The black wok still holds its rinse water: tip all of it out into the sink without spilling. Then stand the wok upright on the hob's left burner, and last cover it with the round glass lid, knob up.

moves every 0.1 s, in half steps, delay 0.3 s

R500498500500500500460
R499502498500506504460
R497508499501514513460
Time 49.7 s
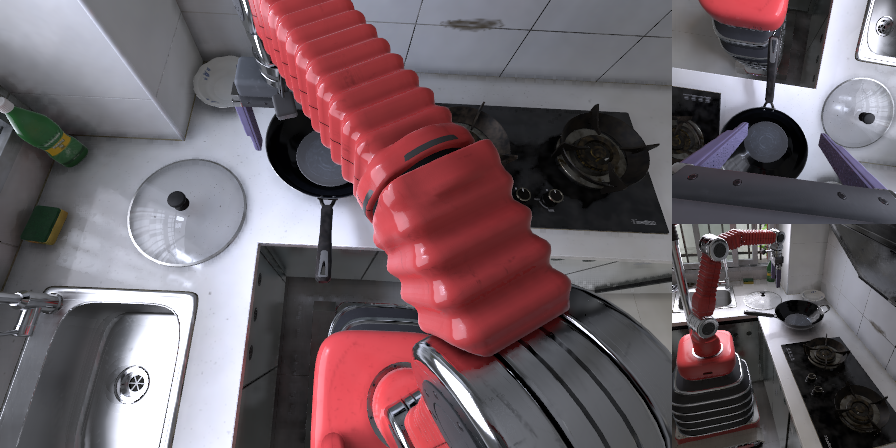C570 R488625331500600500400500504128

R497518497502524523500
R497528497503536535500
R496534495503544542460
R494534496502548542460
R494534496502550542461
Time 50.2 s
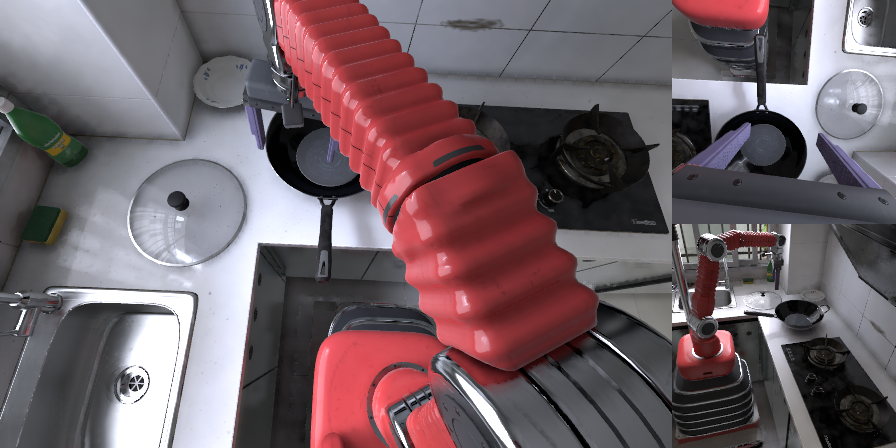C570 R487629331488599502402488517115

R495534498501550540500
R497532497498550539500
R497530499496550540500
R499528498496552538500
R501528497495554536500
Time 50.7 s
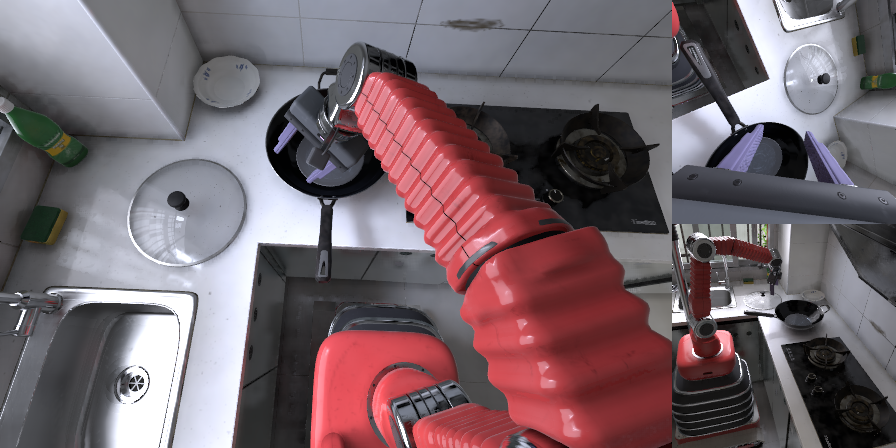C570 R486639330455588516431454556070

R504524499494554534500
R506522498492554533500
R507520497486556531500
R509518494486556529500
R510518494485556527500
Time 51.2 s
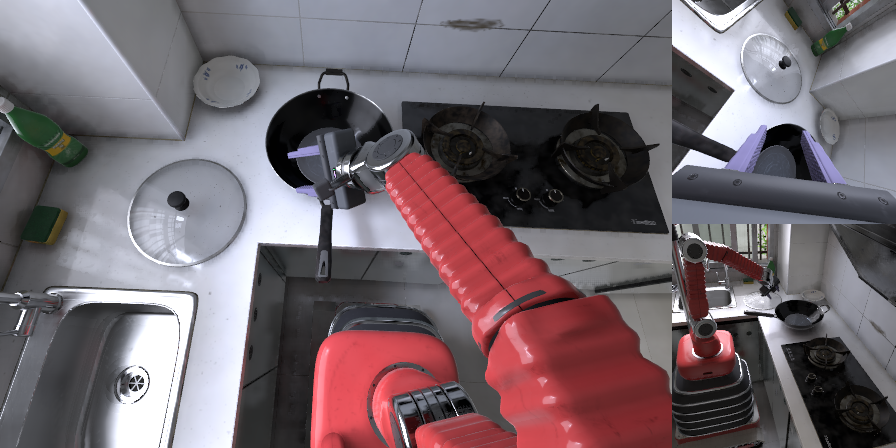C570 R487647330441571539485443581062

R514518492482556524500
R516520492478558521500
R517520489478558520500
R520520486478558515500
R522518485479558512500
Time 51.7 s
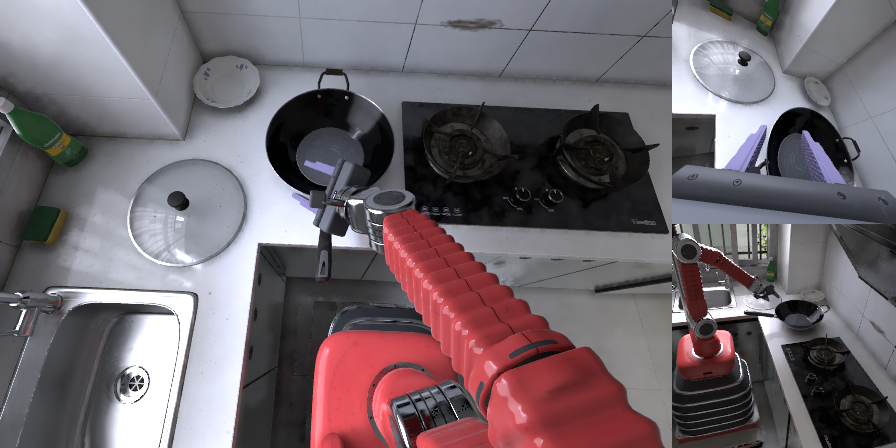C570 R490654328450564558542459581062

R521518483481558512500
R521518481483556511500
R520522479485556512500
R520526479487554511500
R519530482490552513500
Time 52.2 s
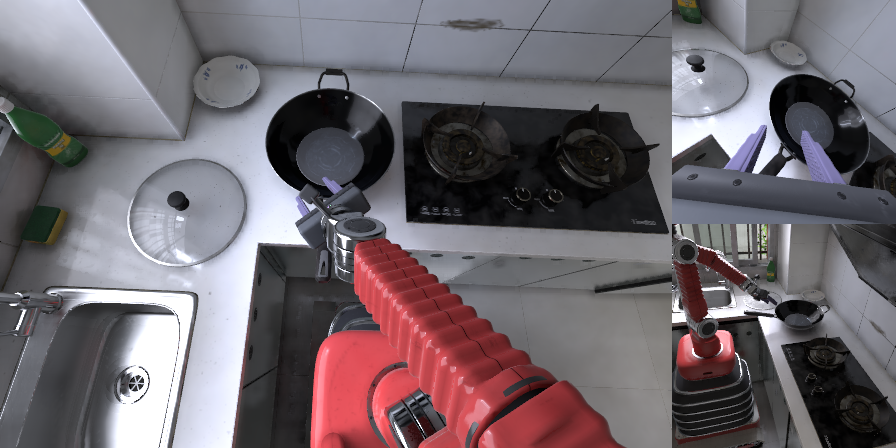C570 R496659324476571566584481551062

R516532487491550516500
R513530495493542516500
R507522502496528512500
R503512501498516507500
R502504499
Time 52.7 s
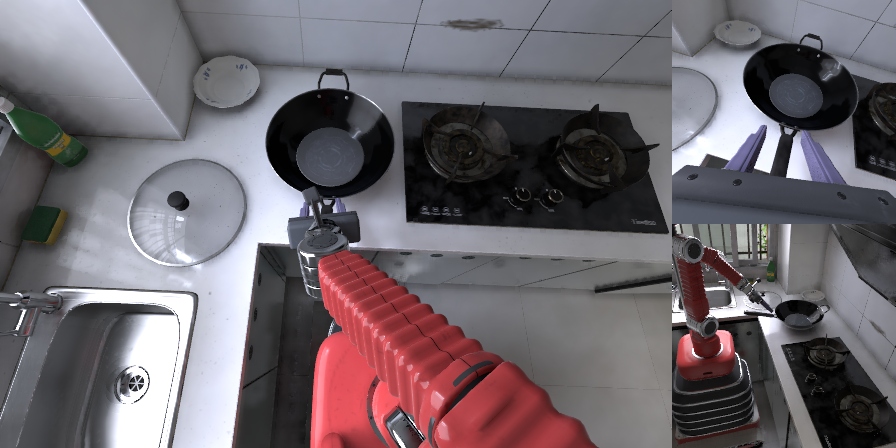C570 R501667319499576565600496507062

hold
hold
hold
hold
hold
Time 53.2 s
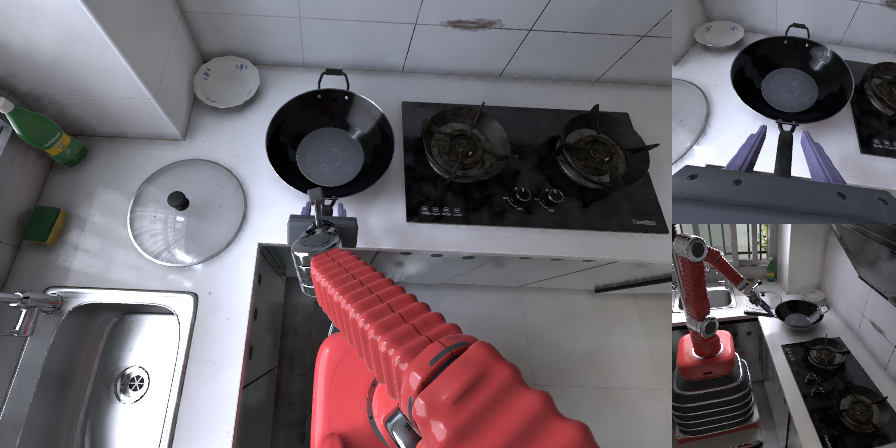C570 R502670320502577564600500496062

R498494501
hold
hold
R502498499
R503506501
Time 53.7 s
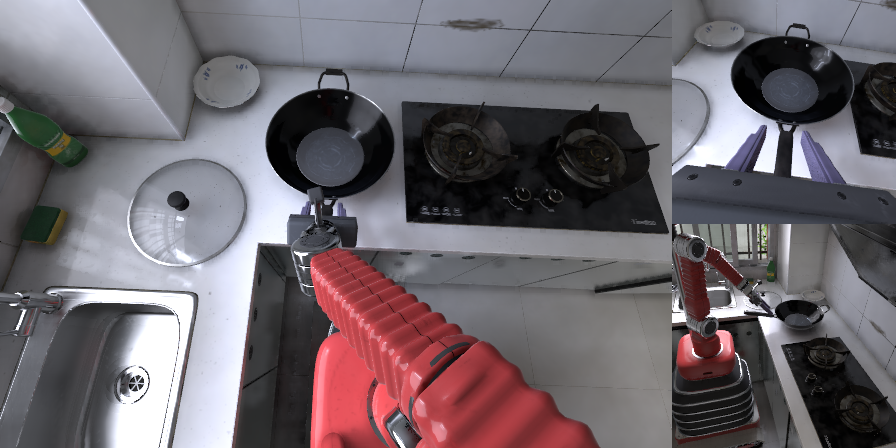C570 R501670320502577564600500496062

R502518506
R504532511500502500500
R507542512
R506546515500502500500
R504542516
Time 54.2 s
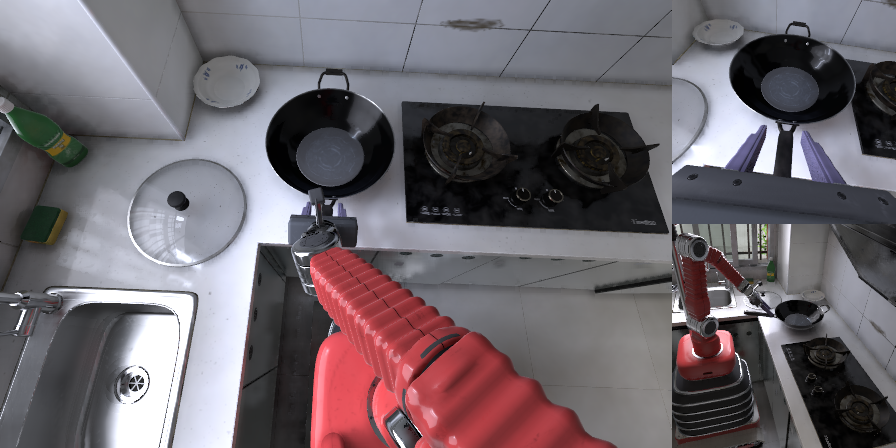C570 R502672320502577564600500497062

R503532514
R502520510500500500500
R500508504
hold
hold
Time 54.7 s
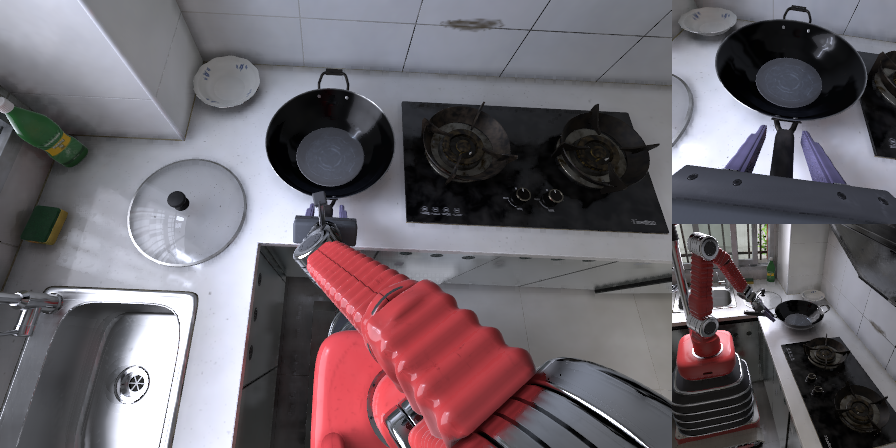C570 R503684325503577564600500495062

hold
R500498500500500500460
R500498500500500500460
R500496500500500500460
hold
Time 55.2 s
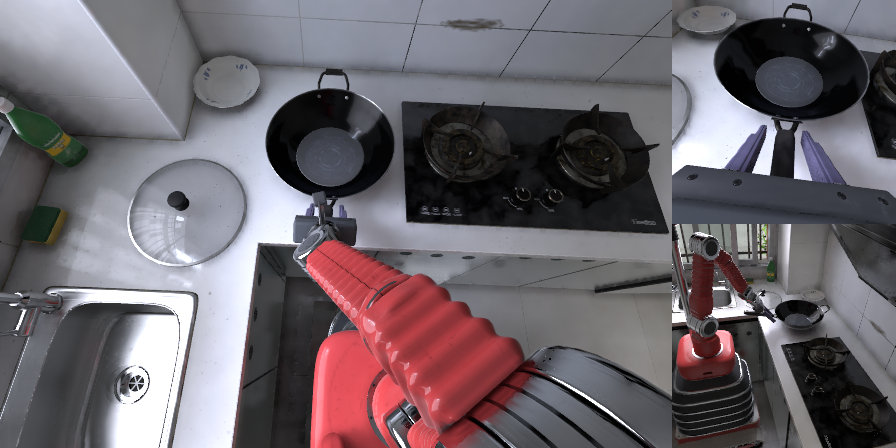C570 R503685325503577564600500495062

R502496499500500500460
R502498499500500500460
R500498500500500500460
R500498500500500500467
hold
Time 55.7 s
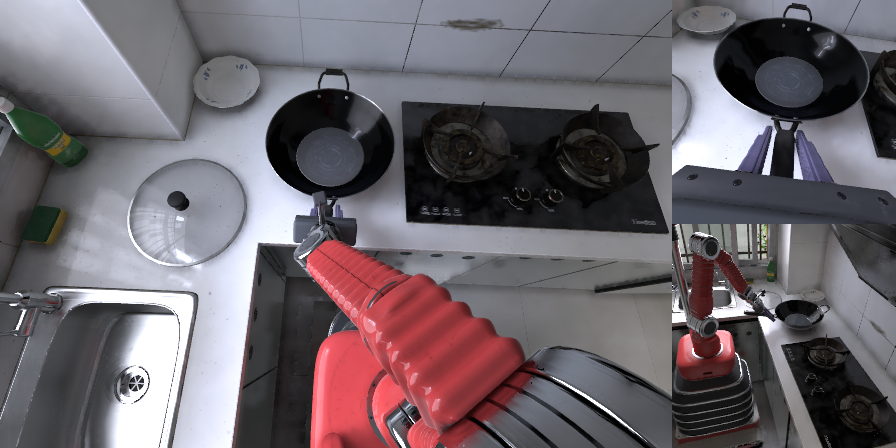C570 R503685325503577564600500495038

hold
hold
hold
R501486502504500500500
R499476503506500500500
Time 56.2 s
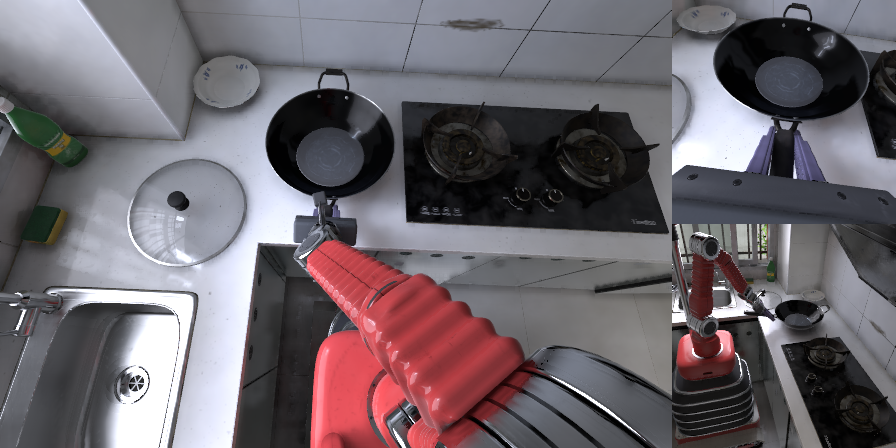C570 R503685325503577564600500495030

R500464504511502500500
R499458503515502500500
R502450506517500500500
R505442507521498498500
R518442502522494489500
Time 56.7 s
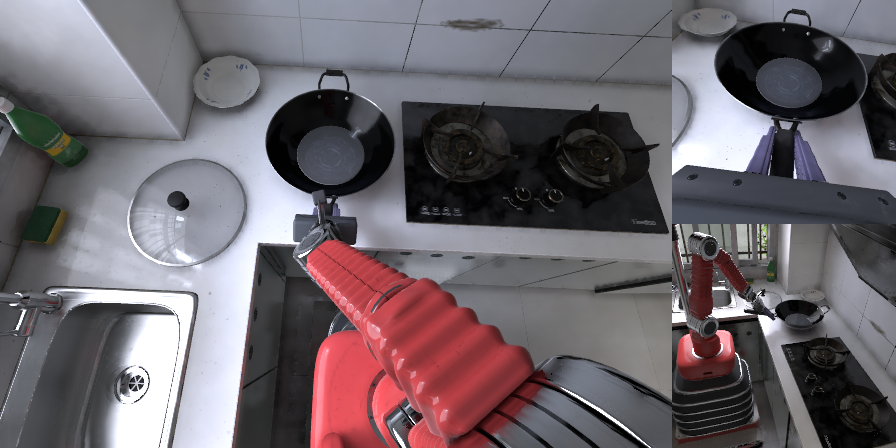C570 R503683325503577564600500495030

R525450499518494486500
R520452503513490489500
R527458498510490487500
R532466498509484486500
R535464495508480488500
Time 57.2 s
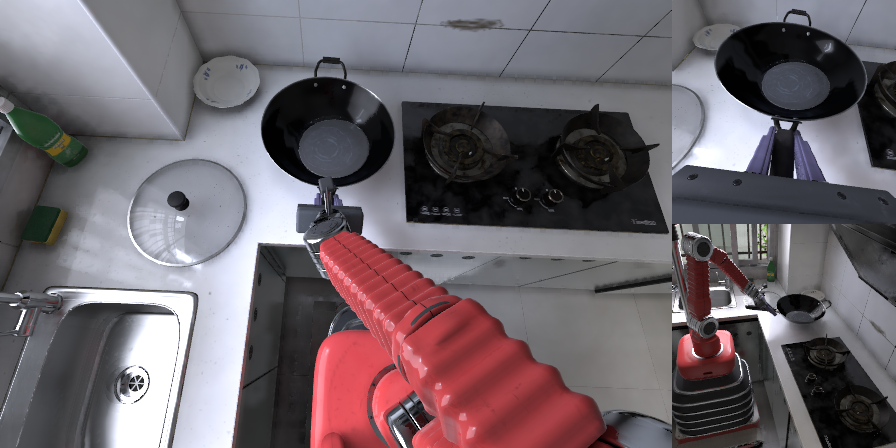C570 R503674328496576564600506499030

R535466501507474491500
R541464506510470487500
R534454515514468492500
R530420533521470498500
R531388546525478503500
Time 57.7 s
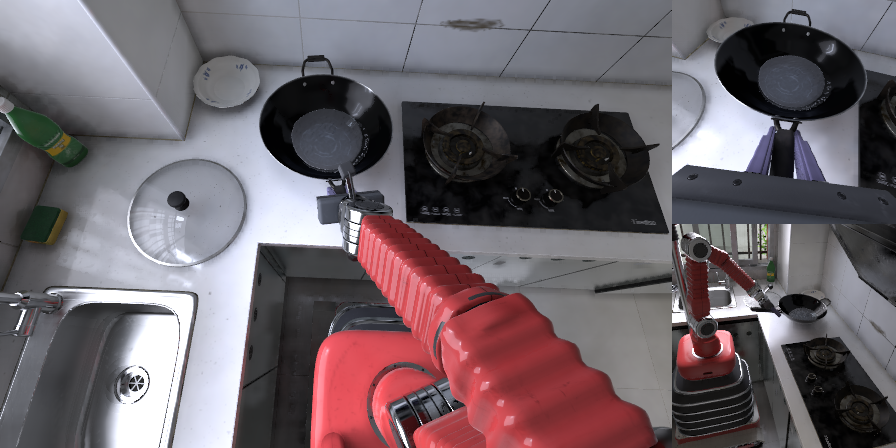C570 R510675331486579560598503518030

R527388547536482503500
R518394534536484503500
R517422515526484505500
R511454513516488507500
R507466502512492504500
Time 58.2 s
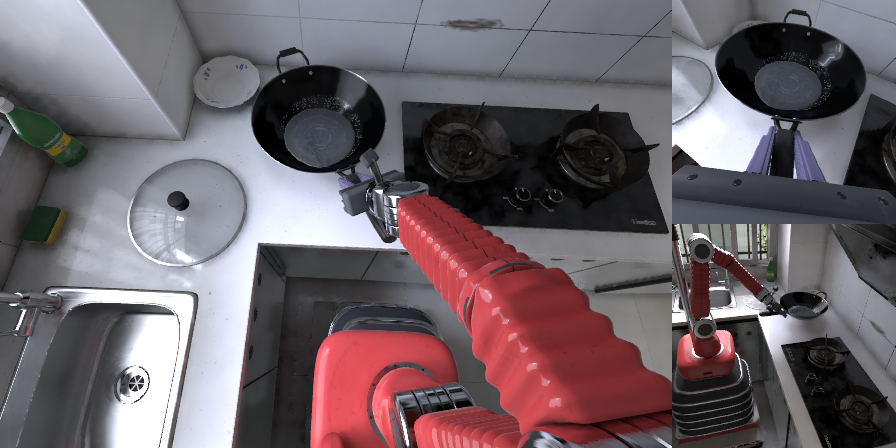C570 R516670339472575561591500541030

R501472491513494510500
R497478482510496515500
hold
hold
hold
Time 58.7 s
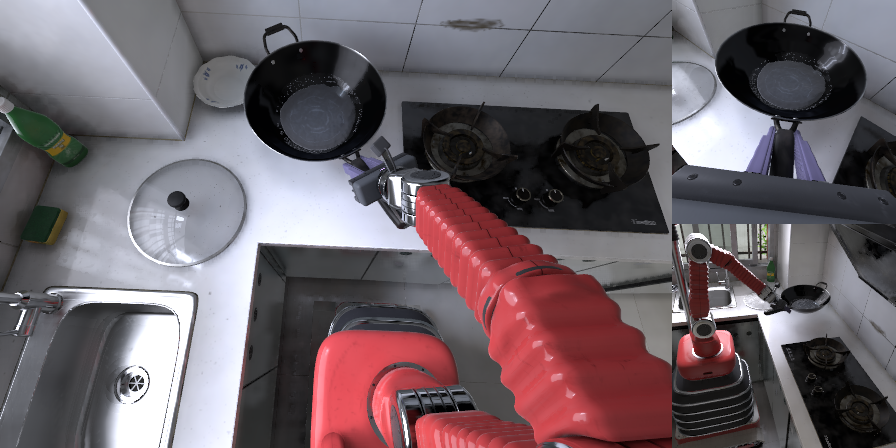C570 R518663343466570562587498550030

hold
hold
hold
hold
hold
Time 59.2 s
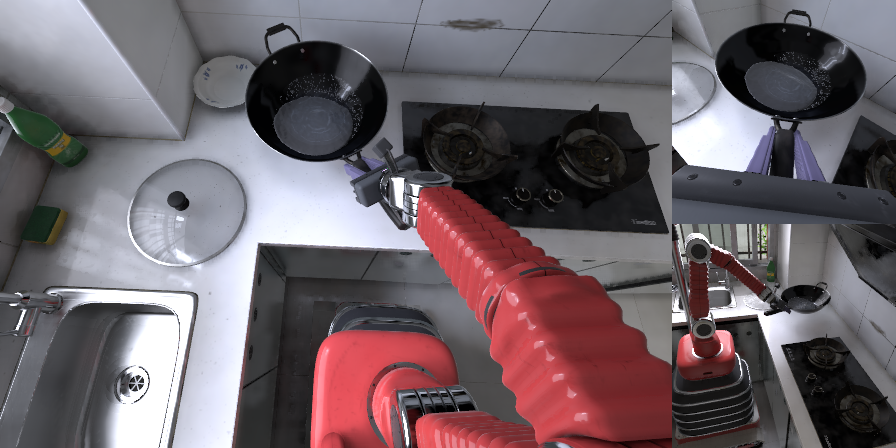C570 R519663344468571563587496548030

hold
hold
hold
hold
hold
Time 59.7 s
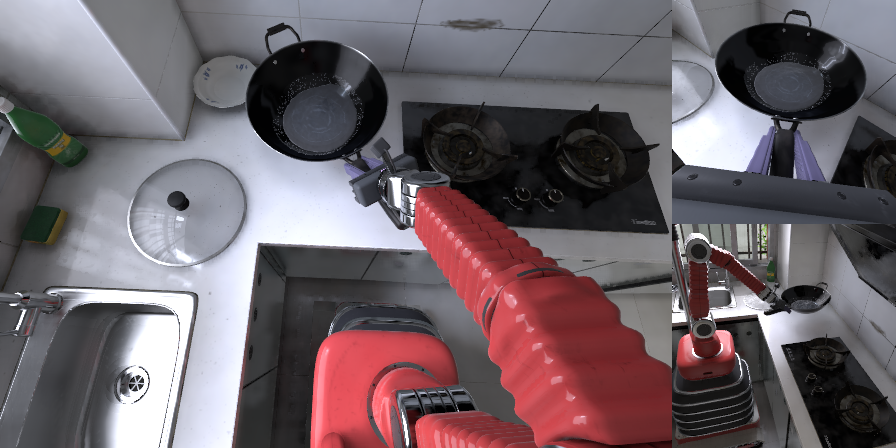C570 R519663344469571563587495549030

hold
hold
hold
hold
hold
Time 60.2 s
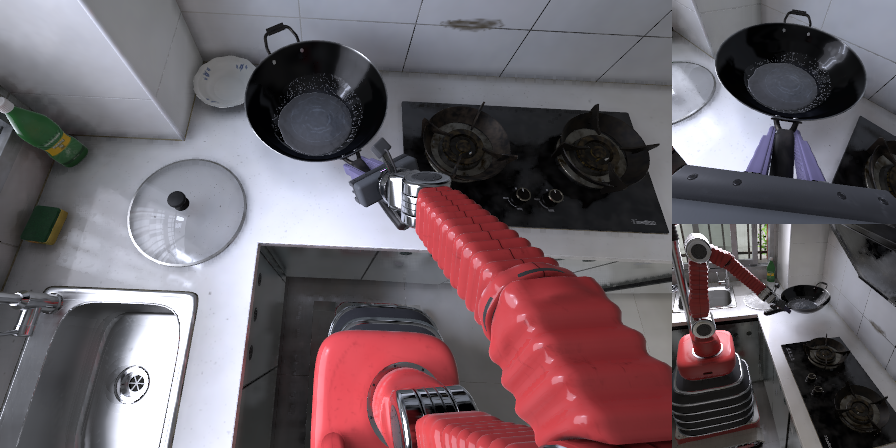C570 R519663344468570563587496549030

R502476482510496513500
R506468483511494513500
R501464476512488515500
R497468469512484515500
R490472463511482513500
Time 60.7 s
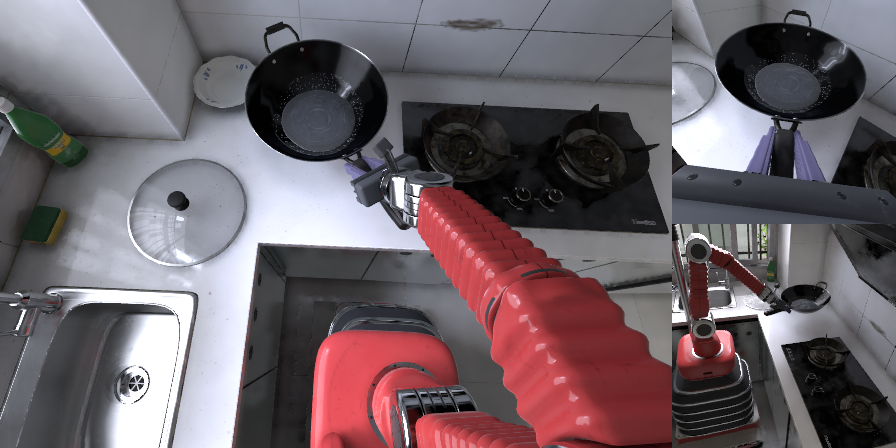C570 R519662344467570564587496550030

R483476455513480510500
R469482443513472510500
R461488434510468513500
R456492431510468513500
R450494427511468513500
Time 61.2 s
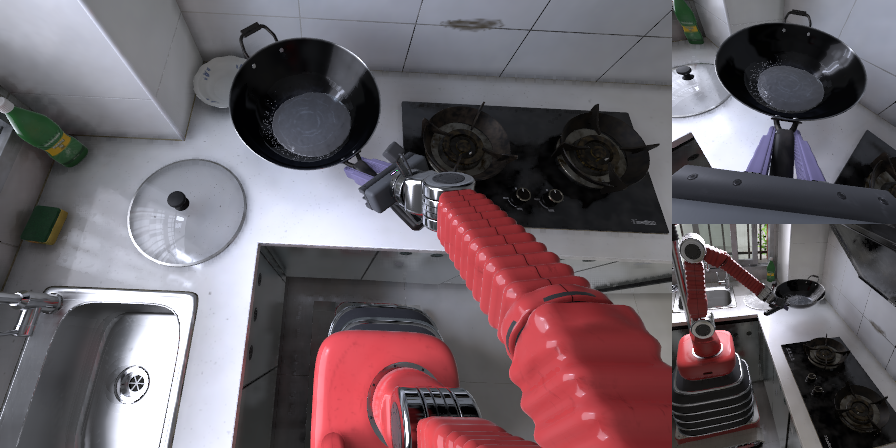C570 R517657338455567559577496563030

R442496424510466515500
R440494429509468518500
R439500425508468516500
R436496435509468518500
R435500427506468521500
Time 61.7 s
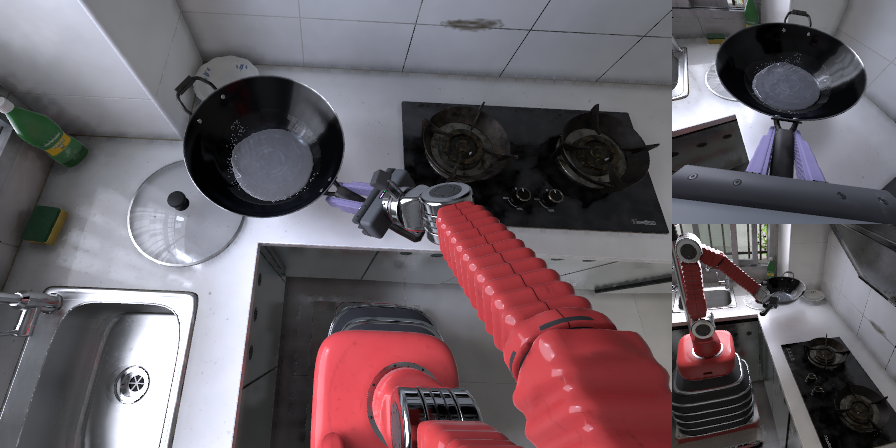C570 R505659320439568541553497585030

R434500429506466521500
R432500430504468520500
R429502427502468521500
R427504423502466521500
R425504422500466522500
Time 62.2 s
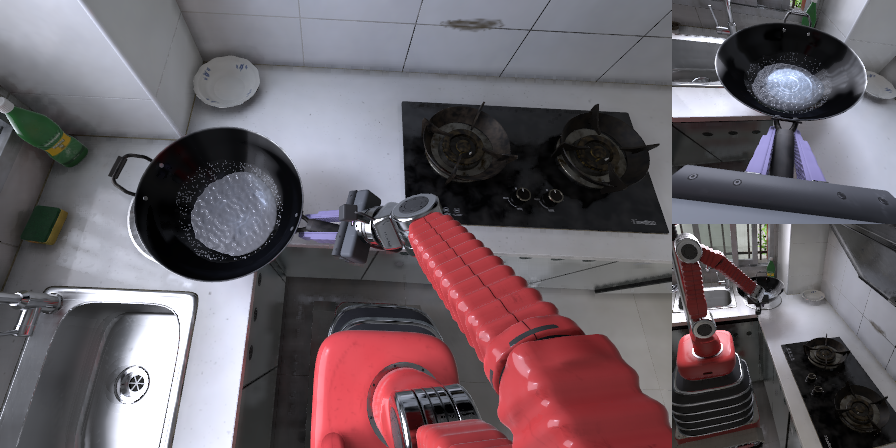C570 R489663303432570521524494597030

R424506420498466522500
R423508418496468523500
R427508417495470521500
R430508420493470520500
R433506423491470521500
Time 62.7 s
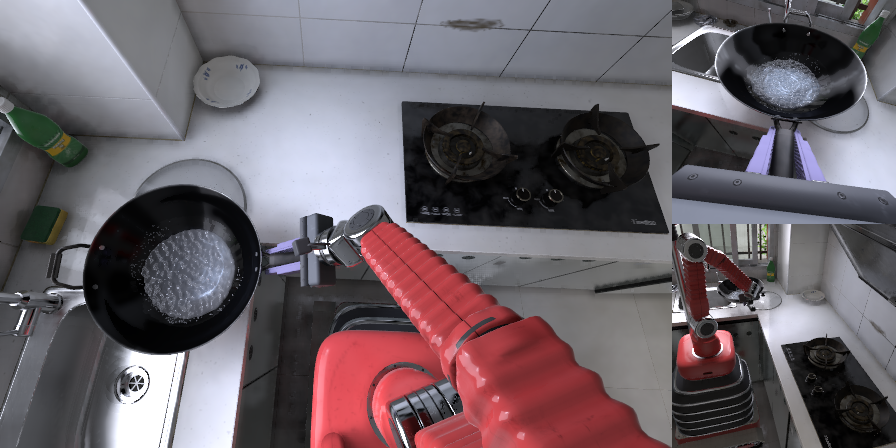C570 R470668284430571499492494600030

R439506427490472523500
R446504438491476521500
R452504450490480519500
R460506464488482520500
R466508474486486520500
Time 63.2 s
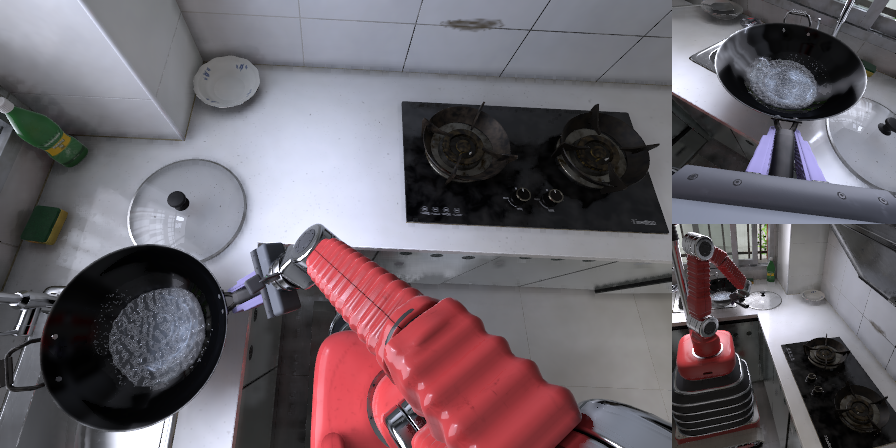C570 R452674265434572481466494594030

R475506486486492520500
R484502493488498518500
R492494495486498518500
hold
hold
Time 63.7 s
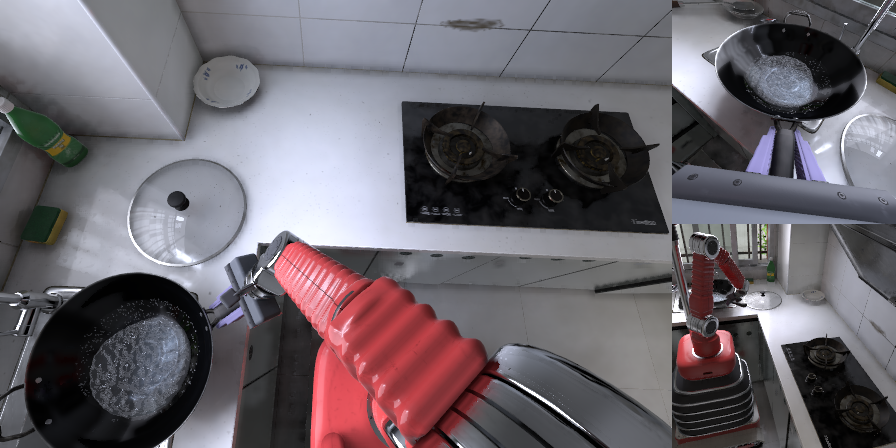C570 R443679259437573473455493589030

R500486496482498524500
R500486496478496526500
R499486496479498523500
R499486496
hold
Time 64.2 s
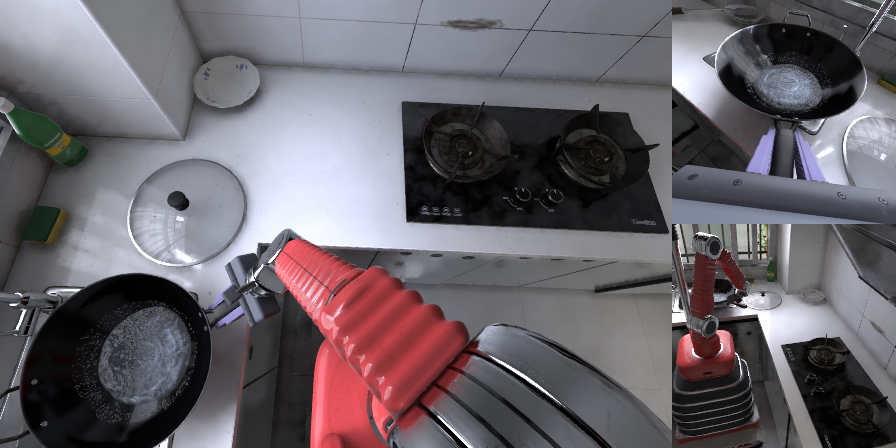C570 R442680258435569468453496588030

hold
hold
hold
R499484496488500520500
R500484494485498523500
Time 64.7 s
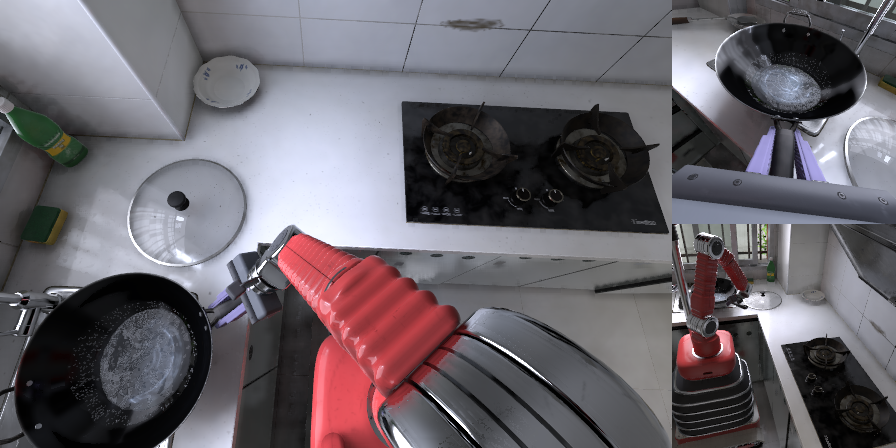C570 R442680258434567466453498588030

hold
hold
hold
hold
R499484492
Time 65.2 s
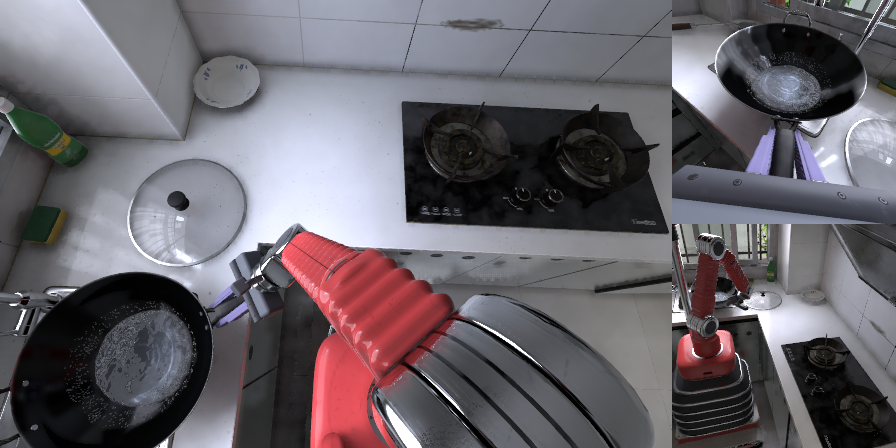C570 R443681259433566466454498589030

R499486496488498518500
R499484496488500518500
hold
hold
hold
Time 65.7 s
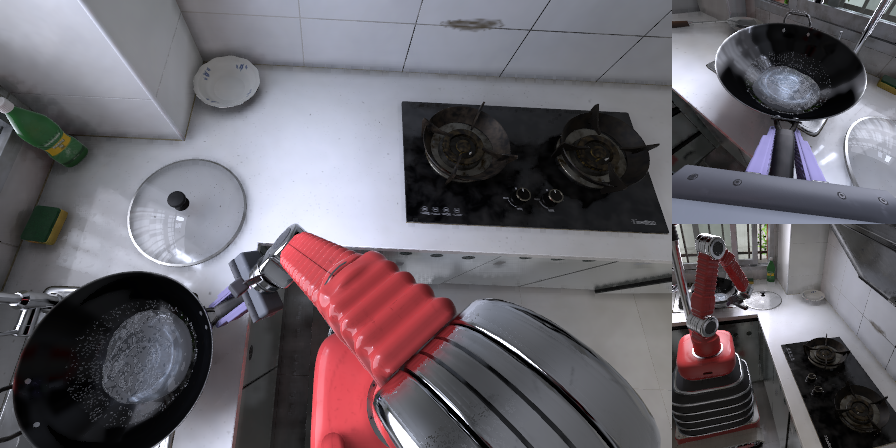C570 R442680259433566467454498589030

hold
R500484494486498520500
hold
R499486496
hold
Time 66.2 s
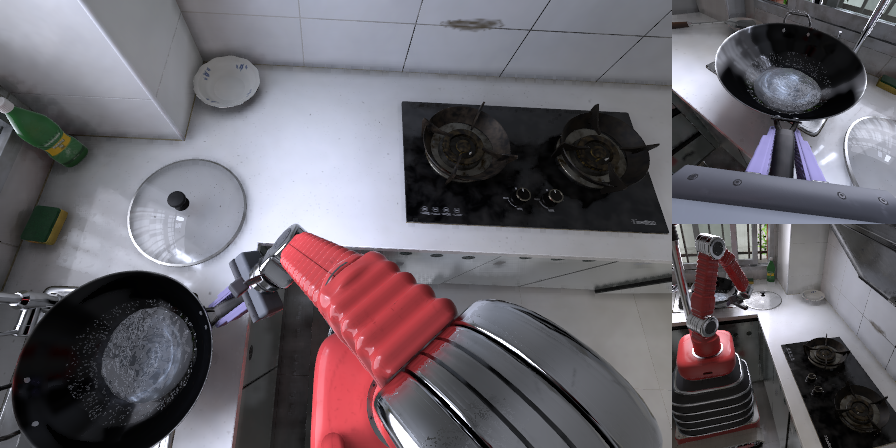C570 R442680259433566466454499589030

hold
hold
R503484497489498515500
R508484499493500509500
R513482501496500506500
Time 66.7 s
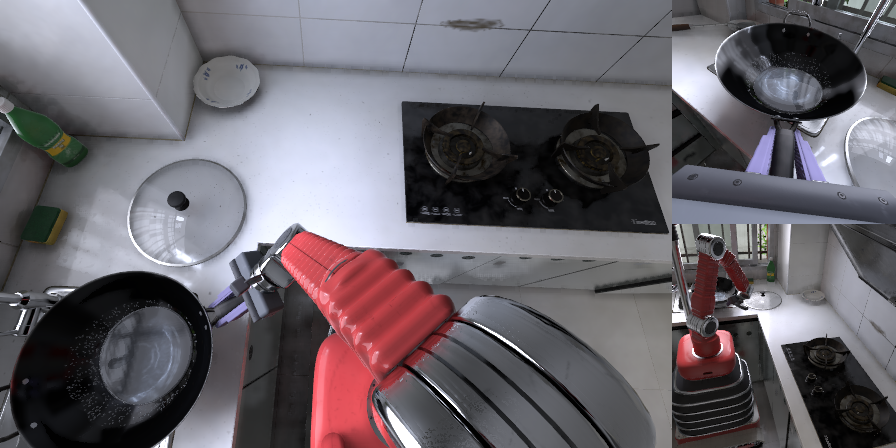C570 R442680259432565465454499589030

R517478500495496504500
R522474500494494502500
R524470501497496497500
R522458500497500497500
R519442499494504496500
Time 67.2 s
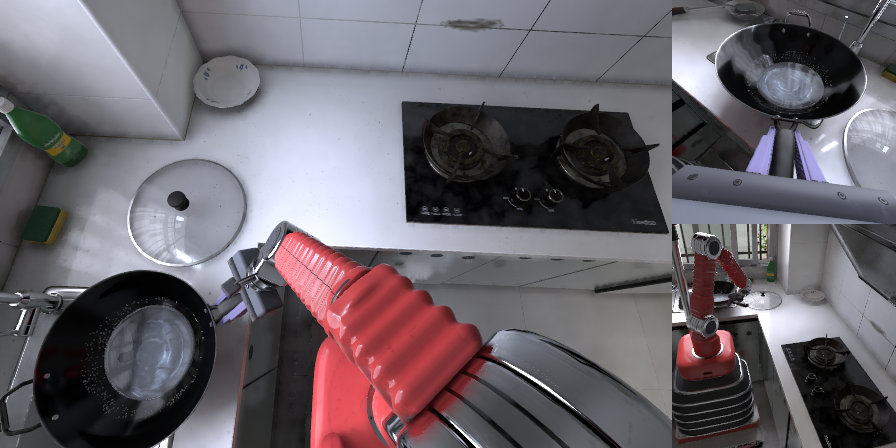C570 R446679261442575469453500588030

R520434496492506495500
R516434498494506496500
R519436499494506496500
R513436499496504495500
R511442500495504498500
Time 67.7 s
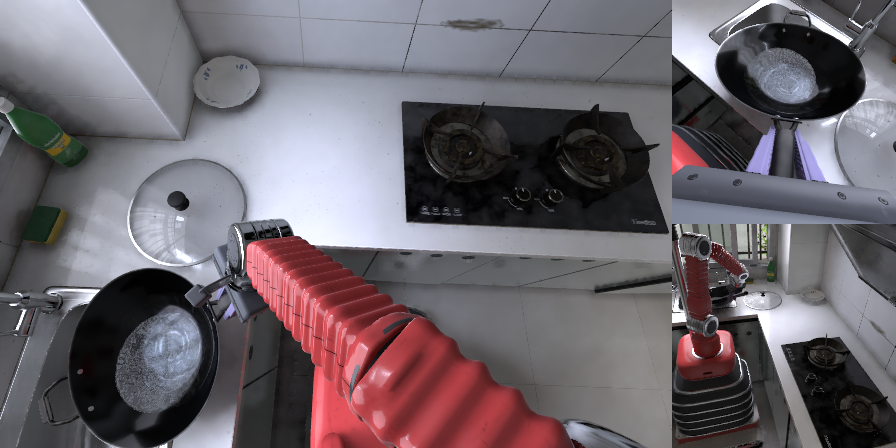C570 R450668263460590480451498587030

R506448498494504502500
R504452499493504505500
R493454492494498507500
R492456490492498507500
R491458493495498508500
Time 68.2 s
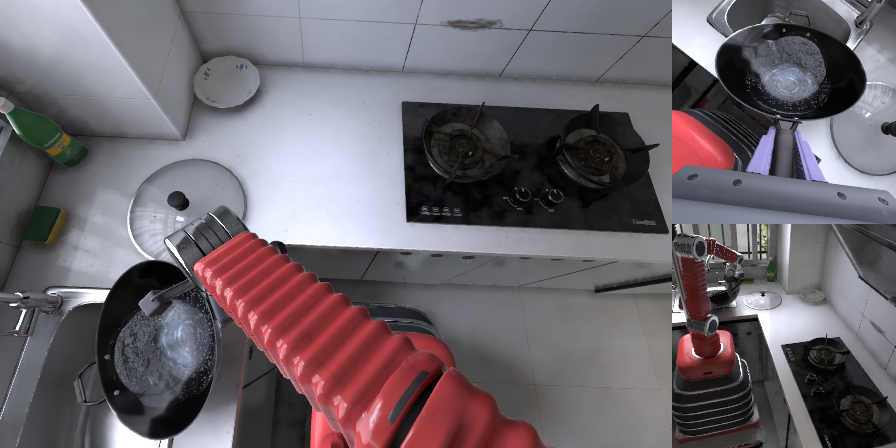C570 R454656264479597490454499589030

R489458494498502507500
R488458492496500506500
R489460489493496505500
R486462492495498504500
R483458496501502504500
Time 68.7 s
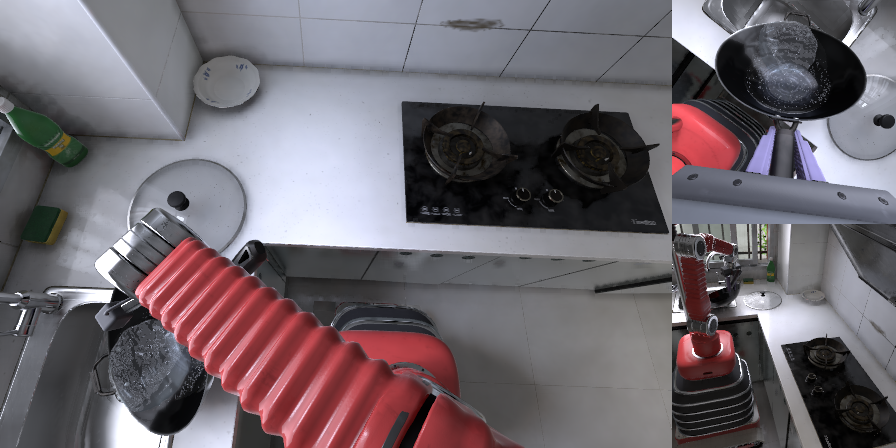C570 R453647264490599497455498589030

R482454492498500505500
R483452489493496505500
R483452494497500503500
R481452497504504500500
R479452491501500502500
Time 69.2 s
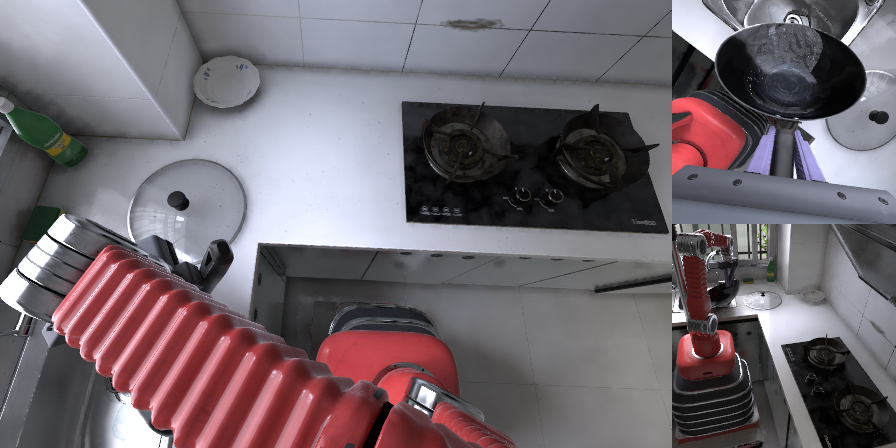C570 R450639262502600500453501588030

R479454489496496500500
R478454494499500498500
R474452493508502493500
R470448488507500491500
R469452486502498493500
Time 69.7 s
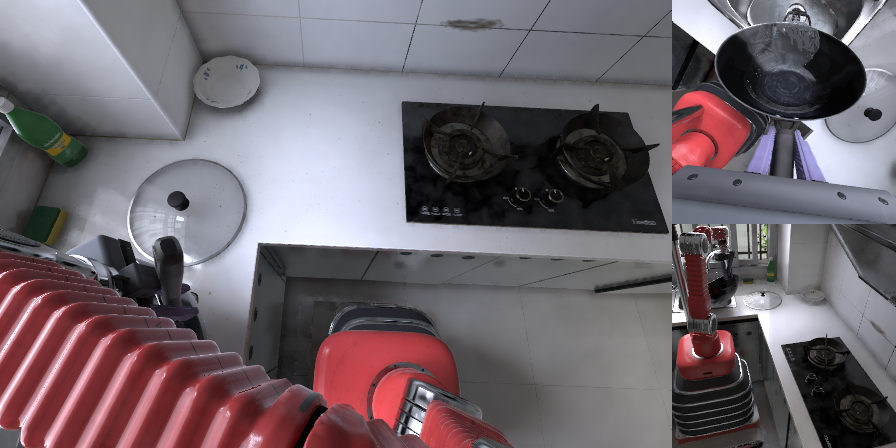C570 R446629261514599505453502588030

R473460491502500495500
R478468494503500497500
R485476495501500497500
R492482495
hold
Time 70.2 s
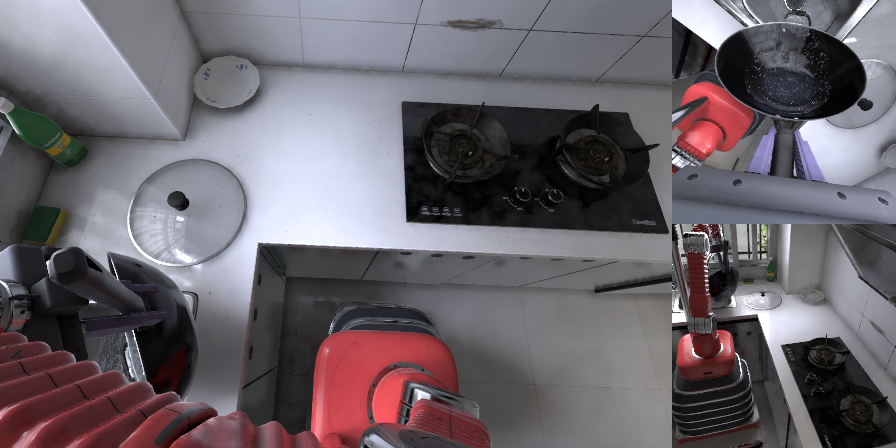C570 R440620260527595514454500589030

hold
hold
hold
hold
hold
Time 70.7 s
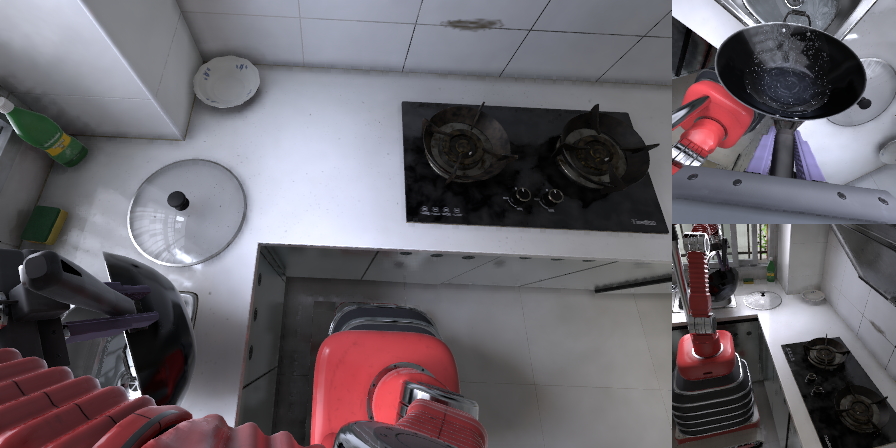C570 R438618259530594515454500589030

hold
hold
hold
hold
hold
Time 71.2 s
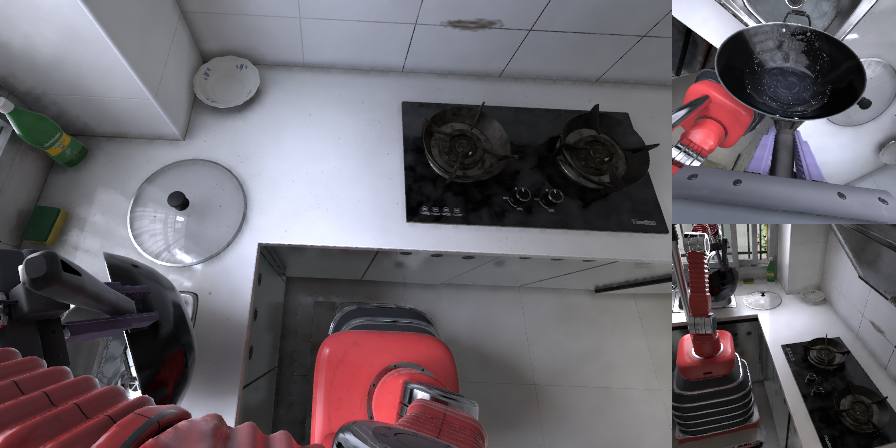C570 R438618259530594515454500589030

hold
hold
hold
hold
hold
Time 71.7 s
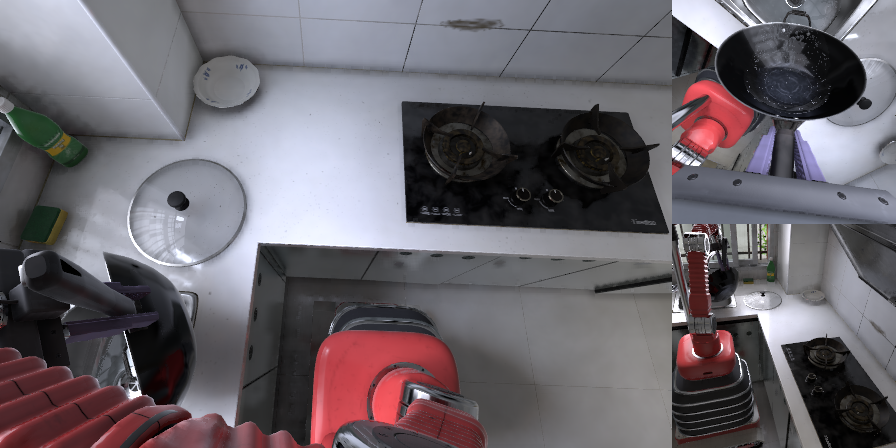C570 R438618259530594515454500589030

hold
hold
hold
R510488509497500508500
R523486521496502512500
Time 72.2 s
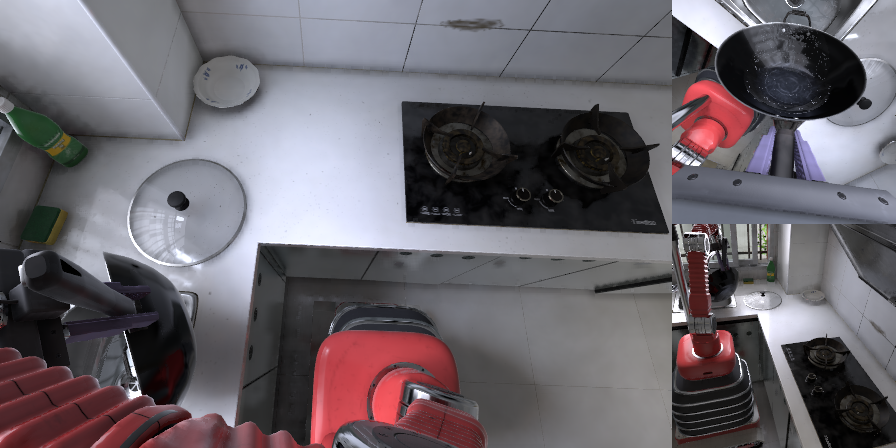C570 R438618259530594515454500589030

R533484530494504513500
R537484535495504510500
R550484547492504514500
R564484559491504521500
R574482563491506525500
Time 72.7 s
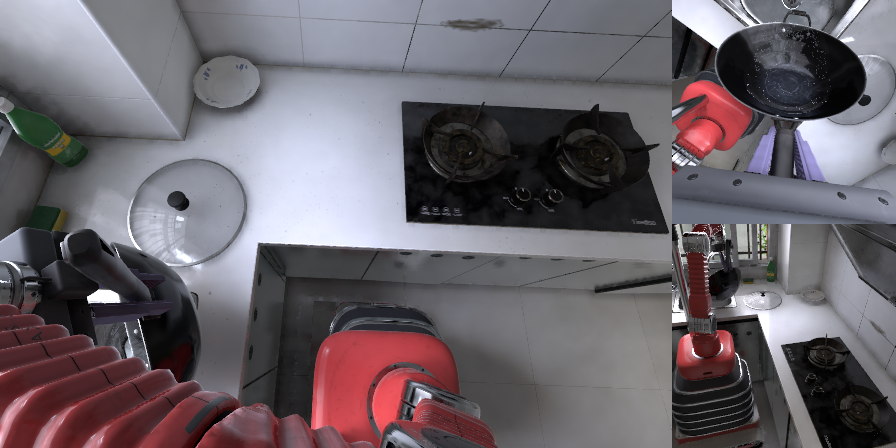C570 R443618264525596512455500589030

R577482565491508525500
R579484564491510525500
R579484564489510526500
R580486563491510527500
R580488561493512526500
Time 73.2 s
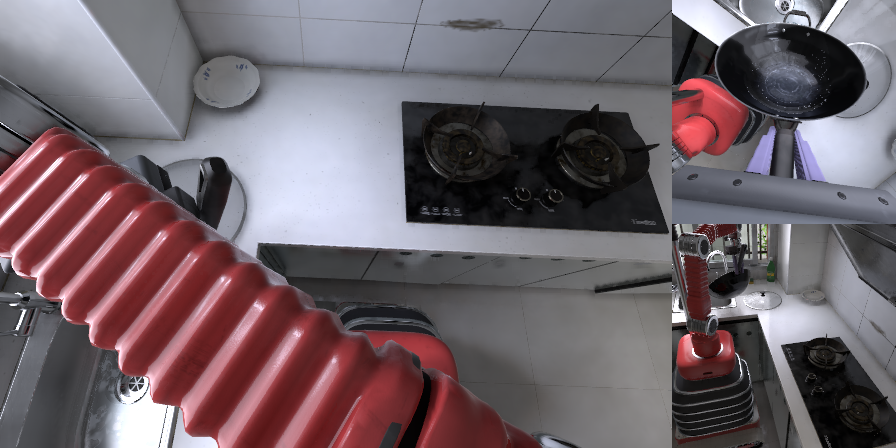C570 R462616280509600502459501591030

R581490559494514528500
R582492556492514529500
R585496553491514531500
R586500550491518531500
R587504548491520531500
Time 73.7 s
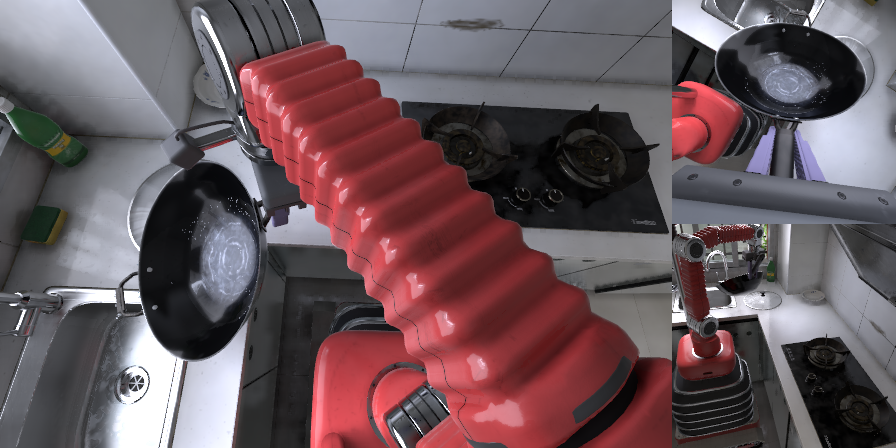C570 R485616297486599494468501595030

R588508543492522533500
R586510539492522533500
R583510536494522534500
R582510534494524534500
R581510533495526536500
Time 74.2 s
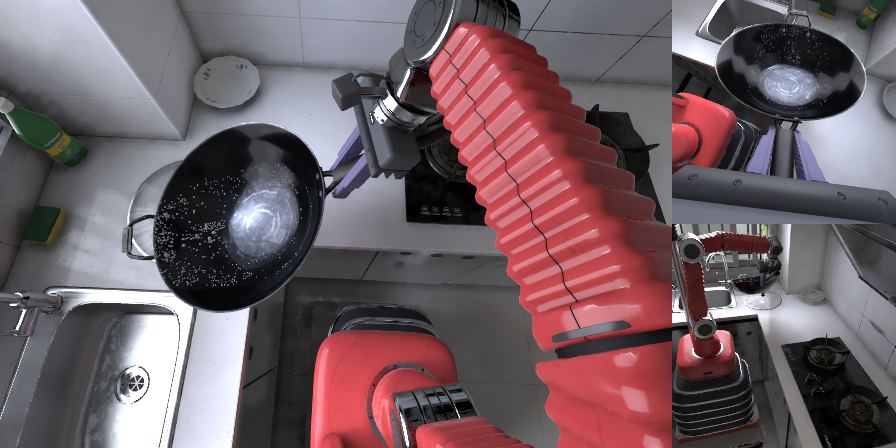C570 R509619310460591492484502599030

R583510532497526536500
R584508529498526533500
R590506527500528532500
R594506528502528532500
R597508524502530527500
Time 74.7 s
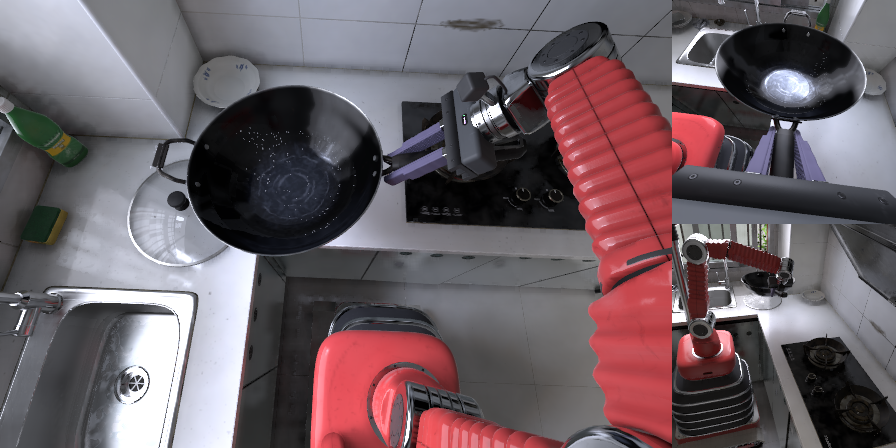C570 R533625319438579503507503600030

R601510523502530523500
R602510520504532520500
R603512518504532520500
R603514516502532516500
R600518515503532512500
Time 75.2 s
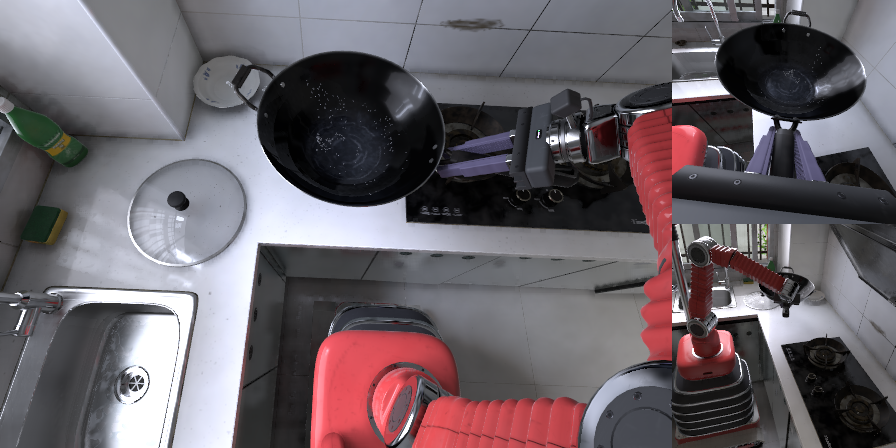C570 R560630326432570523536504593030

R596516514504534511500
R591514512505534513500
R585514510505534513500
R579516510506532510500
R572518508508532510500
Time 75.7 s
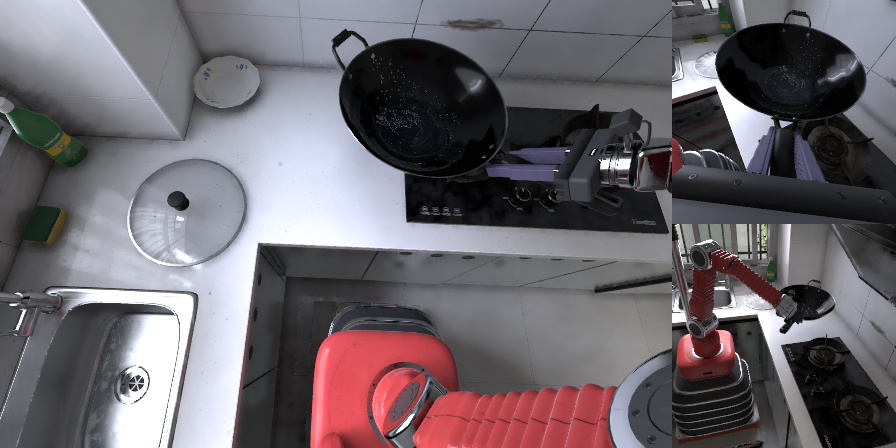C570 R589637330444571544566505575030

R565520507508532510500
R555522504508530510500
R543526505508528510500
R525530503510522509500
R509530501512516508500
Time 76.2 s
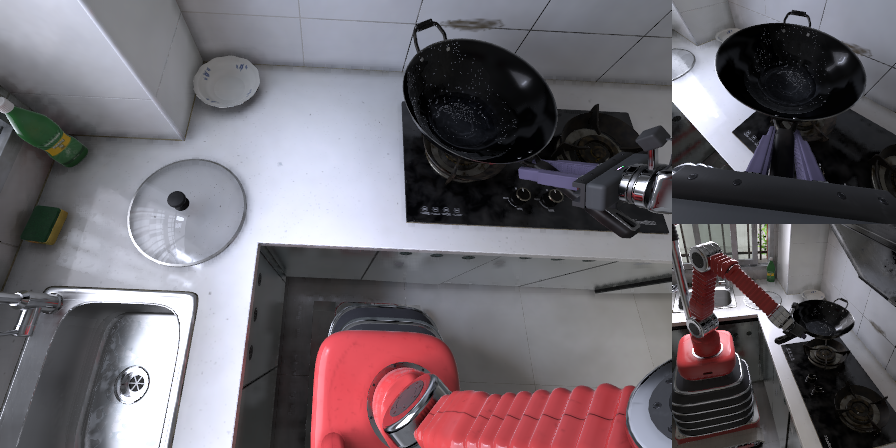C570 R611644332465574557588505548030

R494522500514508508500
R487514499514502508500
R489502500514500508500
hold
hold
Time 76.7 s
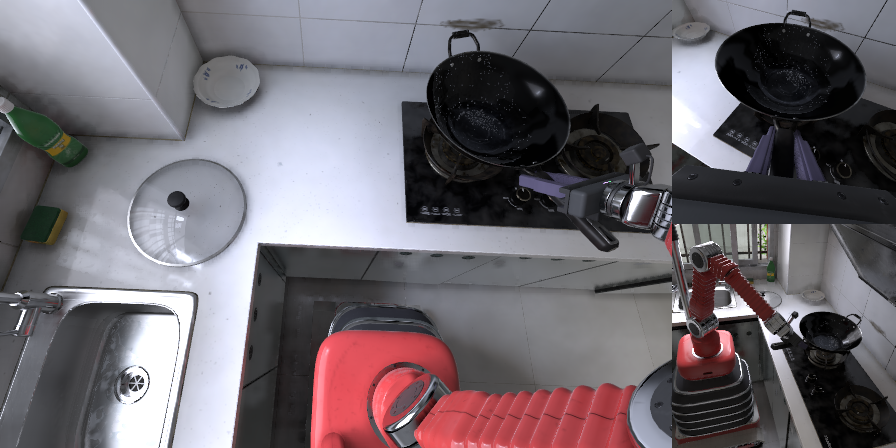C570 R616655332476575562595506530030

R498486501523500504500
R498488501526500501500
R498486501520500503500
R497488499
R498486501514500503500
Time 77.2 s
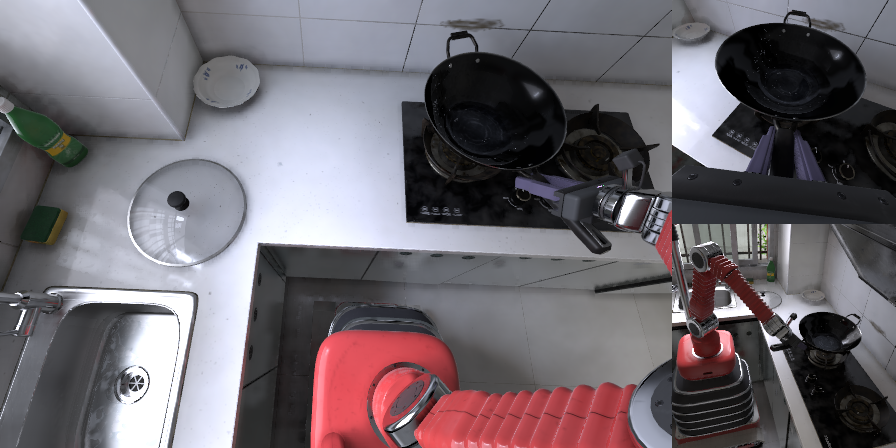C570 R616656332477573565595504530030

hold
R496486500
hold
hold
hold
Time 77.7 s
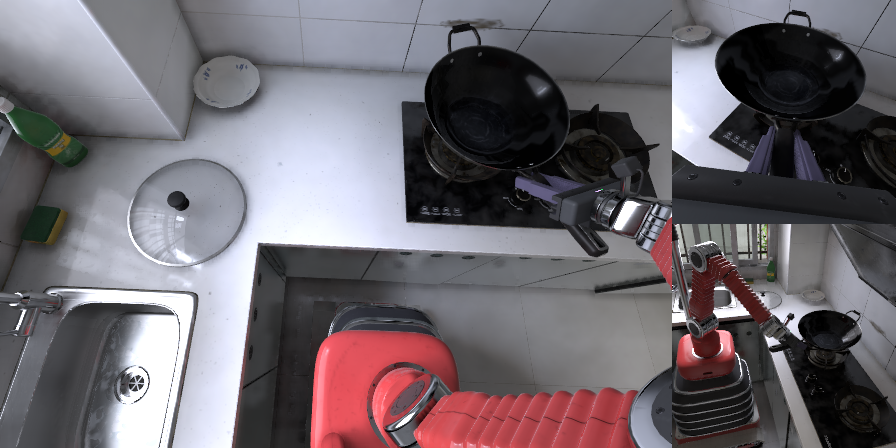C570 R615656331476570567595502531030

hold
hold
hold
hold
hold
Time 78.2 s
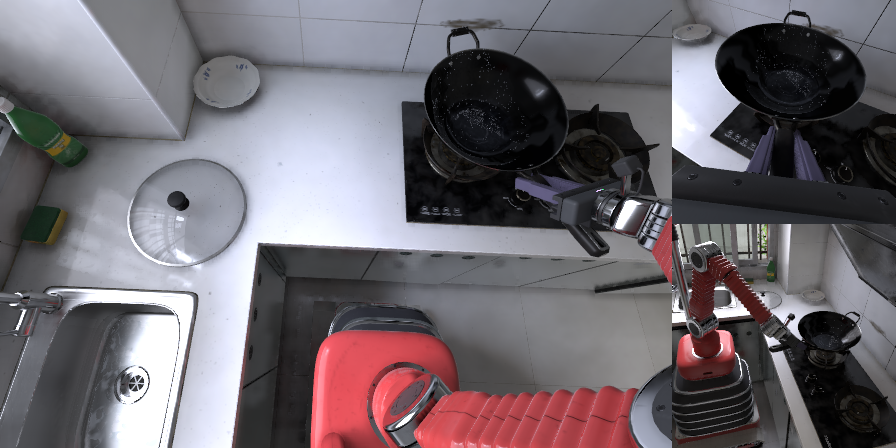C570 R616656331478573565595502530030

hold
R497486503519502503500
hold
hold
hold
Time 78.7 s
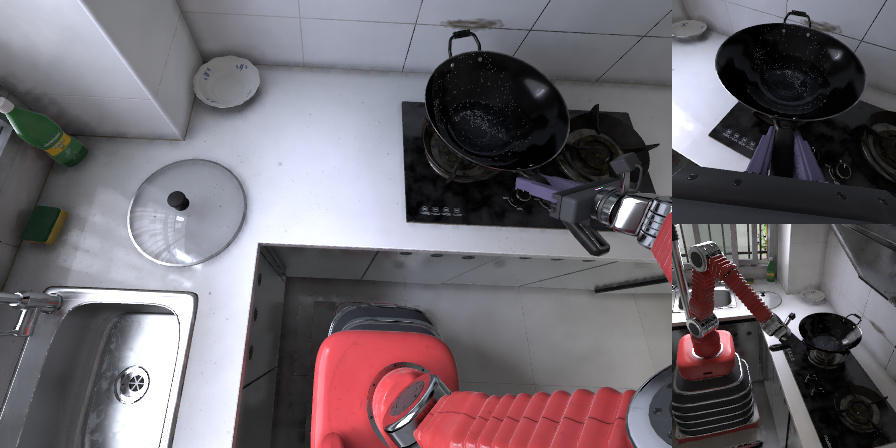C570 R616656332479573565596501529030

hold
hold
hold
hold
hold
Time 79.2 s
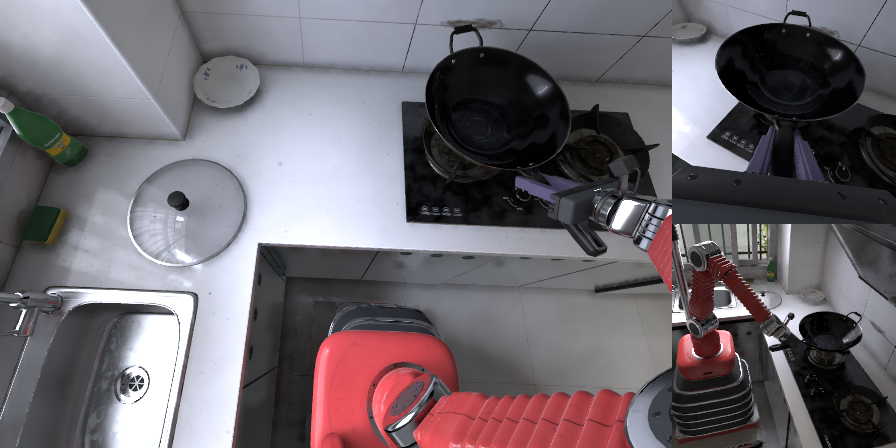C570 R616656332480571567596501529030

hold
hold
R500488500514500503500
R496484501519500503500
R496486500
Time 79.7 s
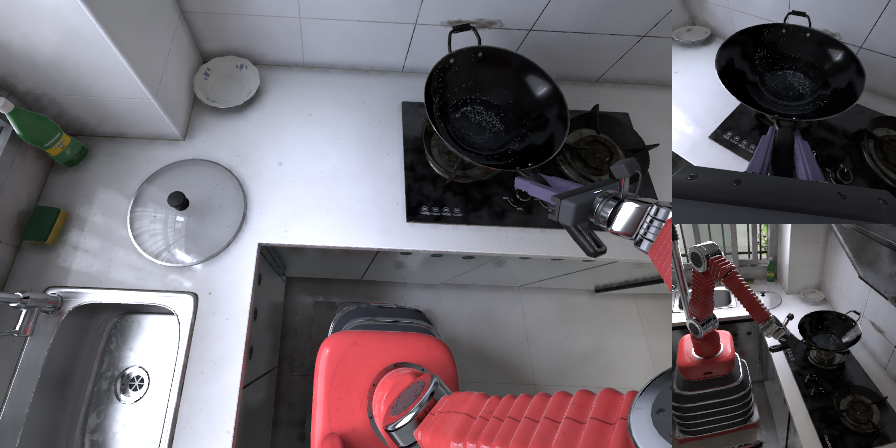C570 R615656332477571567595502531030

R500496500
R501504504
R497510503515500505500
R496516501513496506500
R498520501510498505500
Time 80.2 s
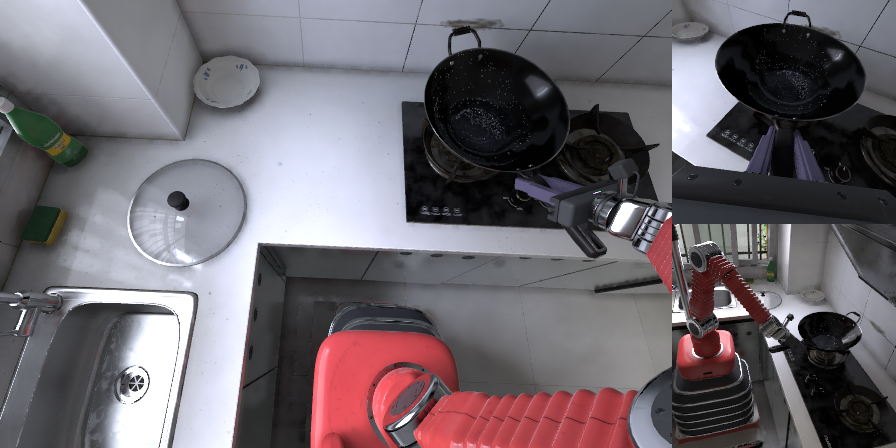C570 R616657332479571567596500529030

R499518503510500503500
R496514501515500505500
R496518500514498508500
R497512499510500505500
R500502500508502503500
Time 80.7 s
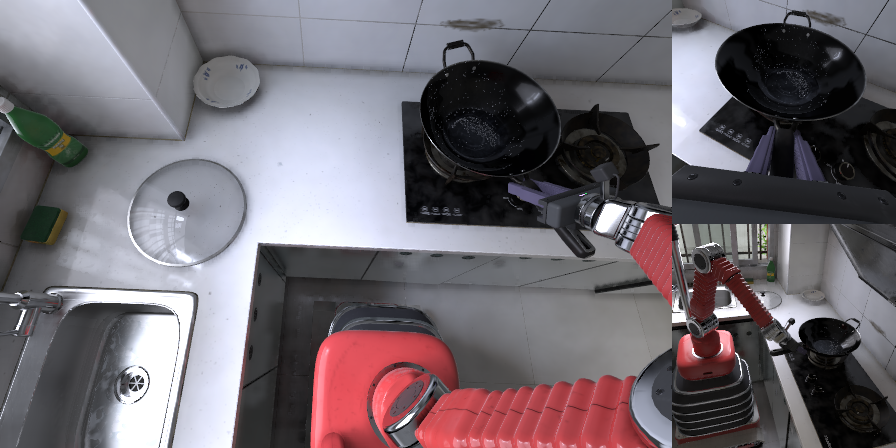C570 R616665332481573565596498530030

R497496499
hold
hold
hold
R501492497515500505500
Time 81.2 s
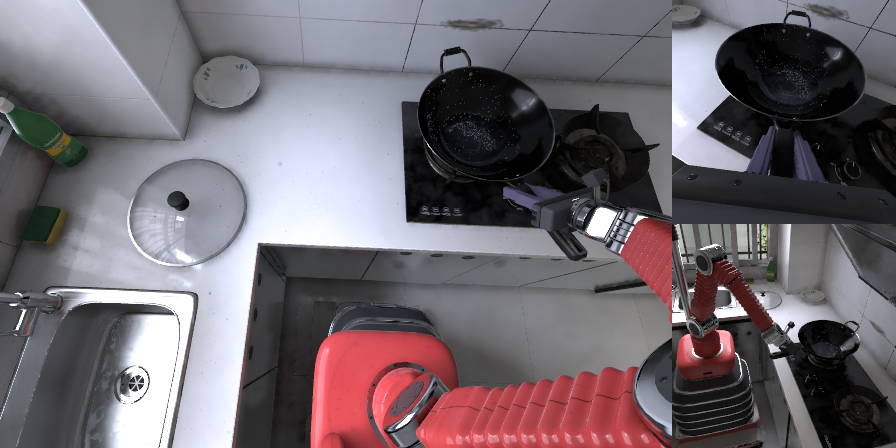C570 R616669332481574565596499529030

hold
hold
hold
hold
R501492497515500505500
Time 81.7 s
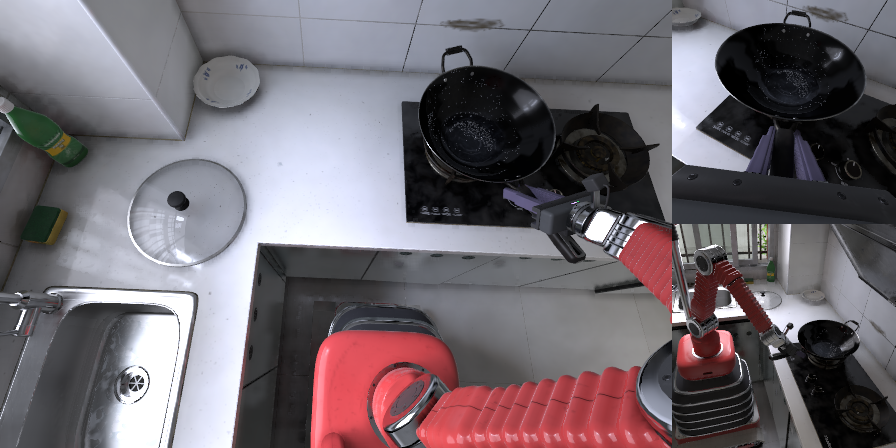C570 R616669332480572566596499529030

hold
hold
hold
hold
hold
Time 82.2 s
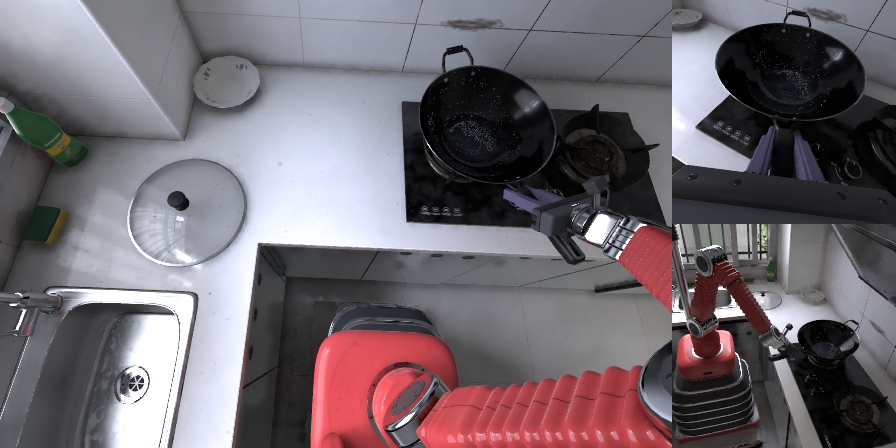C570 R616670331480571567596499529030

R496494501497500499528
hold
hold
hold
hold
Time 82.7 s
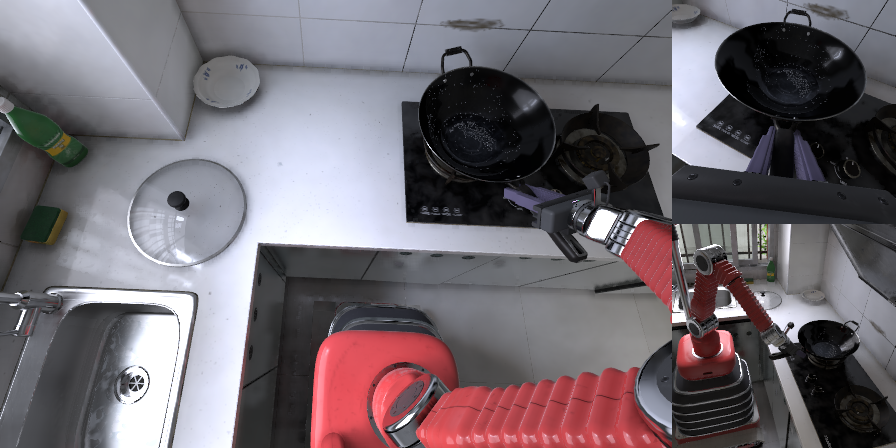C570 R616669332481574564596499529030

hold
hold
R500498500
hold
hold
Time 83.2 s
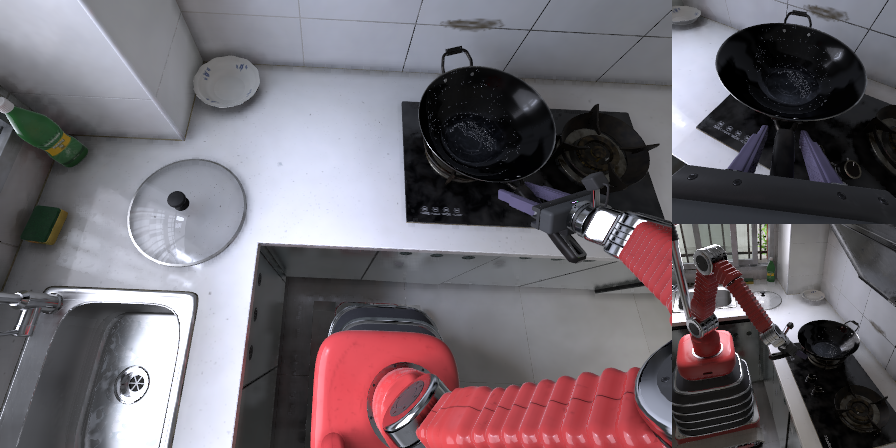C570 R616669331481573566596499529058

R500478494491500499520
R502456489490498497500
R506438483499490492500
R506430476507480484500
R496428480512470476500
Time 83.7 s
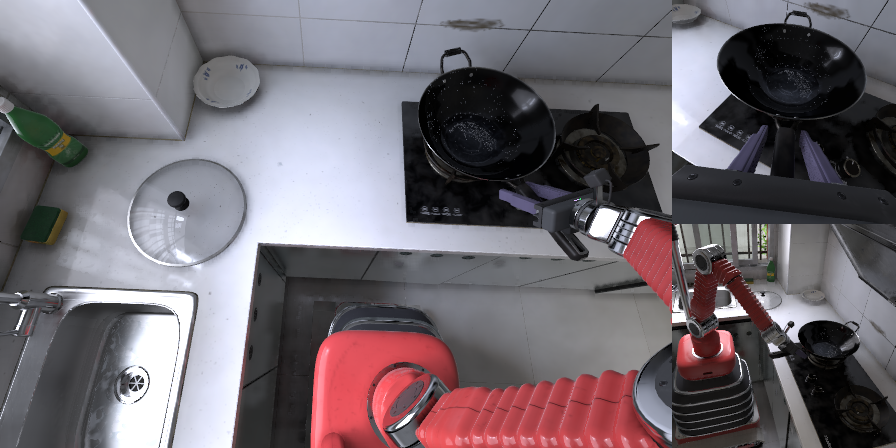C570 R616667331481575563596499530058

R480430486514462471500
R443434492511460472500
R409436497506464478500
R383448503501470487500
R373464505498474494500
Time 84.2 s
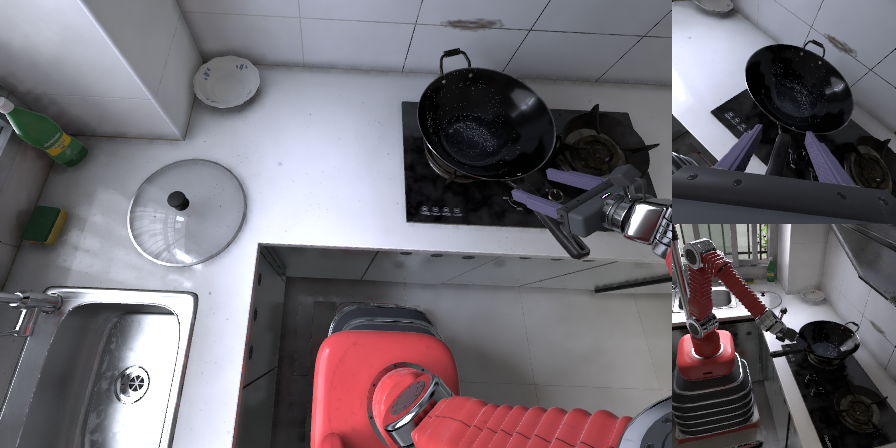C570 R614649326480574565583478551078

R369476506496478500500
R367484507493480503500
R367488507493480503500
R367492505493482503500
R366494503491484506500
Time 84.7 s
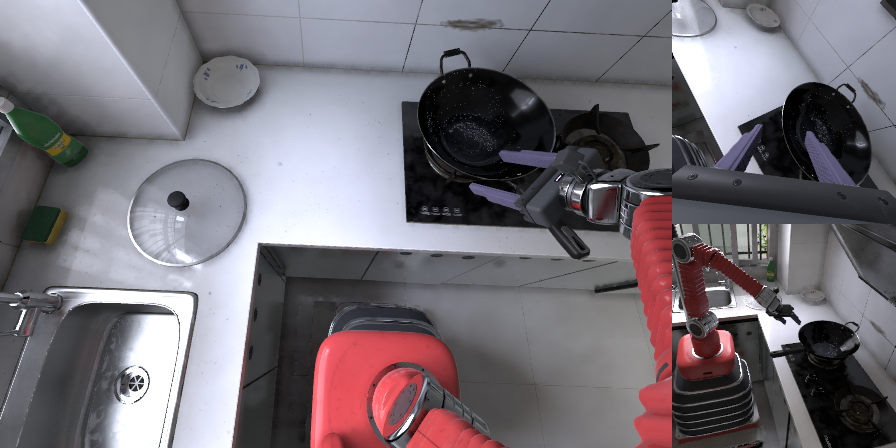C570 R582639327471576558566471570078

R366494503491484506500
R368496502493484505500
R368496502493484505500
R367496500494486507500
R366498499493488505500
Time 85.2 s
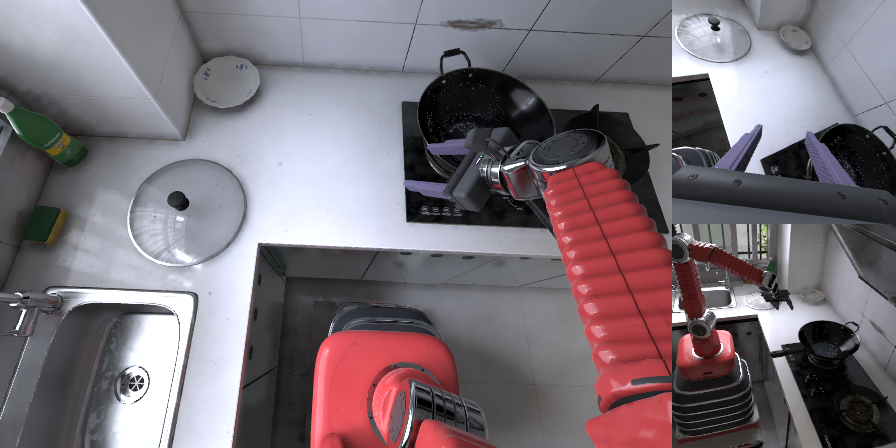C570 R546638329462580547554478581078

R367498496493488505500
R367500496493488505500
R367502496493488505500
R367502496493490505500
R367506496493490505500
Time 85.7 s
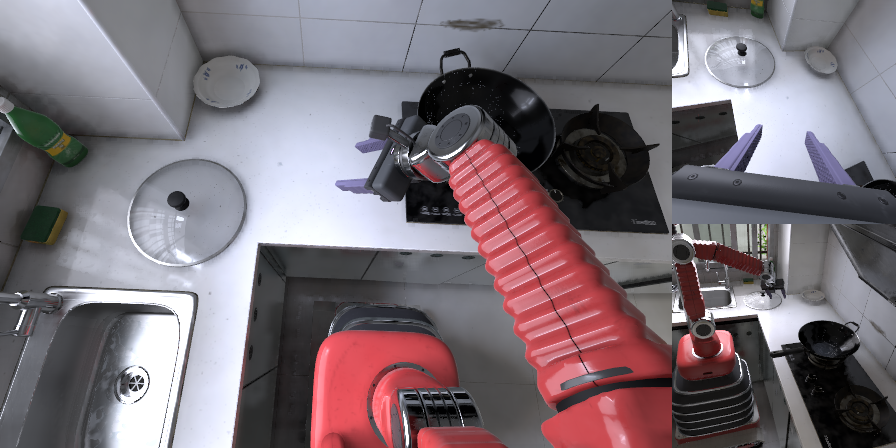C570 R511638328455581537544484588078

R368508498495492504500
R368512498495492504500
R369514495495494504500
R369520495494494502500
R370524497494494502500
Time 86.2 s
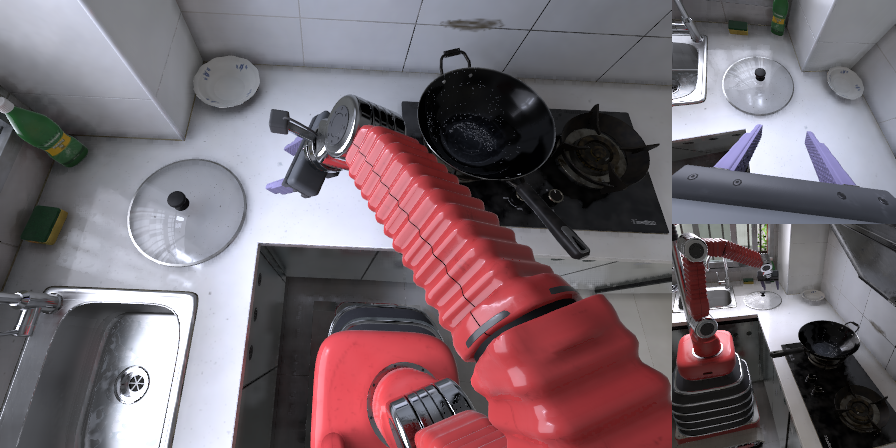C570 R475640327451582529537490593078

R372530496494496502500
R374536497494496502500
R379548498494498500500
R387560501494500500500
R403570506493500498500
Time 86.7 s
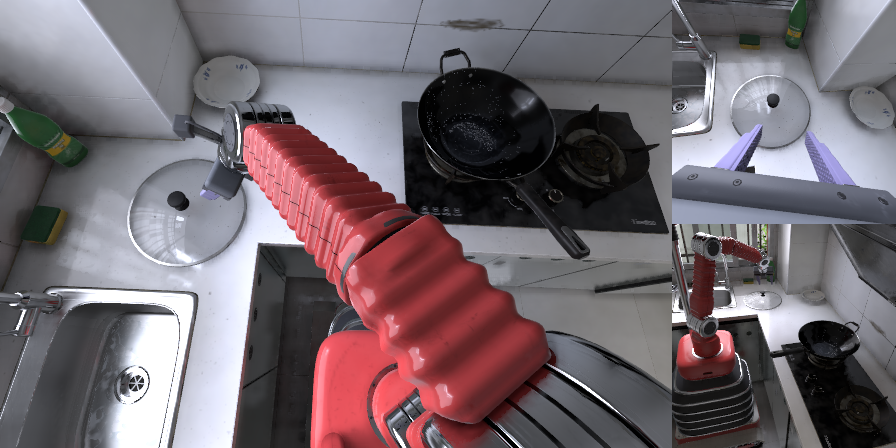C570 R441647326449583522532494595078

R422576509492500497500
R448564510495502498500
R471546507497502499500
R489522504
hold
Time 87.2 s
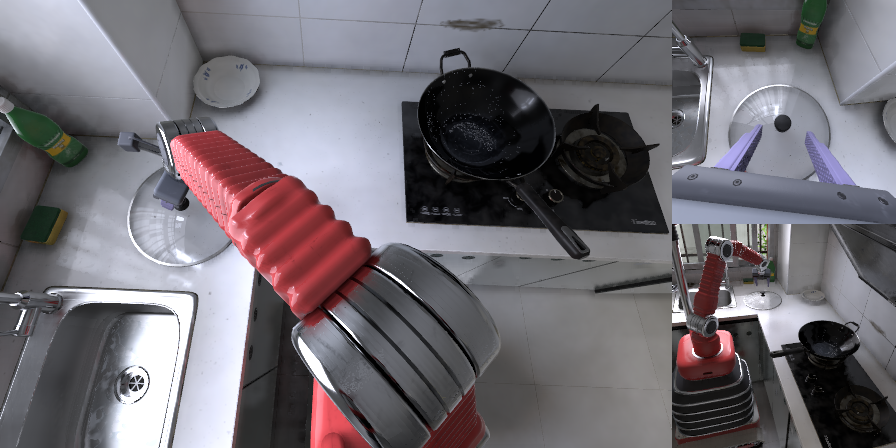C570 R416664327452586516530499595078

hold
R500498500
R500500500
R494508502
R488520503
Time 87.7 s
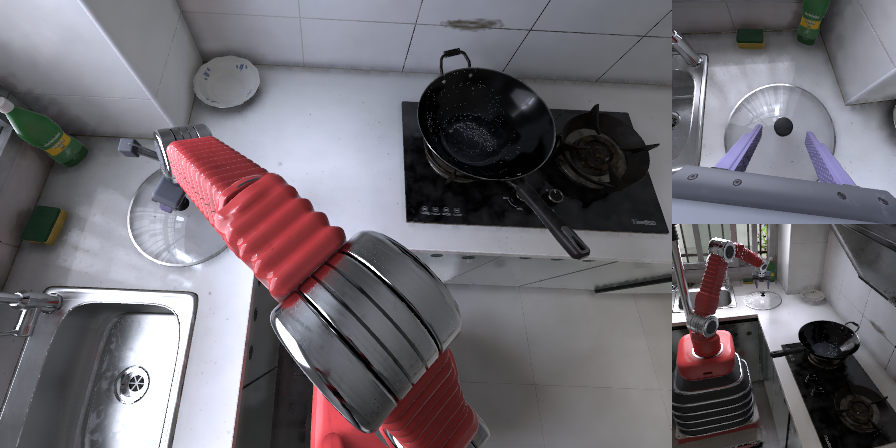C570 R413669328452586516531500595078

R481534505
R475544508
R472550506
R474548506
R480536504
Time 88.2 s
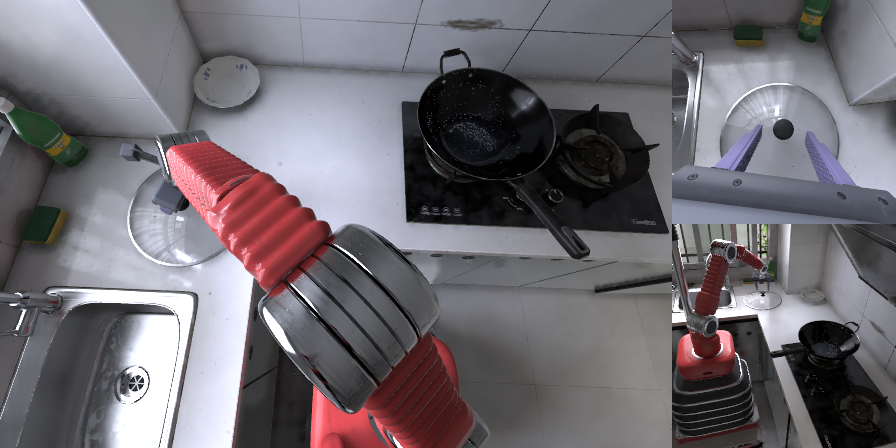C570 R410675329452587516531500595078

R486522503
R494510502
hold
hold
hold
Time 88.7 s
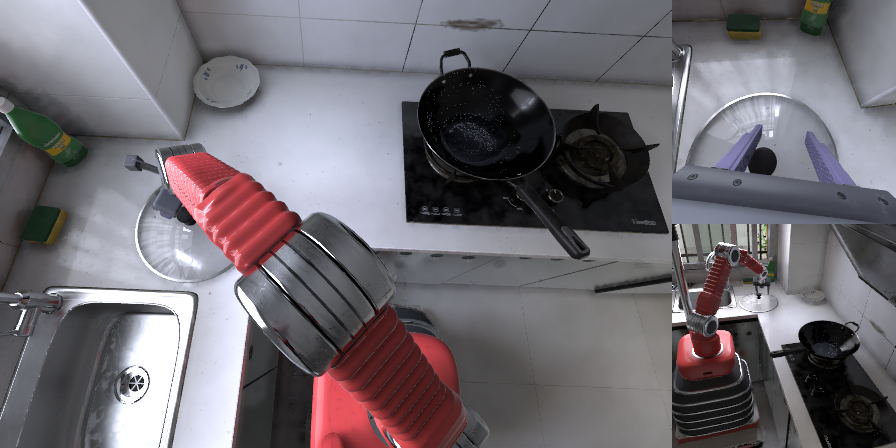C570 R405685330452586516531500595078

R498494484
R500490468
R516492457
R531496458
R537500468
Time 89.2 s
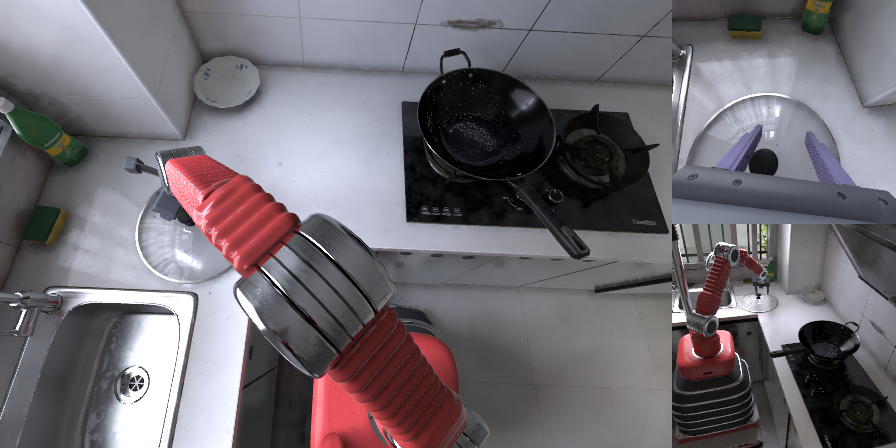C570 R405685328452586516531500595078

R531502481
R519500493
R507498497
hold
hold
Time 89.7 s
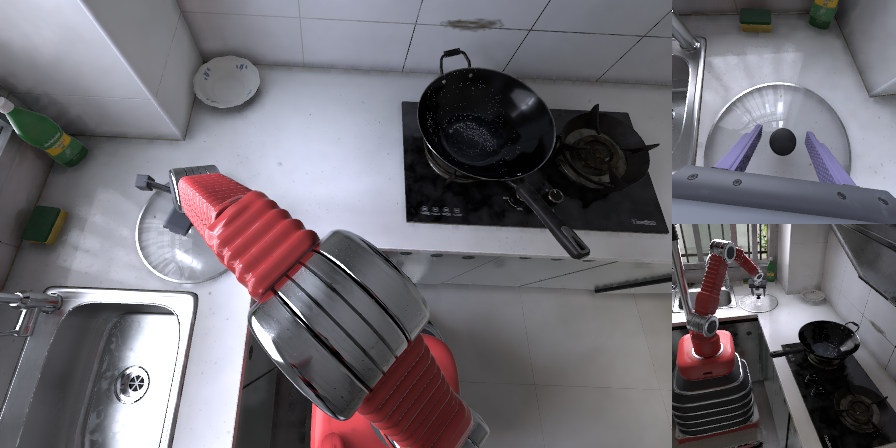C570 R412686320452586516531500595078

R500498500500500500460
R499498498500500500460
R499496498500500500460
R500496500
R500496500500500500460
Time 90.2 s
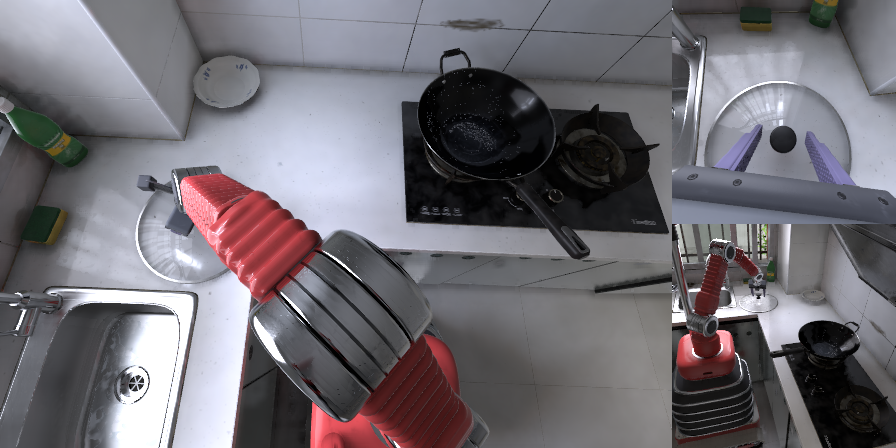C570 R413686320452586516531500595078

R500498500500500500460
R500496500500500500460
R500496500500500500460
R500496500500500500490
R500496500500500500490
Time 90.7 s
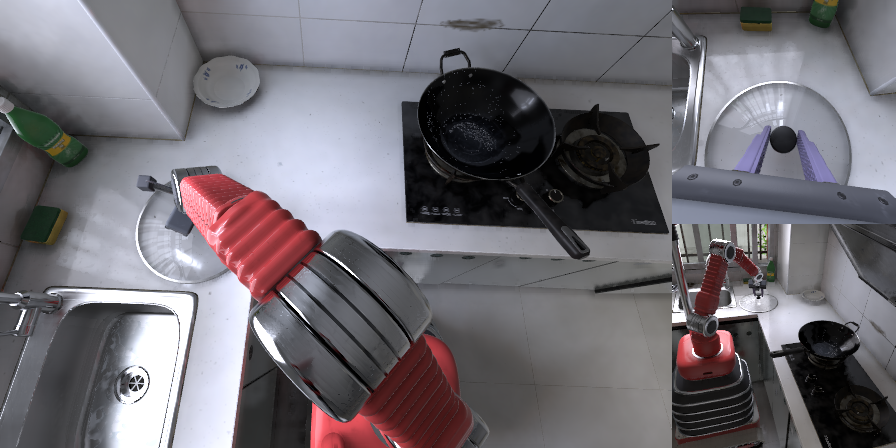C570 R413686320452586516531500595047

R500496500500500500490
hold
hold
hold
hold
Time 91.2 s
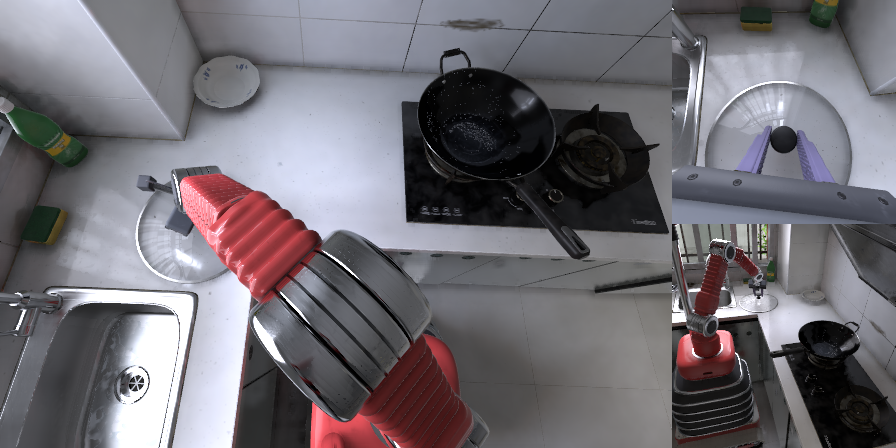C570 R413686320452586516531500595044

R500480500500502500500
R503460501
R513432506500504500500
R532416511500506500500
R557414521501508502500
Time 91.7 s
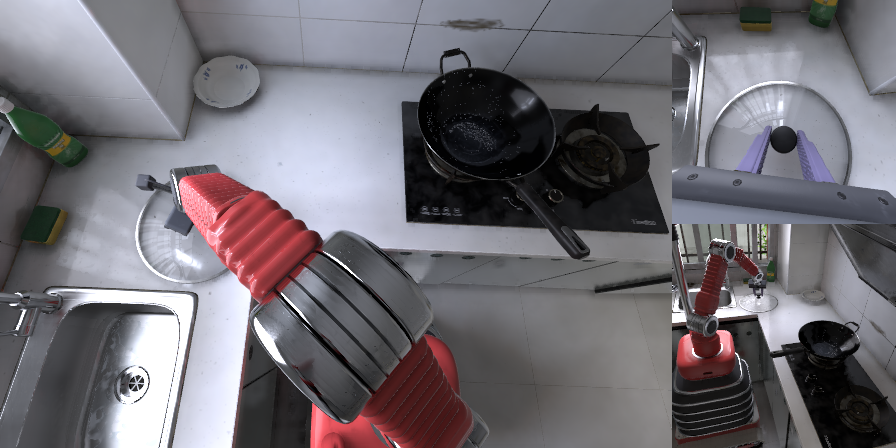C570 R413684320453587516532500595044

R578424530501510502500
R588434534500512500500
R594442536500512500500
R596448538502512499500
R598452537502512499500
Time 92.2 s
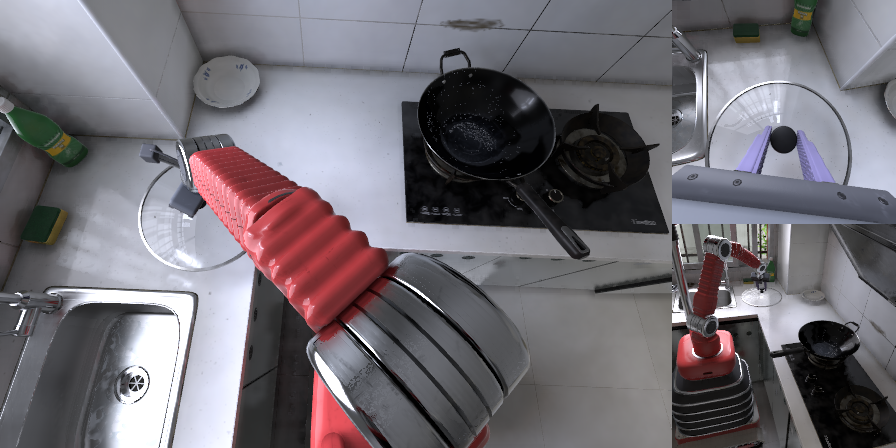C570 R427666325454587519538500592044

R599454534500512500500
R602458535501514502500
R602462535503514501500
R604462535502514499500
R606464534499512498500
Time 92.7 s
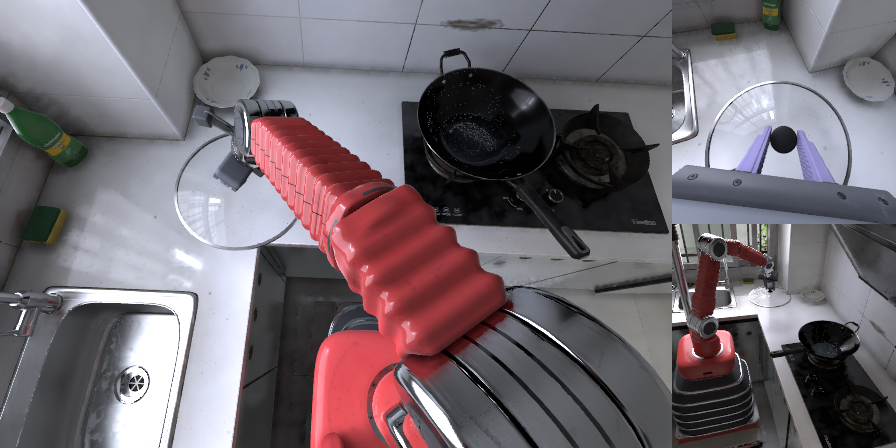C570 R453654335456587524548501588044

R604466537500512500500
R604468537502514499500
R606468534502514499500
R606468534500514500500
R606472536500514500500
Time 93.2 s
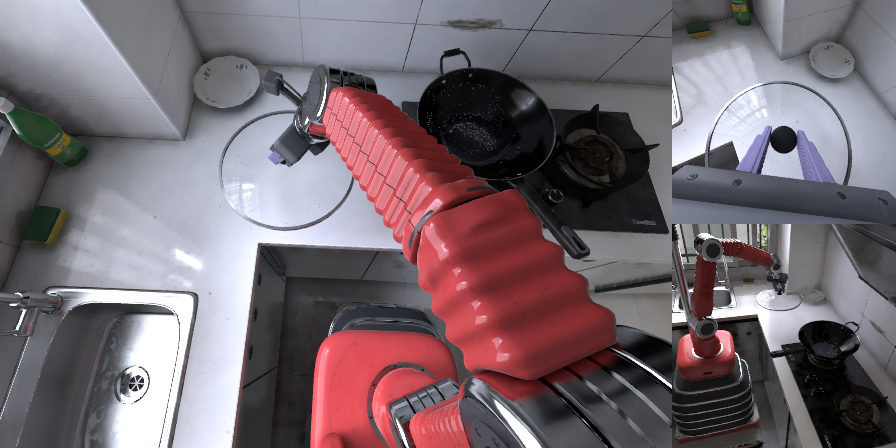C570 R477647343459587528557501582044

R606474536502514499500
R607472533502514499500
R607474533500514500500
R607474533500514500500
R607476533502514499500
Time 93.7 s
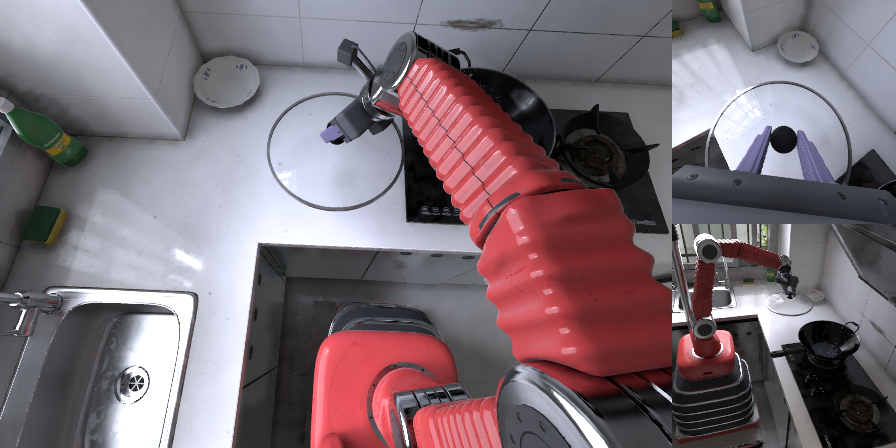C570 R508640353463587534568500573044

R609476532502514499500
R609478532502514499500
R607480533502514499500
R607482531502516499500
R609484531500514500500
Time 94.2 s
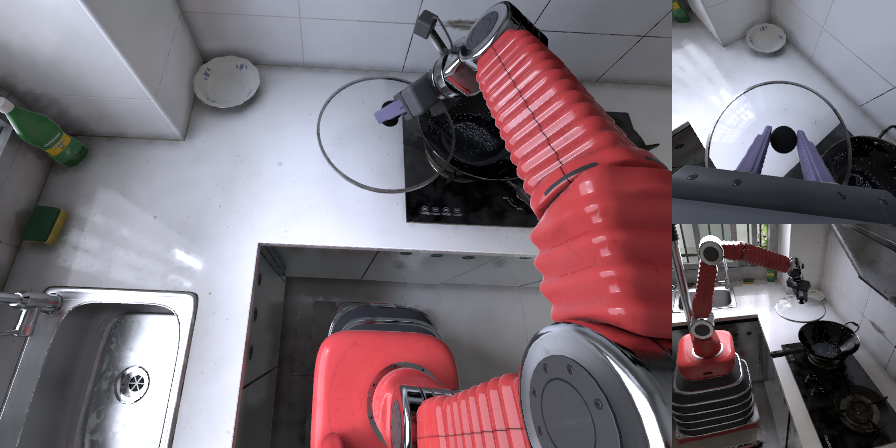C570 R537635362467587538576501564044

R610484530500514500500
R610488530502514499500
R610492528502514499500
R610496528502516499500
R610502528502516499500
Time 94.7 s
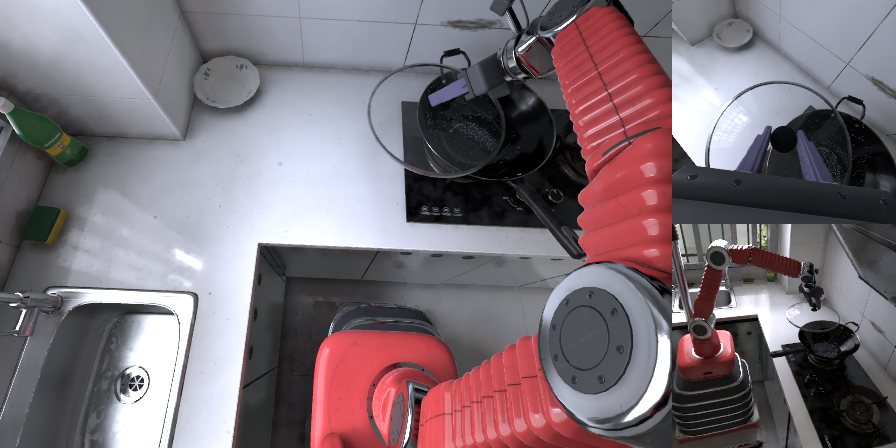C570 R567632370472587541584501554044

R605510526502516499500
R588528522500516500500
R564540516500514500500
R533540508500510500500
R509530501
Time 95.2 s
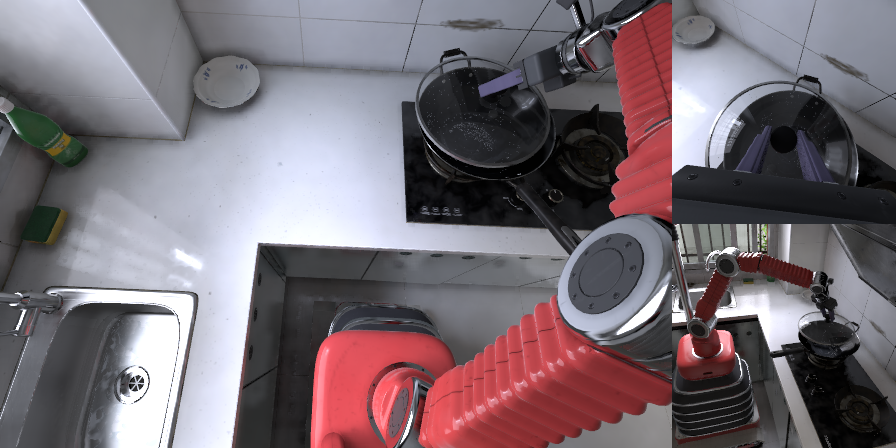C570 R595635378479587545591500542044

R499514498
hold
hold
hold
R499500498
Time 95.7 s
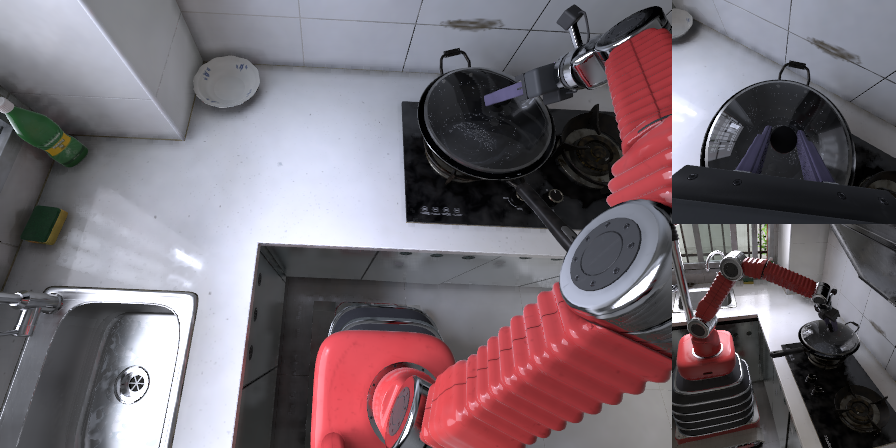C570 R602644380481587546593501536044

R499506498502500499500
R501510497
R501510497
R502510499
R500508500
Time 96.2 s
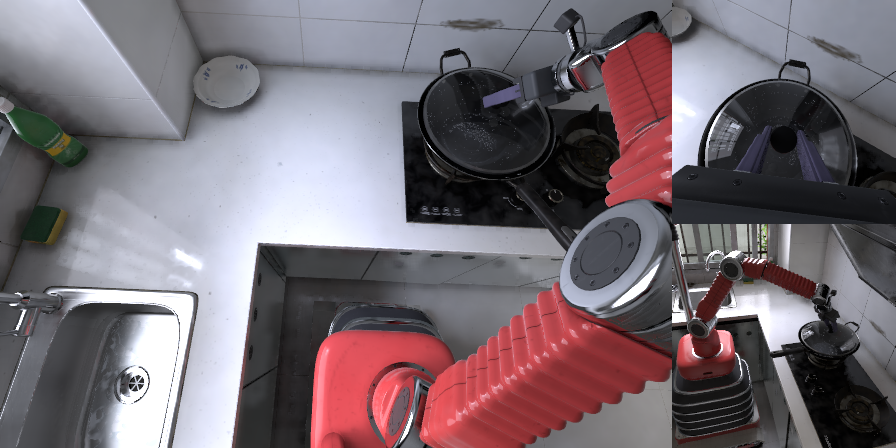C570 R602646380482586547593500536044

R499502498
hold
hold
R499494498500500500500
hold
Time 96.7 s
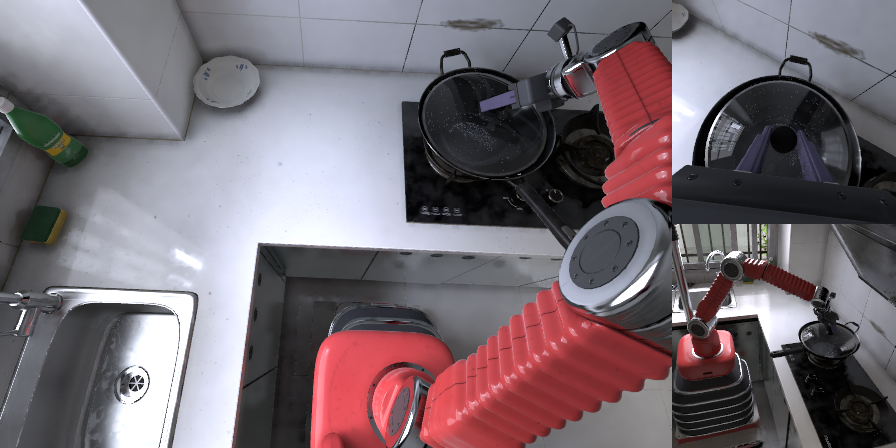C570 R602649379482586547593500536044

R502494499
hold
R502494499
hold
R502498499500500500528
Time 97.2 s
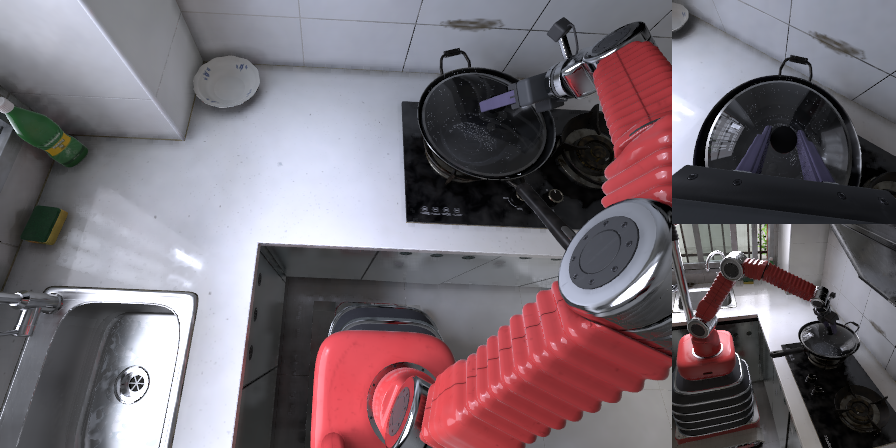C570 R601649379482587547593500536044

hold
hold
R500496500
hold
hold
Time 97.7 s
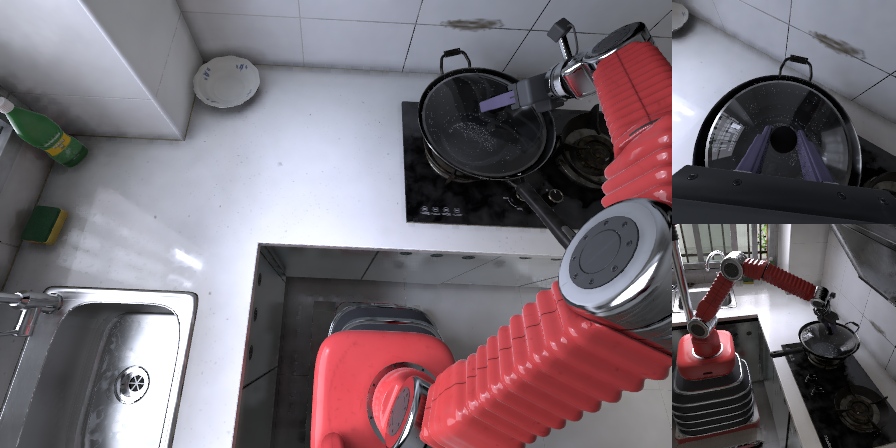C570 R601649379482586547593499536047

hold
hold
hold
hold
R503484492
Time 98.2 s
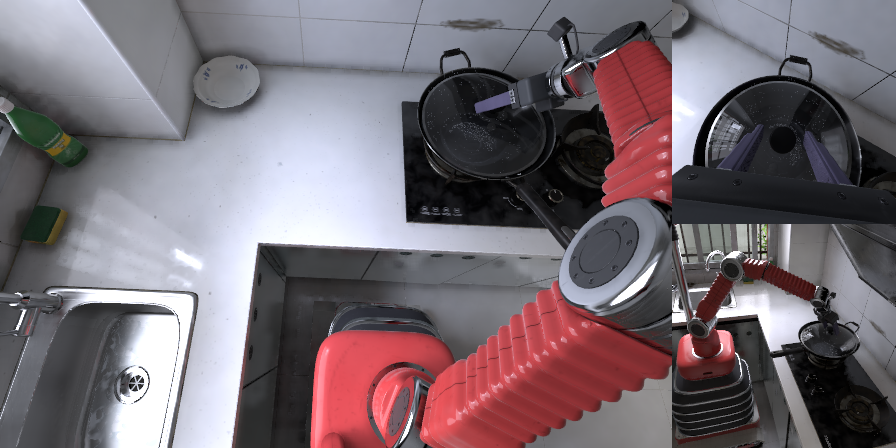C570 R601649380482587547593500536072

R508466486
R510442477
R512426470
R512414465
R513412463
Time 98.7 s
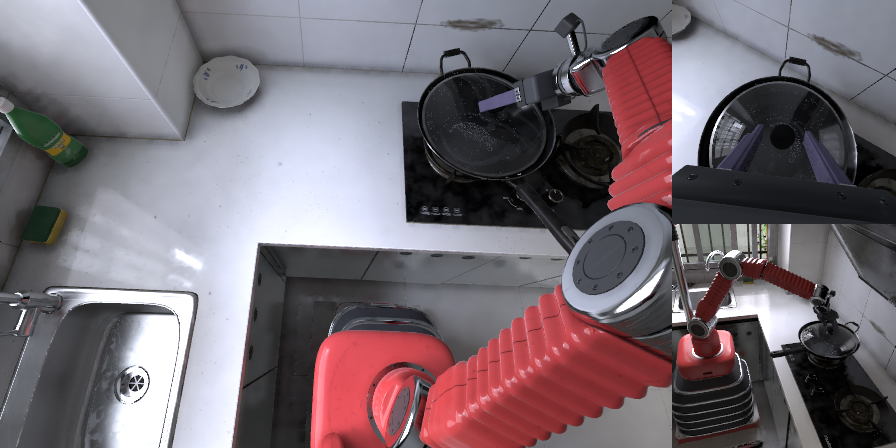C570 R602645378482586547593500536072

R513414463
R511422468
R508440476
R507458484
R503478492
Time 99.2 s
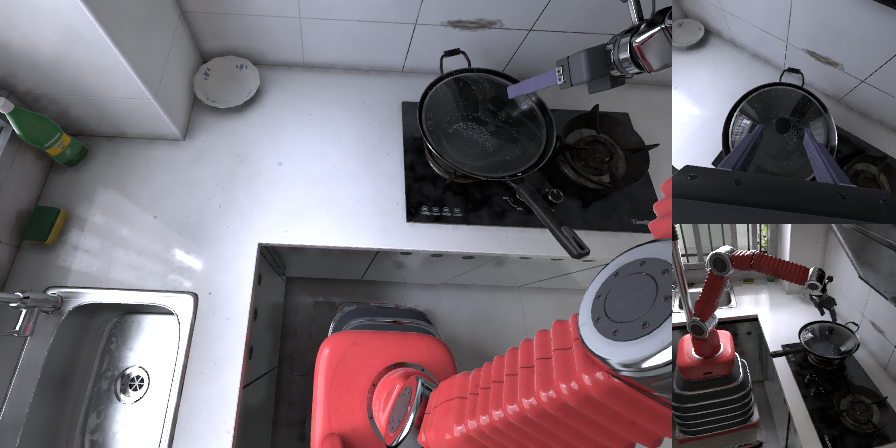C570 R606623368482586547593499536072

R501492497
hold
hold
hold
hold
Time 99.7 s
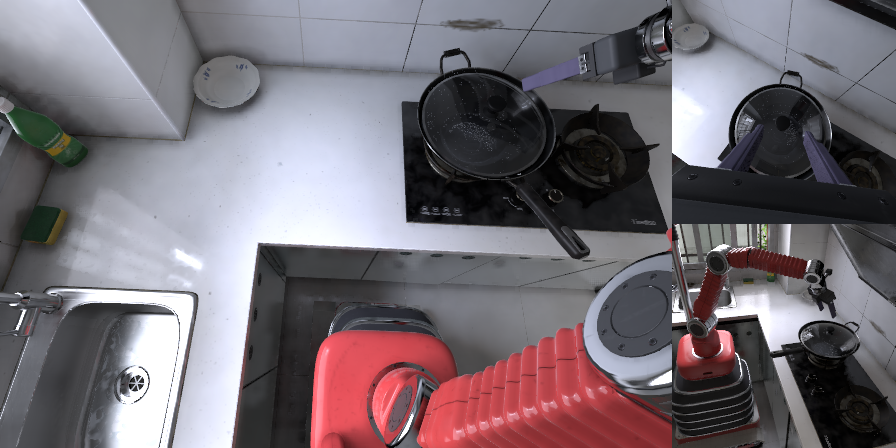C570 R607616366482586547593500536072

hold
hold
hold
hold
hold
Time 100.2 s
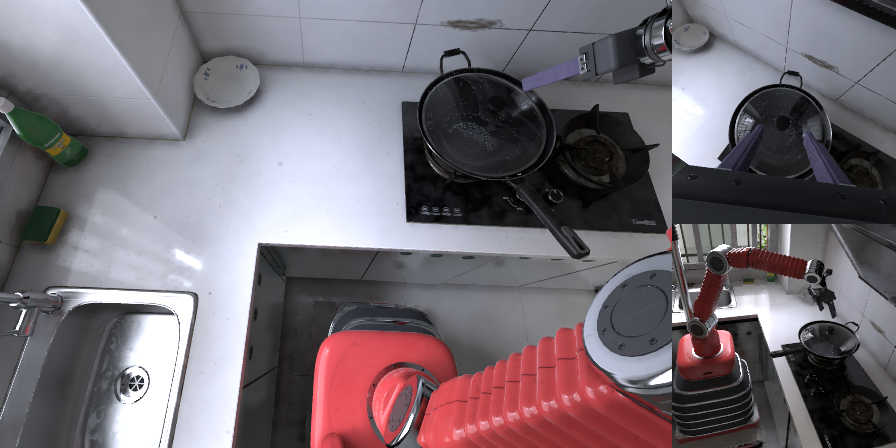C570 R607616366482586547593500536072

hold
hold
hold
hold
hold
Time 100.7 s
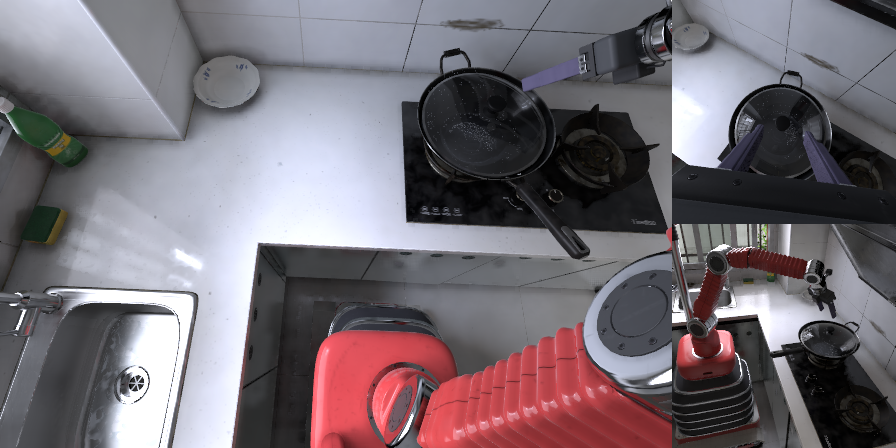C570 R607616366482586547593500536072

hold
hold
hold
hold
hold
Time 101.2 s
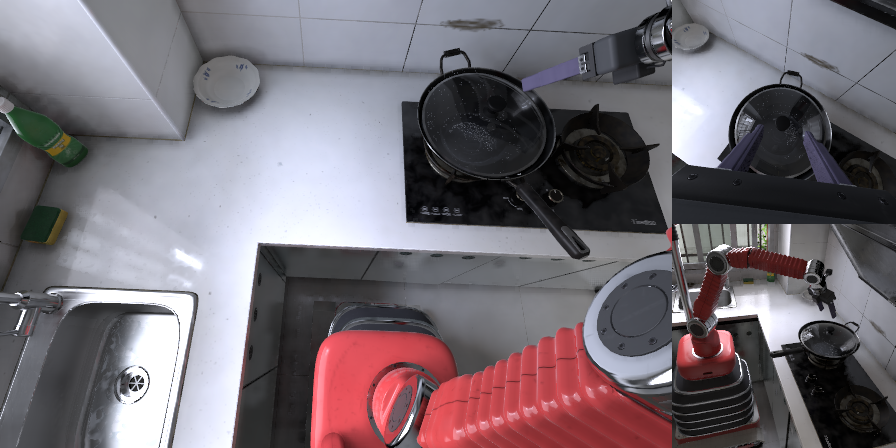C570 R607616366482586547593500536072

done
